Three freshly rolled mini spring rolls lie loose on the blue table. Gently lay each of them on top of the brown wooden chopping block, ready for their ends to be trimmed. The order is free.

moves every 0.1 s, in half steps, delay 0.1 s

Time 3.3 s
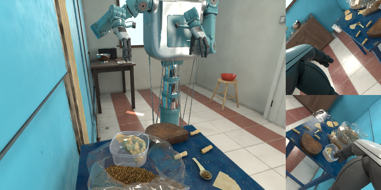C521 R482524438500600500528500404096t515488623i521606624m504606625e434490520 L572525463500600500472500596096t515512623i521394624m504394625e610521524

hold
R500504500 L500504500
R500512500e504518500 L500512500e508510494
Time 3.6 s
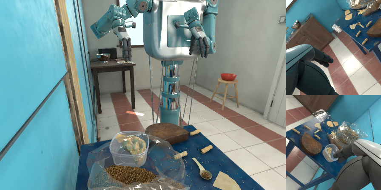C521 R482524438500600500528500404096t515488623i521606624m504606625e434490520 L572525463500600500472500596096t515512623i521394624m504394625e610521524

R500524500e506534500 L500524500e506522492
R500534500e508546500 L500534500e500536496
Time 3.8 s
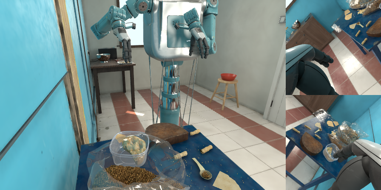C521 R482526438500600500528500404096t515488623i521606624m504606625e434491520 L572527463500600500472500596096t515512623i521394624m504394625e610522524

R500542498e508550502 L500542498e494544504
R500552500e510554504 L500552500e492550510
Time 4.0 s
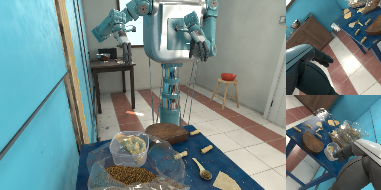C521 R482530438500600500528500404096t515488623i521606624m504606625e435495520 L572531463500600500472500596096t515512623i521394624m504394625e610526523

R500552500e508554502 L500554500502500500500e494550508
R500548500e508552502 L500554498e498548502
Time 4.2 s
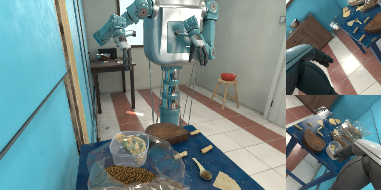C521 R482536438500600500528500404096t515488623i521606624m504606625e436501520 L572537463500600500472500596096t515512623i521394624m504394625e610531524

R500544500e506548500 L500552498502500502500e500546498
R500544500e506548500 L502552498504500502500e502548498
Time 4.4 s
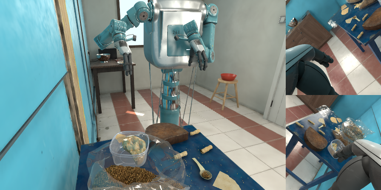C521 R482541438500600500528500404096t515488623i521606624m504606625e437507521 L572542463500600501472499596096t515512623i521394624m504394625e609536525

R500544500502500500500e506548500 L502552498e500546498
R500542500e506546500 L500550498504500500500e500544496
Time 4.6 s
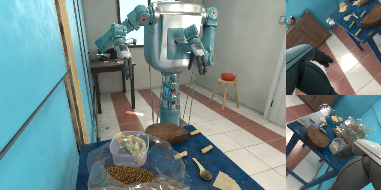C521 R482544438500600500528500404096t515488623i521606624m504606625e437512521 L573547463499600502472498596096t515512623i521394624m504394625e610541525

R500542500e506544502 L500552498e500544498
R500540500e504544502 L500550498504500502500e500544496
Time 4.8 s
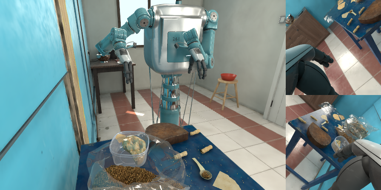C521 R482550438500600501528501404096t515488623i521606624m504606625e438517521 L573553463499600504472496596096t515512623i521394624m504394625e610546524

R500540500e506544502 L502552498504500502500e500546498
R500542500e506546502 L502552496504500502500e500546498
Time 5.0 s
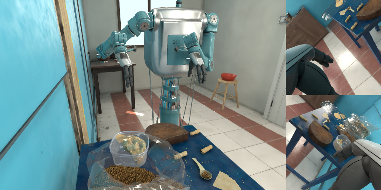C521 R482554438500600501528501404096t515488623i521606624m504606625e439521521 L573559463498600505472494596096t515512623i521394624m504394625e610551524

R500542500e506546502 L500552498e500546498
R500544500e506546502 L500554498504500502500e502546496
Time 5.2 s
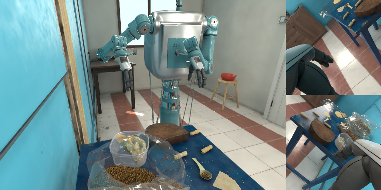C521 R482559438500600501528501404096t515488623i521606624m504606625e439526521 L573564462498600507472493596096t515512623i521394624m504394625e610556524

R500544500e506546504 L500554498504500502500e502546496
R500542500e508546504 L502554498504500500500e500546496
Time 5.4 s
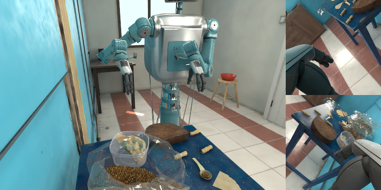C521 R482563438500600501528501404096t515488623i521606624m504606625e440531522 L573570462497600508472491596096t515512623i521394624m504394625e610561524

R500540500e508546504 L500554498504500500500e500546496
R500540500e508544504 L500552498504500502500e500546496
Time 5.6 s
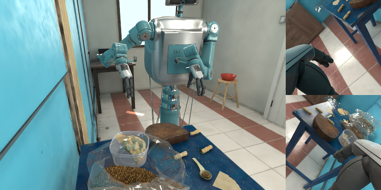C521 R482568438500600501528501404096t515488623i521606624m504606625e441536522 L573576462497600510472490596096t515512623i521394624m504394625e610566523

R500534500e506542502 L500546498504500502500e498544494
R500524500e506538500 L500534500e496540490
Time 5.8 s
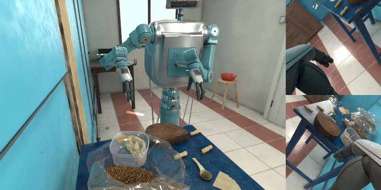C521 R482572438500600501528501404096t515488623i521606624m504606625e442541522 L573581462497599511472488595096t515512623i521394624m504394625e610570523

R500512500498500500500e504524500 L500518500502500500500e498524492
hold
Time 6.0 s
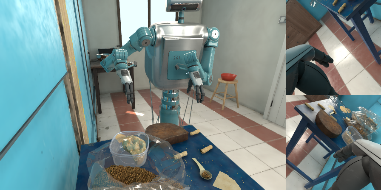C521 R482574438500600501528501404096t515488623i521606624m504606625e442545522 L573584462496599512472488595096t515512623i521394624m504394625e610575522

hold
hold
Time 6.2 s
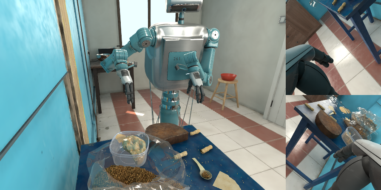C521 R482574438500600500528500404096t515488623i521606624m504606625e442546523 L573584462497599512472487595096t515512623i521394624m504394625e610576521

hold
hold
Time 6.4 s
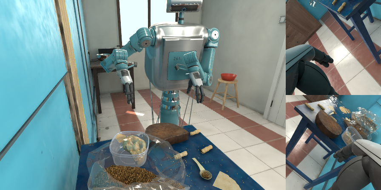C521 R482574438500600500528500404096t515488623i521606624m504606625e442546523 L573584462497599512472487595096t515512623i521394624m504394625e610576521

R506498496t500502501i500498501m500497500
R514496490500498500500t500508501i500492501m500492500
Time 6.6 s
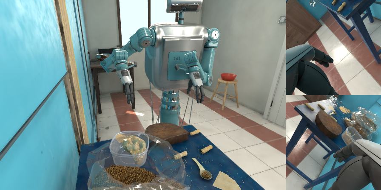C521 R482574438500600500528500404096t515488623i521606624m504606625e442546523 L573584462497599512472487595096t515512623i521394624m504394625e610576521

R525496481500496500500t500511501i500489501m500488500
R539498471500494500500t500512500i500487500m500488500
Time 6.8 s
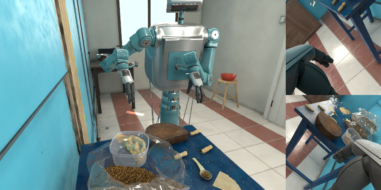C521 R484573436500600500529500404092t515493624i521600626m504601625e442546521 L573585462497599512472487595096t515512623i521394624m504394625e610576521

R553498460500494500500t500512500i500489500m500488500
R565498452500494500500t500512500i500489500m500488500
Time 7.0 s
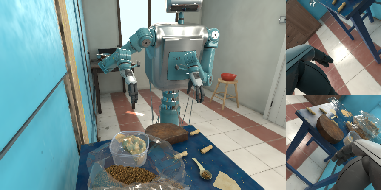C521 R488573433500600500531500405077t515501624i521592625m504593625e441545515 L573585462497599512472487595096t515512623i521394624m504394625e610576521

R574498446500494500500t500514500i500488500m500488500
R578498442500494500500t500513500i500489500m500488500e515490388
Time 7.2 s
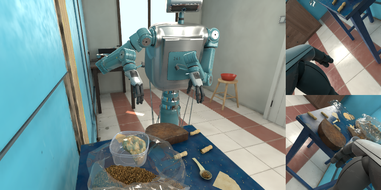C521 R496573428500600500533500406062t515508624i521585626m504585625e440544505 L573585462497599512472487595096t515512623i521394624m504394625e610576521

R580500440500494498500t500511500i500488500m500488500e537512395
R582500438498494498500t500509500i500495500m500495500e557532404
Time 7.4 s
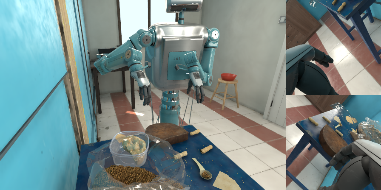C521 R504573422499600501535501406047t515516624i521578626m504578625e441542493 L573584462497599512472487595096t515512623i521394624m504394625e610576522

R584500437498494498500t500502500i500495500m500495500e573542412
R586500437500494498500t500502500i500497500m500497500
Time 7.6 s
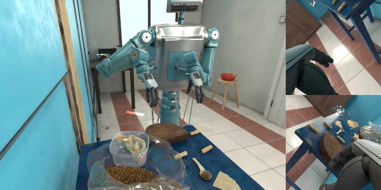C521 R512573415499600500536501407037t515521624i521573626m504574625e446545483 L573585462497599512472487595096t515512623i521394624m504394625e610576522

R586502437500494498500t500501500m500498500
R586502437498494498500t501511498i500492498m500496499
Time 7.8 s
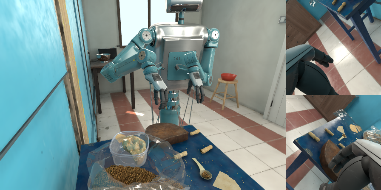C521 R521573408500600501538501408035t515521624i521571626m504571625e455549474 L573585462497599512472487595096t515512623i521394624m504394625e610576521

R584504439498494500500t500502500i500498500m500499500
R582504442498494500500i500501500
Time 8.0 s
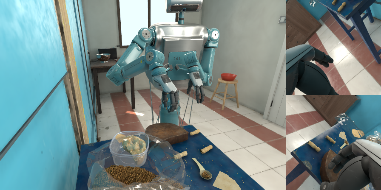C521 R530573402500600501540501408027t516526624i521567625m504570625e464552466 L573585462497599512472487595096t515512623i521394624m504394625e610576521

R578506444498494498500i500504501
R570506448498494498500
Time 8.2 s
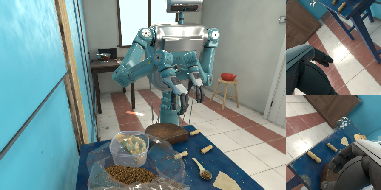C521 R539574396499600501542501409030t515525624i521569625m504570625e473553460 L573585462497599512472487595096t515512623i521394624m504394625e610576521

R559506456498494498500t500499500
R547506467500494498500
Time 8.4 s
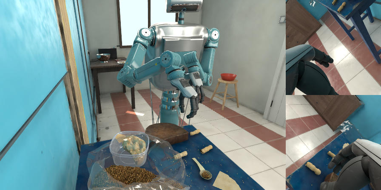C521 R546574390499600500544501410031t515524624i521570625m504570625e481552456 L573585462497599512472487595096t515512623i521394624m504394625e610576521

R531508477
R520506485498496500500
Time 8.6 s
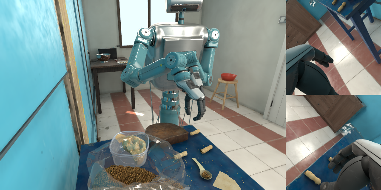C521 R550575387500600501546501411032t515524624i521570626m504570625e486552453 L573585462497599512472487595096t515512623i521394624m504394625e610576521

R508504494498498500500
hold
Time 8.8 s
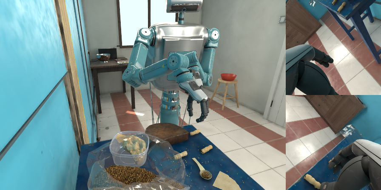C521 R552575386499600500547500412032t515523624i521570626m504570625e488551452 L573585462497599512472487595096t515512623i521394624m504394625e610576521

R500500500
hold
hold
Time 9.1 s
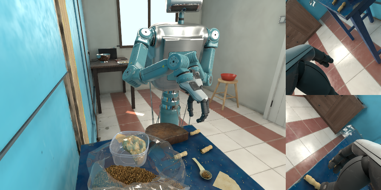C521 R552576386500600500547500412032t515523624i521570626m504570625e489551452 L573585462497599512472487595096t515512623i521394624m504394625e610576521

R502524500
R502546500
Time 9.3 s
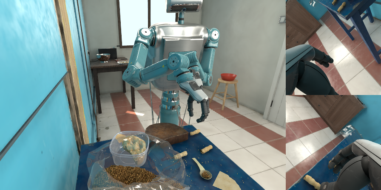C521 R552576386500600500547500412032t515523624i521570626m504570625e489551452 L573585462497599512472487595096t515512623i521394624m504394625e610576521

R502562500
R500564500
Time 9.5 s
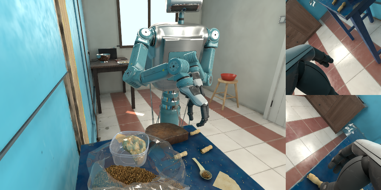C521 R552582386500600500547500412032t515523624i521570626m504570625e489553454 L573585462497599512472487595096t515512623i521394624m504394625e610576521

R500554500
R500538502
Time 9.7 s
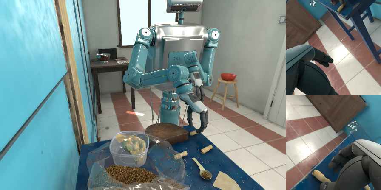C521 R552588386500600500547500412032t515523624i521570626m504570625e489555455 L573585462497599512472487595096t515512623i521394624m504394625e610576521

R500526500
R500518500
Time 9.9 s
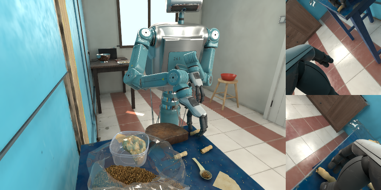C521 R552592386500600500547500412032t515523624i521570626m504570625e489556457 L573585462497599512472487595096t515512623i521394624m504394625e610576521

hold
R500508502
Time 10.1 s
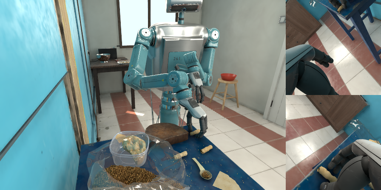C521 R552592386500600500547500412032t515523624i521570625m504570625e489557457 L573584462497599512472487595096t515512623i521394624m504394625e610576521

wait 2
R500504500t500505500i500495500m500495500
R500502500
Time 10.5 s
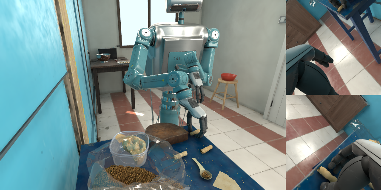C521 R552592386500600500547500412032t515523624i521570625m504570625e489557457 L573585462497599512472487595096t515512623i521394624m504394625e610576521

R500500500i500495500m500495500
Rt500504500i500494500m500495500
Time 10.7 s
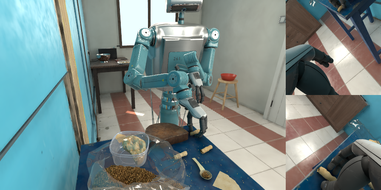C521 R552592386500600500547500412024t515527624i521566626m504566625e489557457 L573585462497599512472487595096t515512623i521394624m504394625e610576521

Rt500504500i500495500m500495500
Rt500504500i500494500m500495500
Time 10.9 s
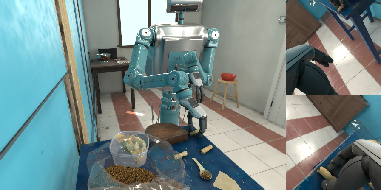C521 R552592386500600500547500412020t515529624i521564626m504563625e489557457 L573585462497599512472487595096t515512623i521394624m504394625e610576521

Rt500504500i500494500m500495500
Rt500504500i500494500m500495500
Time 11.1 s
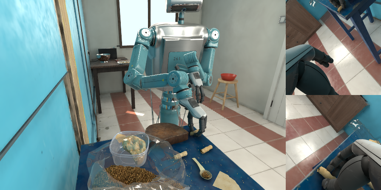C521 R552592386500600500547500412014t515531624i521561626m504560625e489557457 L573585462497599512472487595096t515512623i521394624m504394625e610576521

Rt500504500i500493500m500495500
Rt500501499i500497499m500499499
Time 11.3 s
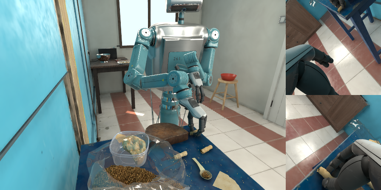C521 R552592386500600500547500412011t515532625i521558626m504558626e489557457 L573585462497599512472487595096t515512623i521394624m504394625e610576521

Rt500506498i500496498m500499499
hold
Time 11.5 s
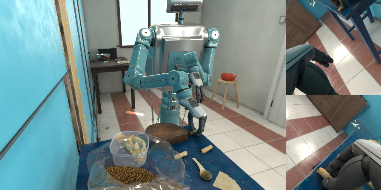C521 R552592386500600500547500412010t515532625i521557626m504557625e489557457 L573585462497599512472487595096t515512623i521394624m504394625e610576521

Rt501507499i500496499m500498500
R500498500m500498499
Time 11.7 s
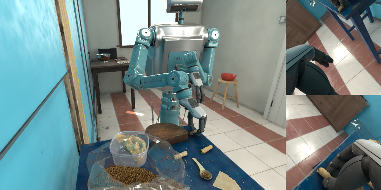C521 R552592386500600500547500412009t515533624i521557626m504557625e489557457 L573585462497599512472487595096t515512623i521394624m504394625e610576521

R500496500
R500492500
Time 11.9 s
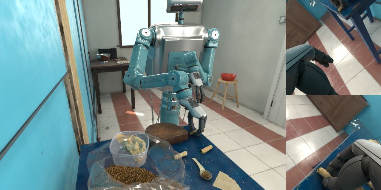C521 R552592386500600500547500412009t515533625i521556626m504557625e489557457 L573585462497599512472487595096t515512623i521394624m504394625e610576521

R500484500
R500474500
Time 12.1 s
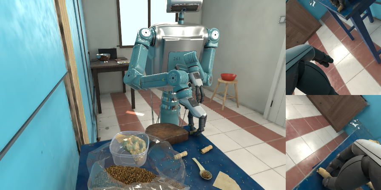C521 R552591386500600500547500412008t515533625i521556626m504557625e489556457 L573585462497599512472487595096t515512623i521394624m504394625e610576521

R500464500500496500500
R500456500500486500500
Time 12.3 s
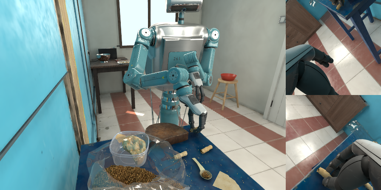C521 R552588386500600500547500412008t515533625i521556626m504557625e489556456 L573585462497599512472487595096t515512623i521394624m504394625e610576521

R500454500500474500500
R500458500500468500500
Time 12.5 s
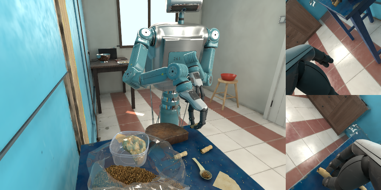C521 R552583386500600500553500415008t515533625i521556626m504557625e488554455 L573585462497599512472487595096t515512623i521394624m504394625e610576521

R500468500500474500500
R500484500502486500500
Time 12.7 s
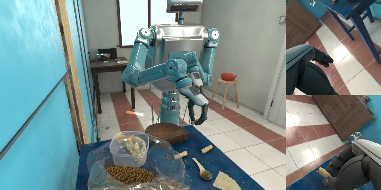C521 R552579386500600500562500422008t515533625i521556626m504557625e487552453 L573585462497599512472487595096t515512623i521394624m504394625e610576521

hold
hold
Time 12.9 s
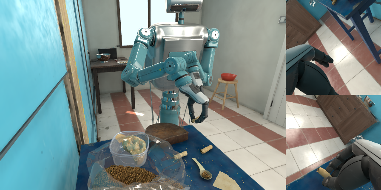C521 R552578386500600500565500424008t515533625i521556626m504557625e487550452 L573585462497599512472487595096t515512623i521394624m504394625e610576521

R484498496500486500500
R464496491500470500500
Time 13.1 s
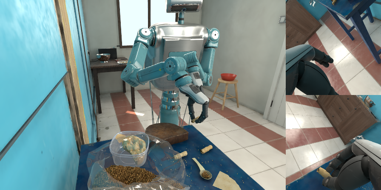C521 R552578386500600500566500425008t515533625i521556626m504557625e487550452 L573585462497599512472487595096t515512623i521394624m504394625e610576521

R431494484500456500500
R409496481500448500500
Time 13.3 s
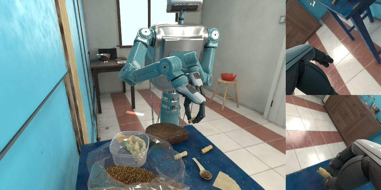C521 R549577385500600500573501431008t515533625i521556626m504557625e484549452 L573585462497599512472487595096t515512623i521394624m504394625e610576521

R397496477500444498500
R397500475502442500500
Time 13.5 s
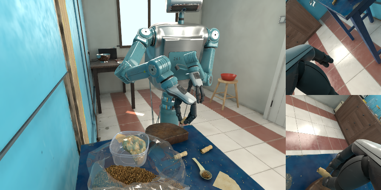C521 R537577383500600500587500450008t515533625i521556626m504557625e479545451 L573585462497599512472487595096t515512623i521394624m504394625e610576521

R397502475500442500500
R401506477500442500500
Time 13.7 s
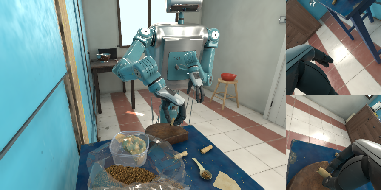C521 R526577380500600501595500470008t515533625i521556626m504557625e477541449 L573585462497599512472487595096t515512623i521394624m504394625e610576521

R423514482500452500500
R450524489500464502500
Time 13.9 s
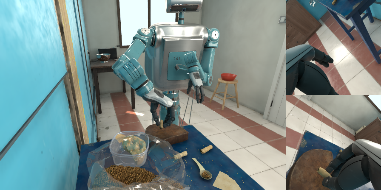C521 R516578378501600500599499489008t515533625i521556626m504557625e477536446 L573585462497599512472487595096t515512623i521394624m504394625e610576521

R476528497500480502500
R492526498498492502500
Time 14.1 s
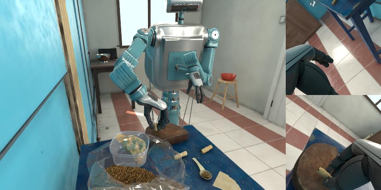C521 R512580377501600501600499500008t515533625i521556626m504557625e481532443 L573585462497599512472487595096t515512623i521394624m504394625e610576521

R498520500
R500512500500500502500
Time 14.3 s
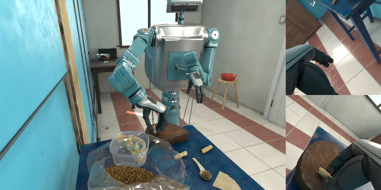C521 R511582377501600500600499502008t515533625i521556626m504557625e482532442 L573585462497599512472487595096t515512623i521394624m504394625e610576521

hold
R500502500
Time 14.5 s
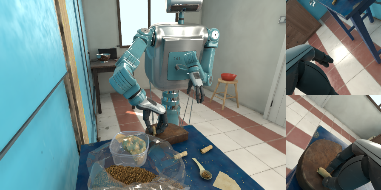C521 R511584377500600500600500502008t515533625i521556626m504557625e482532442 L573585462497599512472487595096t515512623i521394624m504394625e610576521

hold
R500502500
hold
Rt500503499i500498499m500499500
Rt501500500i500501500m500500501
Rt500499500m500501500
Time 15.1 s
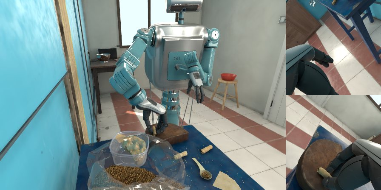C521 R511584377500600500600500502009t515533625i522556626m504557625e483532442 L573585462497599512472487595096t515512623i521394624m504394625e610576521

Rt500498500i500502500m500502500
Rt500498500i500503500m500503499
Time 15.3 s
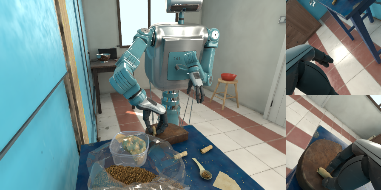C521 R511584377500600500600500502010t515532625i521557626m504558626e483532442 L573585462497599512472487595096t515512623i521394624m504394625e610576521

Rt500497500i500504500m500503500
Rt500493500i500510500m500507500
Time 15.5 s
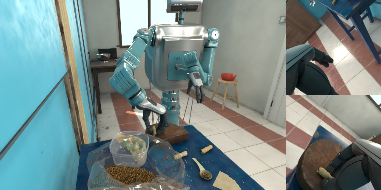C521 R511584377500600500600500502012t515531625i521558626m504559625e483532442 L573585462497599512472487595096t515512623i521394624m504394625e610576521

Ri500511499
Rt500494499
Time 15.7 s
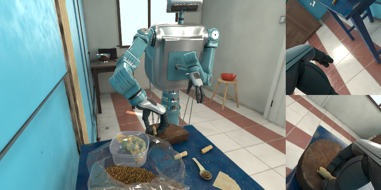C521 R511584377500600500600500502020t515528625i521563625m504563625e483532442 L573585462497599512472487595096t515512623i521394624m504394625e610576521

Ri499504500
R500496500t500497500i500499501
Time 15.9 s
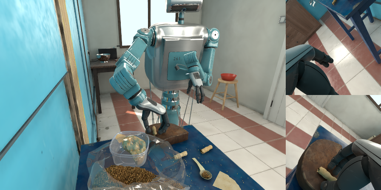C521 R511584377500600500600500502027t515525624i521569625m504565625e483532442 L573585462497599512472487595096t515512623i521394624m504394625e610576521

R500488500t500502500
R500478500500504500500t500502500i500501500
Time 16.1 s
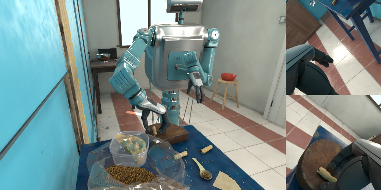C521 R511583377500600500600500502029t515523624i521569626m504566625e483532442 L573585462497599512472487595096t515512623i521394624m504394625e610576521

R500468500500512500500t500506499i500498499m500498499
R504468494500524500500t500503500i500498500m500501500
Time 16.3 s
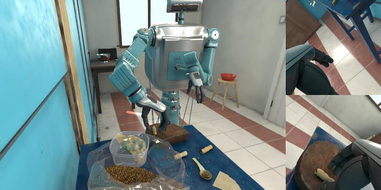C521 R511581377500600500600500500027t515525624i521569625m504566625e482532443 L573585462497599512472487595096t515512623i521394624m504394625e610576521

R510476486500538498500i500496500m500499500
R523486471500550500500t500502500i500496500m500499500
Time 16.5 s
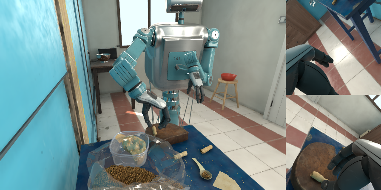C521 R512578376499600500600501493023t515528624i521567625m504565625e479533444 L573585462497599512472487595096t515512623i521394624m504394625e610576521

R535488455500560500500t500500501i500499500m500500501
R544488443498564500500i500501500m500501500
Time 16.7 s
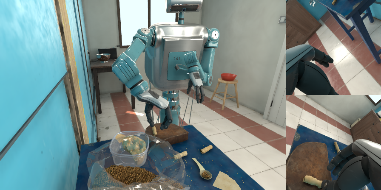C521 R514576374499600501597501475022t515528624i521565625m504565625e478534445 L573585462497599512472487595096t515512623i521394624m504394625e610576521

R546490439498566500500
R548494439498566500500
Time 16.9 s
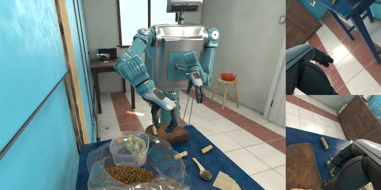C521 R519575366499600500586501448022t515528625i521565625m504565625e480535445 L573585462497599512472487595096t515512623i521394624m504394625e610576521

R548496441498568500500
R540498447498560500500
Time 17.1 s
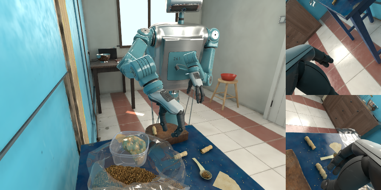C521 R524574360500600501571501429023t515528625i521566625m504566625e484534443 L573585462497599512472487595096t515512623i521394624m504394625e610576521

R529504461498546500500
R517506477498530500500
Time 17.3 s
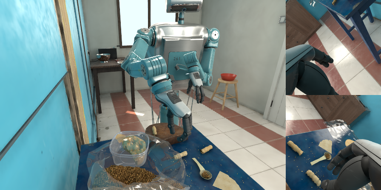C521 R528574355500600501555501416023t515528625i521566625m504566625e489534441 L573585462497599512472487595096t515512623i521394624m504394625e610576521

hold
hold
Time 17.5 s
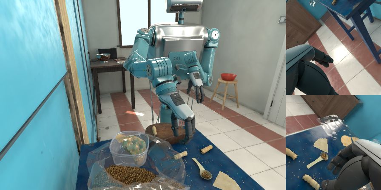C521 R530575353500600500547500412023t515528625i521566625m504566625e492533440 L573585462497599512472487595096t515512623i521394624m504394625e610576521

hold
R500500500500500500500
hold
R500512500t500495500i500505500m500505500
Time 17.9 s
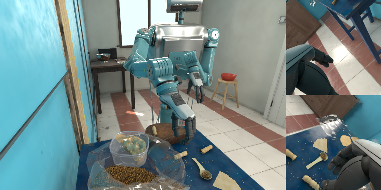C521 R530575353500600500547500412023t515528625i521566625m504566625e493533441 L573585462497599512472487595096t515512623i521394624m504394625e610576521

R502536502500502500500
R504556504
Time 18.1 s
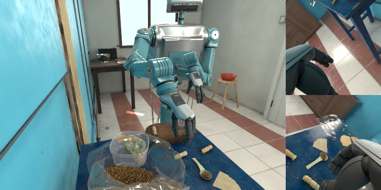C521 R530575353500600500547500412023t515528625i521566625m504566625e493534441 L573585462497599512472487595096t515512623i521394624m504394625e610576521

R504566504
R502560504
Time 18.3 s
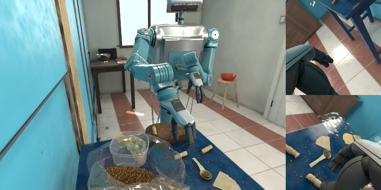C521 R530581353500600500546500411032t515523625i521570625m504570625e494536441 L573585462497599512472487595096t515512623i521394624m504394625e610576521

R500546502
R500528500
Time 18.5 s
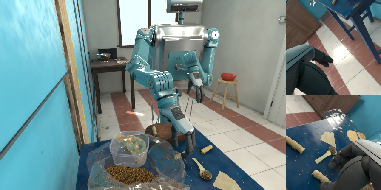C521 R531588354500600500546500411033t515523625i521571625m504571625e495538442 L573585462497599512472487595096t515512623i521394624m504394625e610576521

R500512500
hold
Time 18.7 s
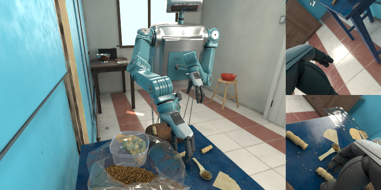C521 R530591354500600500546500411033t515523625i521571625m504571625e496538442 L573585462497599512472487595096t515512623i521394624m504394625e610576521

hold
hold
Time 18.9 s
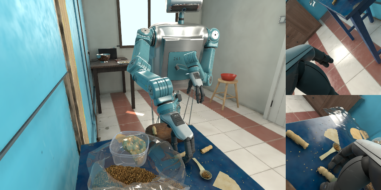C521 R530592354500600500546500411033t515523625i521571625m504571625e496538442 L573585462497599512472487595096t515512623i521394624m504394625e610576521

R500502500t500504499i500498500m500499500
R500506500t500508500i500495500m500496500
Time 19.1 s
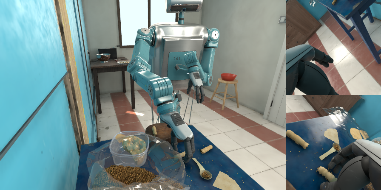C521 R530592354500600500546500411033t515523625i521571625m504571625e496538442 L573585462497599512472487595096t515512623i521394624m504394625e610576521

Rt500507500
Ri500495500m500496500
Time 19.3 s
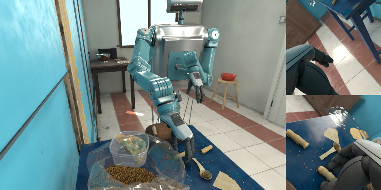C521 R530592354500600500546500411028t515526624i521569625m504569625e496539442 L573585462497599512472487595096t515512623i521394624m504394625e610576521

Rt500505500i500495500m500496500
Rt500505500i500495500m500496500
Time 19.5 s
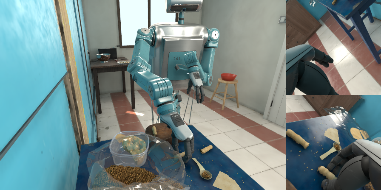C521 R530592354500600500546500411022t515529625i521566625m504567625e496539442 L573585462497599512472487595096t515512623i521394624m504394625e610576521

Rt500505500i500495500m500496500
Rt500506499i500495500m500495500
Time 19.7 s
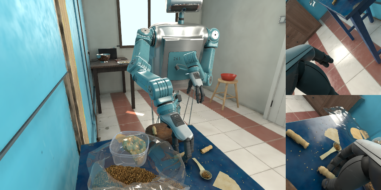C521 R530592354500600500546500411018t515531625i521563625m504565625e496539442 L573585462497599512472487595096t515512623i521394624m504394625e610576521

Rt500506499i500495500
Rt500501499i500499499m500495500
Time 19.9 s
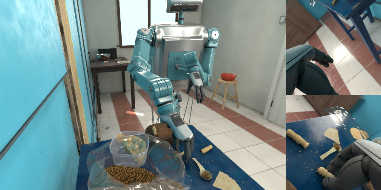C521 R530592354500600500546500411013t515533625i521560626m504562625e496539442 L573585462497599512472487595096t515512623i521394624m504394625e610576521

Rt500503499i500497499m500499500
Rt501507498i499495498m500498499
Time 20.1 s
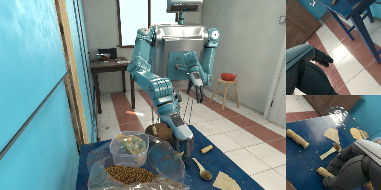C521 R530592354500600500546500411011t515534625i521559626m504560626e496539442 L573585462497599512472487595096t515512623i521394624m504394625e610576521

R500500500
hold
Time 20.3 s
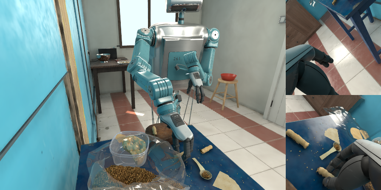C521 R530592354500600500546500411010t515534624i521559625m504560625e496539442 L573585462497599512472487595096t515512623i521394624m504394625e610576521

R500496500
R500492500
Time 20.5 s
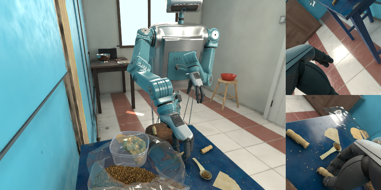C521 R530592354500600500546500411009t515535624i521558625m504560625e496539442 L573585462497599512472487595096t515512623i521394624m504394625e610576521

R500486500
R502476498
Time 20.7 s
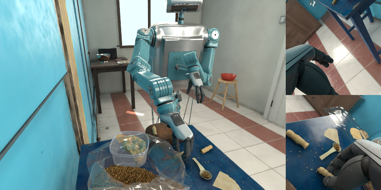C521 R530592354500600500546500411009t515535624i521558625m504559625e496539442 L573585462497599512472487595096t515512623i521394624m504394625e610576521

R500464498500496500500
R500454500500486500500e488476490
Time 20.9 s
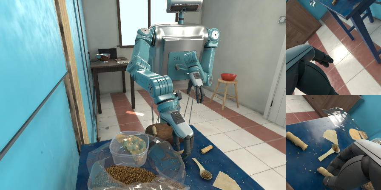C521 R531589354500600500546500411009t515535624i521558625m504559625e495538442 L573585462497599512472487595096t515512623i521394624m504394625e610576521

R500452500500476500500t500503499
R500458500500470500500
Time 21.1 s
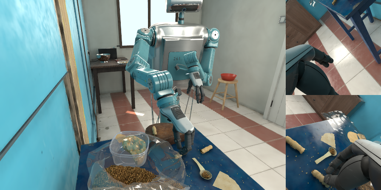C521 R531585354500600500550500413002t516540623i520555624m504558625e494536442 L573585462497599512472487595096t515512623i521394624m504394625e610576521

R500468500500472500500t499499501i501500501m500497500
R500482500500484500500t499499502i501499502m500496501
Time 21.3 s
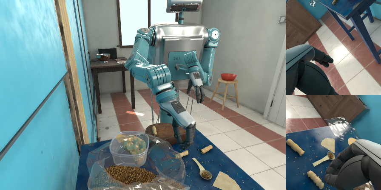C521 R530580354500600500559500419001t516541623i520555624m504558625e494533440 L573585462497599512472487595096t515512623i521394624m504394625e610576522

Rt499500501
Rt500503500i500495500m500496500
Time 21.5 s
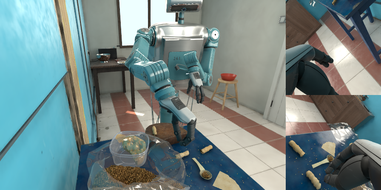C521 R530578354500600500564500423001t515540624i521555625m504556625e494531439 L573585462497599512472487595096t515512623i521394624m504394625e610576522

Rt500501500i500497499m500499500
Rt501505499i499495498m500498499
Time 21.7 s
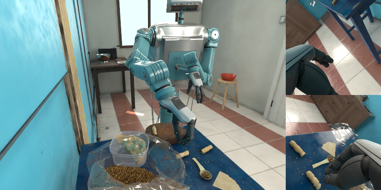C521 R530578354500600500564500423000t515540624i521553626m504554626e494531439 L573585462497599512472487595096t515512623i521394624m504394625e610576522

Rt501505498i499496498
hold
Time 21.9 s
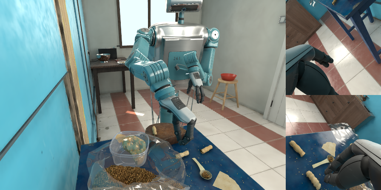C521 R530578354500600500564500423000t515541624i521552625m504553625e494531439 L573585462497599512472487595096t515512623i521394624m504394625e610576522

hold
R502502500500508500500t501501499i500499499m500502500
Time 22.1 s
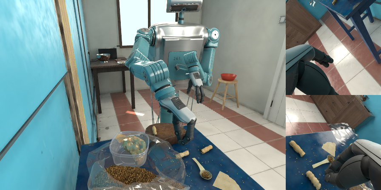C521 R530578354500600500564500423000t515542624i521552625m504553625e494531439 L573585462497599512472487595096t515512623i521394624m504394625e610576522

R506504502500522500500t500492501i500508501m500510501
R506510502500532500500t500483501i500518501m500516501
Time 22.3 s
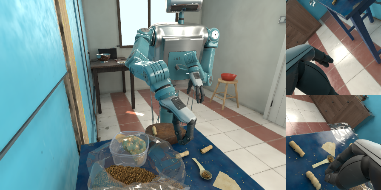C521 R531578354500600500563500422000t515542623i521552625m504553625e494531440 L573585462497599512472487595096t515512623i521394624m504394625e610576522

R506516502500534500500t500483501i500517500m500515500
R504524502500524500500t500488500
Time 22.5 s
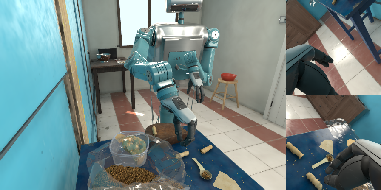C521 R531578354500600500556500417004t515538624i521556625m504558625e493534441 L573585462497599512472487595096t515512623i521394624m504394625e610576522

R504532502m500504500
R500536500
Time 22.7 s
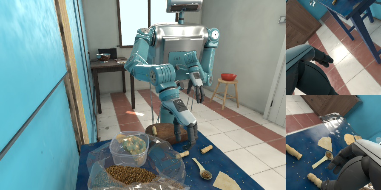C521 R532581354500600500545500411029t515525624i521569625m504569625e493536442 L573585462497599512472487595096t515512623i521394624m504394625e610576522

R500538500
R500536500
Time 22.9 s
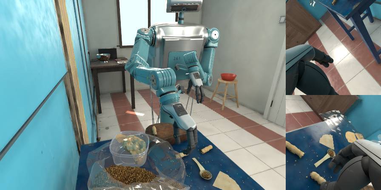C521 R532585354500600500544500410032t515524624i521570625m504570625e494537442 L573585462497599512472487595096t515512623i521394624m504394625e610576522

R500532502
R500522500
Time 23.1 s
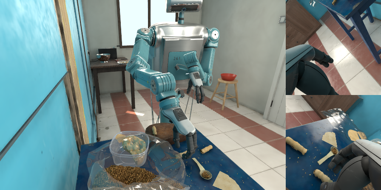C521 R532589354500600500544500410032t515523624i521570625m504570625e495538442 L573585462497599512472487595096t515512623i521394624m504394625e610576522

hold
hold
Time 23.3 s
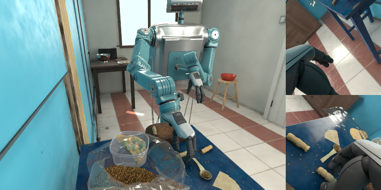C521 R532592354500600500544500410032t515523624i521570625m504570625e496538443 L573585462497599512472487595096t515512623i521394624m504394625e610576522

hold
hold
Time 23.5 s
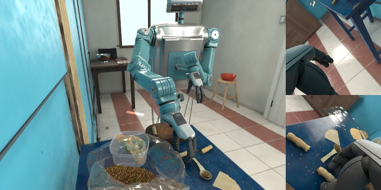C521 R532592354500600500544500410032t515523624i521570625m504570625e496538443 L573585462497599512472487595096t515512623i521394624m504394625e610576522

R500504500t500505500i500496500m500495500
R500506500
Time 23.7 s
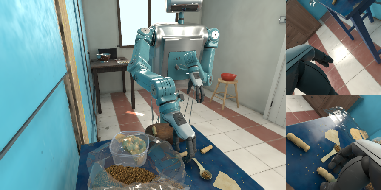C521 R532592354500600500544500410032t515523624i521570625m504570625e496538443 L573585462497599512472487595096t515512623i521394624m504394625e610576522

Rt500505500i500496500m500495500
Rt500504500i500496500m500495500
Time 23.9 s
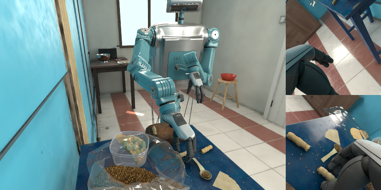C521 R532592354500600500544500410026t515527624i521567625m504567625e496538443 L573585462497599512472487595096t515512623i521394624m504394625e610576522

Rt500504500i500496500m500495500
Rt500504500i500496500m500495500
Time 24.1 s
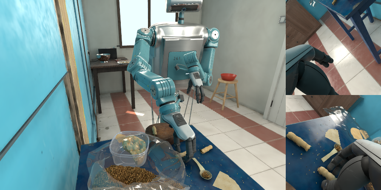C521 R532592354500600500544500410021t515529624i521566625m504564625e496538443 L573585462497599512472487595096t515512623i521394624m504394625e610576522

Rt500504500i500496500m500495500
Rt500504500i500496500m500495500
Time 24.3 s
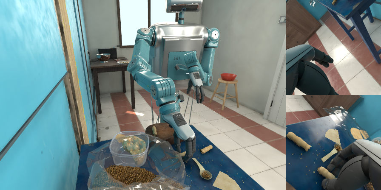C521 R532592354500600500544500410016t515531624i521563625m504561625e496538443 L573585462497599512472487595096t515512623i521394624m504394625e610576522

Rt500504500i500495500m500495500
Rt500499500i500495500m500499500
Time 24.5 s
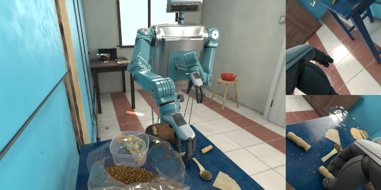C521 R532592354500600500544500410012t515533624i521561625m504558626e496538443 L573585462497599512472487595096t515512623i521394624m504394625e610576522

Rt500504499i500499499m500499499
Rt500506498i500499499m500499499
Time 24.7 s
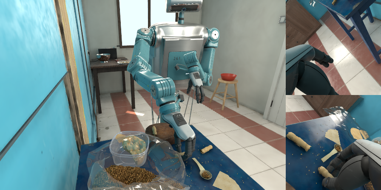C521 R532592354500600500544500410011t515532625i521559626m504557626e496538443 L573585462497599512472487595096t515512623i521394624m504394625e610576522

hold
R500498500t501507498i500497499m500497499
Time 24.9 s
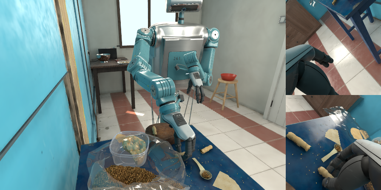C521 R532592354500600500544500410010t515533624i521559625m504557625e496538443 L573585462497599512472487595096t515512623i521394624m504394625e610576522

R500496500
R500492500t500505499
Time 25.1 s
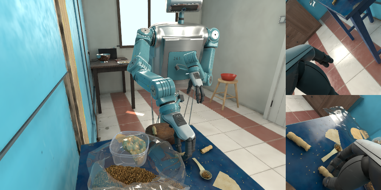C521 R532592354500600500544500410009t515534624i521559625m504557625e496538443 L573585462497599512472487595096t515512623i521394624m504394625e610576522

R500486500
R500474500
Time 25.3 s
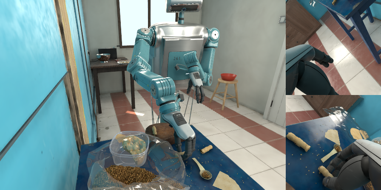C521 R532592354500600500544500410009t515534624i521559625m504557625e496538443 L573585462497599512472487595096t515512623i521394624m504394625e610576522

R500464500500496500500
R500454500500484500500
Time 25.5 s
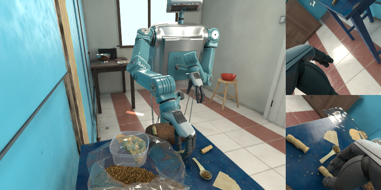C521 R532589354500600500544500410009t515534624i521559625m504557625e495538442 L573585462497599512472487595096t515512623i521394624m504394625e610576522

R500452500500474500500
R500458500500468500500
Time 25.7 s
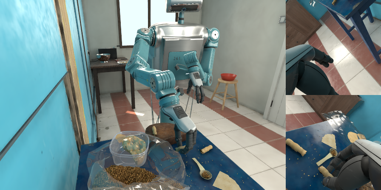C521 R532586354500600500546500411009t515534624i521559625m504557625e494536442 L573585462497599512472487595096t515512623i521394624m504394625e610576522

R500468500502474498500
R500484500502486498500
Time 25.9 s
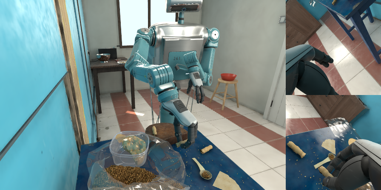C521 R532580354500600499558500419009t515534624i521559625m504557625e494534441 L573585462497599512472487595096t515512623i521394624m504394625e610576522

R500496500500496500500
hold
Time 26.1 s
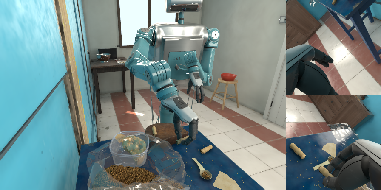C521 R532578354500600500563500422009t515534624i521559625m504557625e495532440 L573585462497599512472487595096t515512623i521394624m504394625e610576522

hold
R496498510500486500500
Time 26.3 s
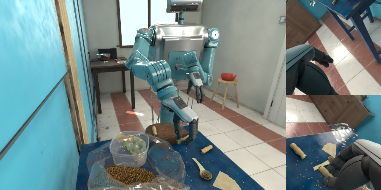C521 R532578354500600500563500422009t515534624i521559625m504557625e495532440 L573585462497599512472487595096t515512623i521394624m504394625e610576522

R491496522500470500500
R481494541500454500500
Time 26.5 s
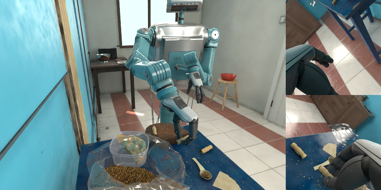C521 R532578355500600500566500425009t515534624i521559625m504557625e494532440 L573585462497599512472487595096t515512623i521394624m504394625e610576522

R474496555502446500500
R472498563502440500500
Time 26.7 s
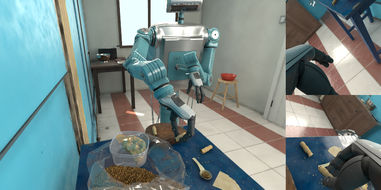C521 R531577357500600500574500432009t515534624i521559625m504557625e491533441 L573585462497599512472487595096t515512623i521394624m504394625e610576522

R472500565502440500500
R472502565502440500500
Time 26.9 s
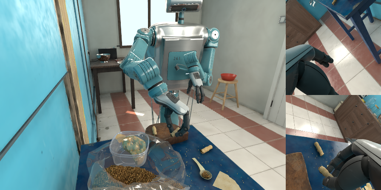C521 R527577365500600500589500454009t515534624i521559625m504557625e487534442 L573585462497599512472487595096t515512623i521394624m504394625e610576522

R474506563502442500500
R479516549502450500500
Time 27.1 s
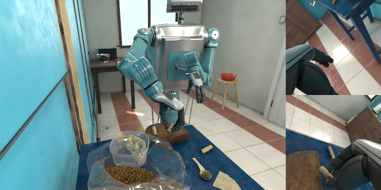C521 R525577370500600500595500469009t515534624i521559625m504557625e484535443 L573585462496599512472487595096t515512623i521394624m504394625e610576522

R485526532502462500500
R494528516502478500500
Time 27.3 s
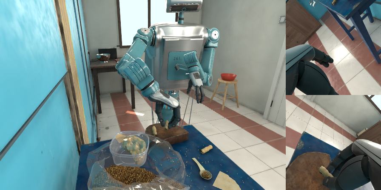C521 R522578377500600500600500492009t515534624i521559625m504557625e482535444 L573585462497599512472487595096t515512623i521394624m504394625e610576522

R498526506
R500518502
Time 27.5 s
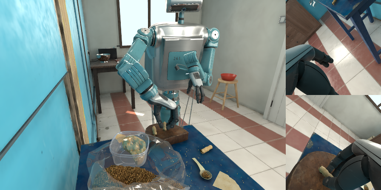C521 R521581379500600500600500501009t515534624i521559625m504557625e483536444 L573585462497599512472487595096t515512623i521394624m504394625e610576522

R500512500
hold
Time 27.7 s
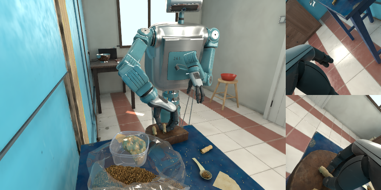C521 R521583380500600500600500502009t515534624i521559625m504557625e483536444 L573585462497599512472487595096t515512623i521394624m504394625e610576522

hold
hold
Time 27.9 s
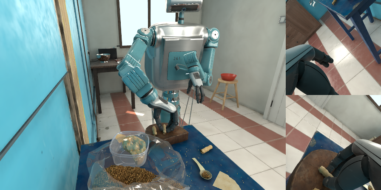C521 R521584380500600500600500502008t515534624i521559625m504557625e484536444 L573585462497599512472487595096t515512623i521394624m504394625e610576522

Rt500503500i500499500m500499500
Rt500499500i500499500m500499500
Ri500501500m500501500
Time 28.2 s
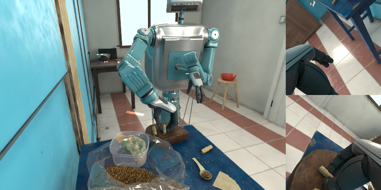C521 R521584379500600500600500502009t515534624i521559625m504557625e484536444 L573585462497599512472487595096t515512623i521394624m504394625e610576522

Rt500498500i500502500m500502500
Rt500498500i500503500m500503500
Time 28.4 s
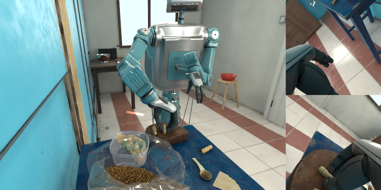C521 R521584379500600500600500502010t515533625i521559625m504557626e484536444 L573585462497599512472487595096t515512623i521394624m504394625e610576522

Rt500497500i500503500m500503500
Rt500494500i500504500m500507500
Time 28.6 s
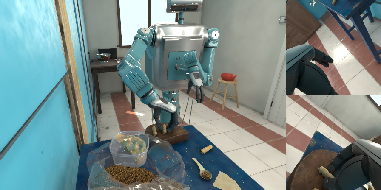C521 R521584379500600500600500502013t515532625i521561625m504559626e484536444 L573585462497599512472487595096t515512623i521394624m504394625e610576522

Rt500494500
Rt500495500i500503500
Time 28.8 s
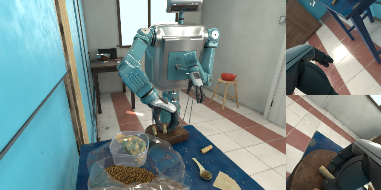C521 R521584379500600500600500502017t515530624i521563625m504561625e484536444 L573585462497599512472487595096t515512623i521394624m504394625e610576522

Rt500497500
R500496500t500499500
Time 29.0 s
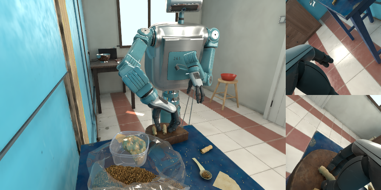C521 R521584379500600500600500502024t515526624i521565625m504565626e484536444 L573585462497599512472487595096t515512623i521394624m504394625e610576522

R500490500t500501500
R500478500500504500500t500502500
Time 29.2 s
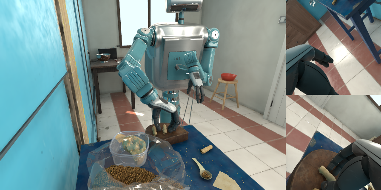C521 R521584379500600500600500502025t515526624i521566625m504565625e484536444 L573585462497599512472487595096t515512623i521394624m504394625e610576522

R500468500500512500500e474496507
R506468496500524500500e472500509
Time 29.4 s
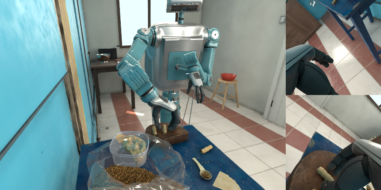C521 R521582379500600500600500501024t515526624i521566625m504565626e483536444 L573585462497599512472487595096t515512623i521394624m504394625e610576522

R520476489500534500500t500501500
R539484477500546500500
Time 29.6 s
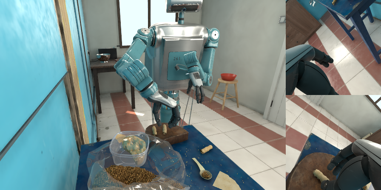C521 R521578379499600500600501493024t515527624i521566625m504565626e480536445 L573585462497599512472487595096t515512623i521394624m504394625e610576522

R563488462500554498500
R579490452500558498500
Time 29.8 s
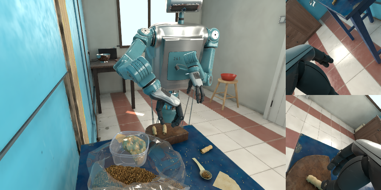C521 R524577378499600500598501482023t515528624i521566625m504565626e480537446 L573585462497599512472487595096t515512623i521394624m504394625e610576521

R585490449498560500500
R585492449498560500500
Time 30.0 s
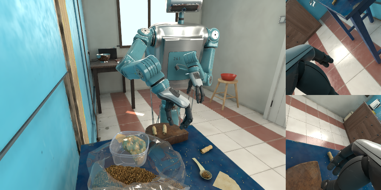C521 R533575372500600501590500457023t515528624i521566625m504565626e484537444 L573585462497599512472487595096t515512623i521394624m504394625e610576521

R583496450498560500500
R573500456498554500500
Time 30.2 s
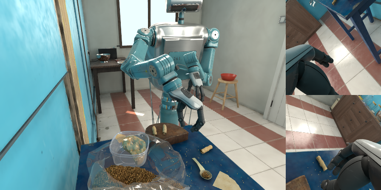C521 R542574367500600501579501439023t515528624i521566625m504565626e490537442 L573585462497599512472487595096t515512623i521394624m504394625e610576521

R553504468498542500500
R529506481498528500500
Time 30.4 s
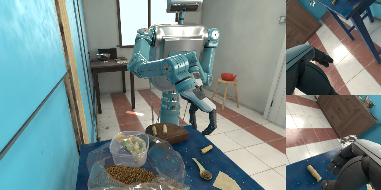C521 R550574362500600501565501424023t515528624i521566625m504565626e498535441 L573585462497599512472487595096t515512623i521394624m504394625e610576521

R512502492
hold
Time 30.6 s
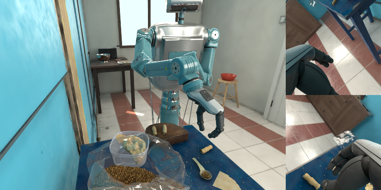C521 R553575360500600501556500417023t515528624i521566625m504565626e502535440 L573585462497599512472487595096t515512623i521394624m504394625e610576521

hold
hold
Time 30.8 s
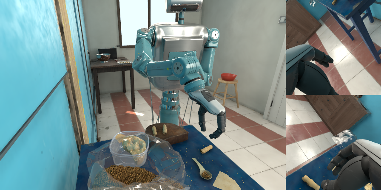C521 R554575360500600500555500417023t515528624i521566625m504565626e503535440 L573585462497599512472487595096t515512623i521394624m504394625e610576521

R500502500
hold
R500514502t500495500i500505500m500505500
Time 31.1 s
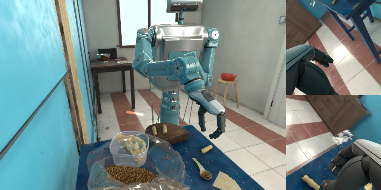C521 R554575360500600500555500417023t515528624i521566625m504565626e503535440 L573585462497599512472487595096t515512623i521394624m504394625e610576521

R502536504
R502554504
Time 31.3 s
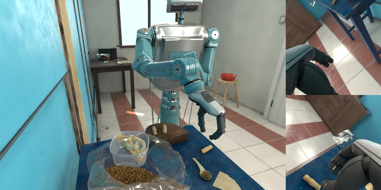C521 R554577360500600500555500417027t515526624i521568625m504568626e503535440 L573585462497599512472487595096t515512623i521394624m504394625e610576521

R502564504i500501500
R502560502
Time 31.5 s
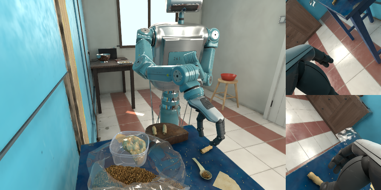C521 R554583360500600500555500417032t515523624i521571625m504570626e503537441 L573585462497599512472487595096t515512623i521394624m504394625e610576522

R502546500
R500528500
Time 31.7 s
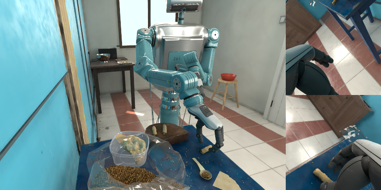C521 R554589360500600500555500417032t515523624i521570625m504570626e505539442 L573585462497599512472487595096t515512623i521394624m504394625e610576521

hold
R500502500
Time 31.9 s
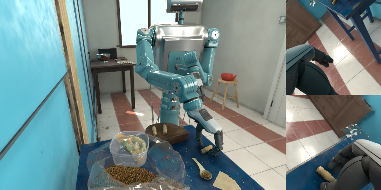C521 R554592361500600500555500417032t515523624i521570625m504570626e505540443 L573585462497599512472487595096t515512623i521394624m504394625e610576521

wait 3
R500502500t500506500i500496500m500494500
R500506500
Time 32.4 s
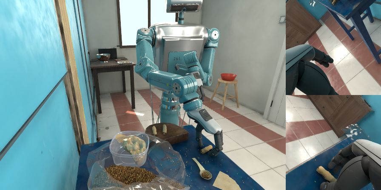C521 R554592361500600500555500417032t515523624i521570625m504570626e506540443 L573585462497599512472487595096t515512623i521394624m504394625e610576521

Ri500496500m500494500
Rt500505500i500496500m500494500
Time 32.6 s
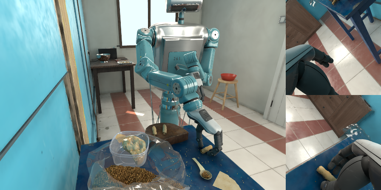C521 R554592361500600500555500417025t515527624i521568625m504566626e506540443 L573585462497599512472487595096t515512623i521394624m504394625e610576521

Ri500496500m500494500
Rt500504500i500496500m500494500
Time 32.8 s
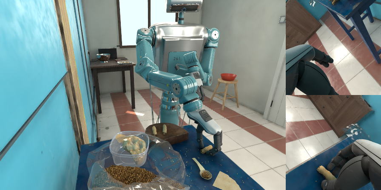C521 R554592361500600500555500417021t515529625i521566625m504563626e506540443 L573585462497599512472487595096t515512623i521394624m504394625e610576522

Rt500505500i500496500m500494500
Rt500505500i500496500m500494500
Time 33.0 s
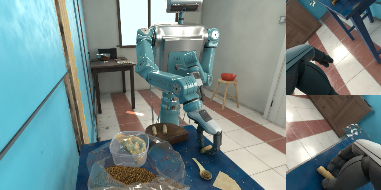C521 R554592361500600500555500417015t515531625i521563625m504559626e506540443 L573585462497599512472487595096t515512623i521394624m504394625e610576522

Rt500506499i500495500m500494499
Rt500501499i500495500m501499499
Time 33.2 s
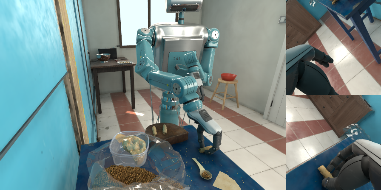C521 R554592361500600500555500417012t515532625i521561625m504557626e506540443 L573585462497599512472487595096t515512623i521394624m504394625e610576522

Rt500506498i500498499m501498498
Rt500508498m501497499
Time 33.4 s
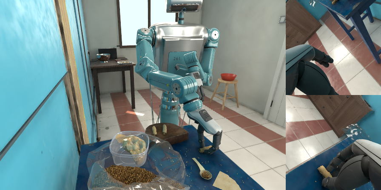C521 R554592360500600500555500417010t515532625i521559626m504555626e506540443 L573585462497599512472487595096t515512623i521394624m504394625e610576522

R500500500m500497499
hold
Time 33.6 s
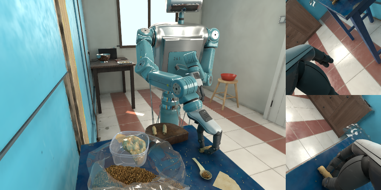C521 R554592361500600500555500417010t515533625i521559625m504556626e506540443 L573585462497599512472487595096t515512623i521394624m504394625e610576522

R500498500i500497499
R500494500
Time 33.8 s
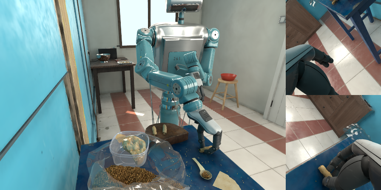C521 R554592361500600500555500417009t516534625i521560625m504556626e506540443 L573585462497599512472487595096t515512623i521394624m504394625e610576521

R500486500
R500474500
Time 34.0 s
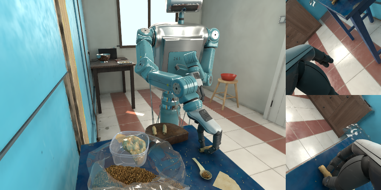C521 R554592361500600500555500417008t516534625i521560625m504556626e505540443 L573585462497599512472487595096t515512623i521394624m504394625e610576521

R500464500500496500500
R500456500500486500500
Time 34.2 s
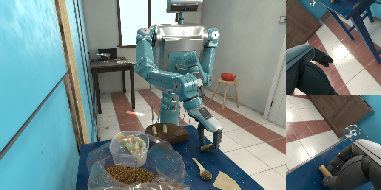C521 R554589361500600500555500417008t516534625i521560625m504556626e505540443 L573585462497599512472487595096t515512623i521394624m504394625e610576521

R500452500500476500500
R500456500500470500500
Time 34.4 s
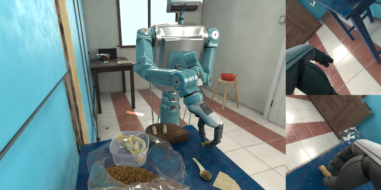C521 R554585361500600500559500419008t516534625i521560625m504556626e504538442 L573585462497599512472487595096t515512623i521394624m504394625e610576521

R500466498500472500500
R502482500500482500500
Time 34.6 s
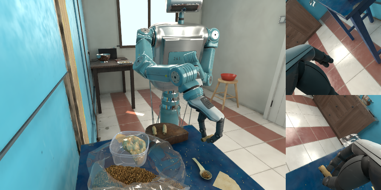C521 R554580361500600500567500426008t516534625i521560625m504556626e504536441 L573585462497599512472487595096t515512623i521394624m504394625e610576521

hold
R500500500502500500500
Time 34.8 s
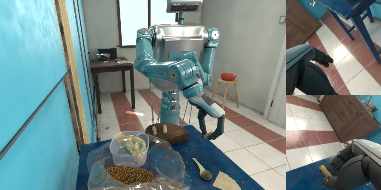C521 R554578361500600500573500431008t516534625i521560625m504556626e504534440 L573585462497599512472487595096t515512623i521394624m504394625e610576522

hold
hold
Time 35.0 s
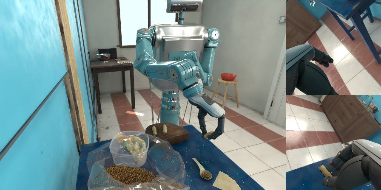C521 R555578361500600500573500432008t516534625i521560625m504556626e504533440 L573585462497599512472487595096t515512623i521394624m504394625e610576521

R484498514500484500500
R467496529500466500500
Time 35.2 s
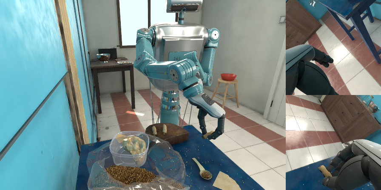C521 R554578361500600500573500431008t516534625i521560625m504556626e505533439 L573585462497599512472487595096t515512623i521394624m504394625e610576521

R445494548500450500500
R432496562500438500500
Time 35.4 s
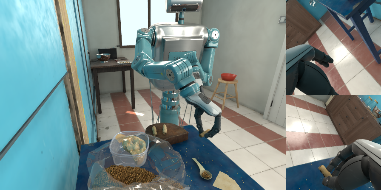C521 R551577363500600500580500440008t516534625i521560625m504556626e501534440 L573585462497599512472487595096t515512623i521394624m504394625e610576521

R424500570500432500500
R426504568502434500500
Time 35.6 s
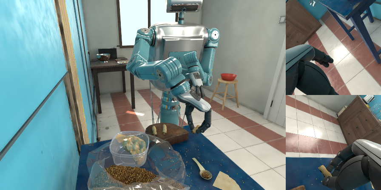C521 R544577370500600500591500459008t516534625i521560625m504556626e494536442 L573585462496599512472487595096t515512623i521394624m504394625e610576521

R440516556502444500500
R455526541502456500500
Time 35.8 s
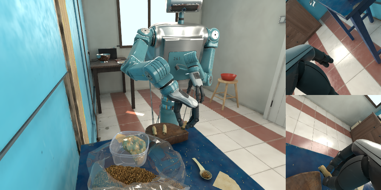C521 R537577377500600499598500482008t516534625i521560625m504556626e487538444 L573585462496599512472487595096t515512623i521394624m504394625e610576522

R475530523502476500500
R490526508502492500500
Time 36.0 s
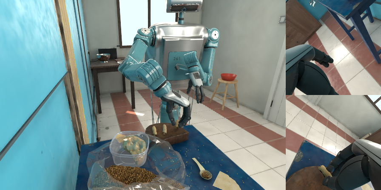C521 R532580381500600499600500498008t516534625i521560625m504556626e485538445 L573585462496599512472487595096t515512623i521394624m504394625e610576522

R500518502
R502512500
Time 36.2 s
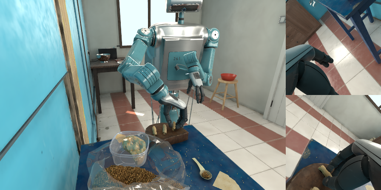C521 R530582382500600500600500502008t516534625i521560625m504556626e484539445 L573585462497599512472487595096t515512623i521394624m504394625e610576522

hold
hold
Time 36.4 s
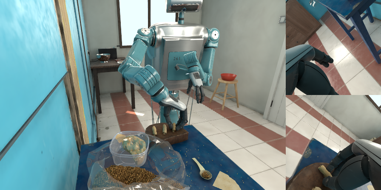C521 R531584382500600500600500502008t516535625i521560625m504556626e485539445 L573585462497599512472487595096t515512623i521394624m504394625e610576521

Rt500504499i500498499
Rt500501500i500499500m500499500
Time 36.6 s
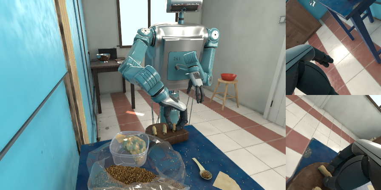C521 R531584382500600500600500502008t516534625i521560625m504555626e485539445 L573585462497599512472487595096t515512623i521394624m504394625e610576521

Rt500499500i500501500m500501500
Rt500499500i500502500m500502500
Rt500498500i500502500m500502500
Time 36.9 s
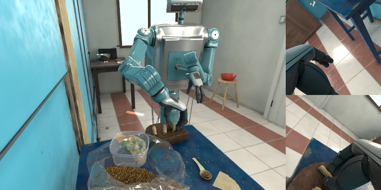C521 R531584382500600500600500502009t516534625i522560625m504556626e485539445 L573585462497599512472487595096t515512623i521394624m504394625e610576522

Rt500497500i500503500m500503500
Rt500493500i500506500m500508500
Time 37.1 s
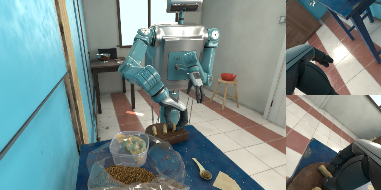C521 R531584382500600500600500502011t516533625i522562625m504557626e485539445 L573585462497599512472487595096t515512623i521394624m504394625e610576522

Rt499493499i500505500m500511499
Rt499493500i500502501m500507500
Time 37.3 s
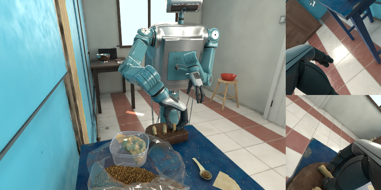C521 R531584382500600500600500502016t516531624i522564625m504560626e485539445 L573585462497599512472487595096t515512623i521394624m504394625e610576522

Ri500499500
Rt500499500m500499500
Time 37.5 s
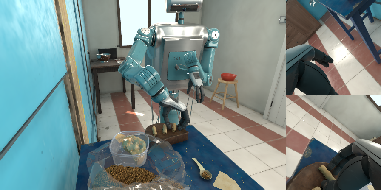C521 R531584382500600500600500502025t515527624i522566625m504567625e485539445 L573585462497599512472487595096t515512623i521394624m504394625e610576522

R498494500t500502500i499499500
R498484500t500503500
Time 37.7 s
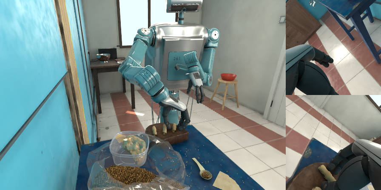C521 R531584382500600500600500502026t515525624i522566625m504567625e485539445 L573585462497599512472487595096t515512623i521394624m504394625e610576522

R500466500t500503500i500499500
R500452500t500501500i500501500
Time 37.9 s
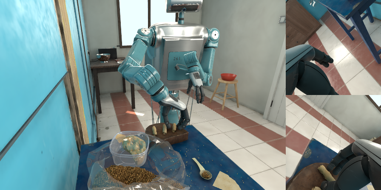C521 R530583382500600500600500502024t515527624i521565625m504566625e485539445 L573585462497599512472487595096t515512623i521394624m504394625e610576521

R488434498i500501500e484470490
R476424499i500501500
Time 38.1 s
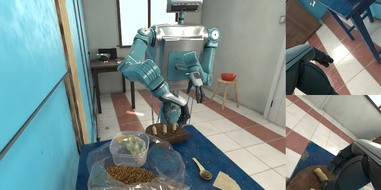C521 R531579382500600500600500502023t515528624i521565625m504566625e484538445 L573585462497599512472487595096t515512623i521394624m504394625e610576521

R462424499
R456436499
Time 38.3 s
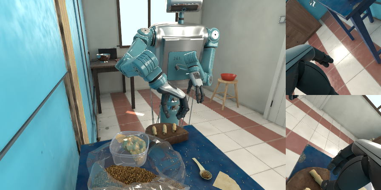C521 R529572382500600500600500502023t515528624i521566625m504566625e481534444 L573585462497599512472487595096t515512623i521394624m504394625e610576522

R460456499
R472474499
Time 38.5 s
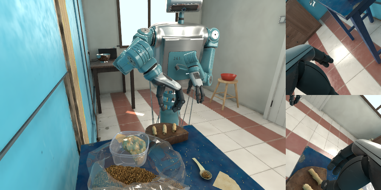C521 R523563382500600500600500502023t515528624i521566625m504566625e479531443 L573585462497599512472487595096t515512623i521394624m504394625e610576522

R486488500
hold
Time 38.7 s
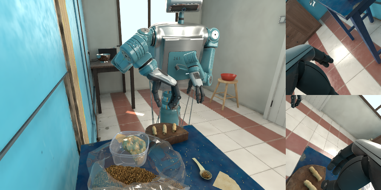C521 R520560382500600500600500502023t515528624i521566625m504566625e477529443 L573585462497599512472487595096t515512623i521394624m504394625e610576522

hold
hold
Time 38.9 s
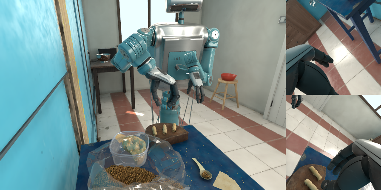C521 R520559382500600500600500502023t515528624i521566625m504566625e477529443 L573585462497599512472487595096t515512623i521394624m504394625e610576522

hold
hold
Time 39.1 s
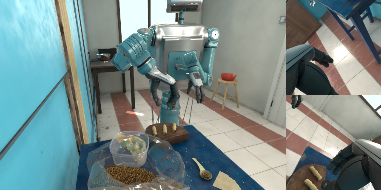C521 R520559382500600500600500502023t515528624i521566625m504566625e477529443 L573585462497599512472487595096t515512623i521394624m504394625e610576522

hold
hold
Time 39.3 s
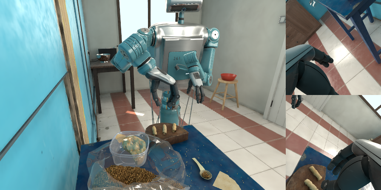C521 R520559382500600500600500502023t515528624i521566625m504566625e477529443 L573585462497599512472487595096t515512623i521394624m504394625e610576522

hold
hold
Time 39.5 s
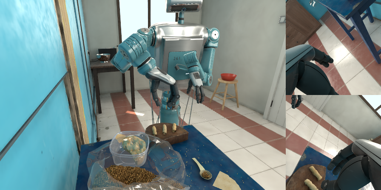C521 R520559382500600500600500502023t515528624i521566625m504566625e477529443 L573585462497599512472487595096t515512623i521394624m504394625e610576522

done
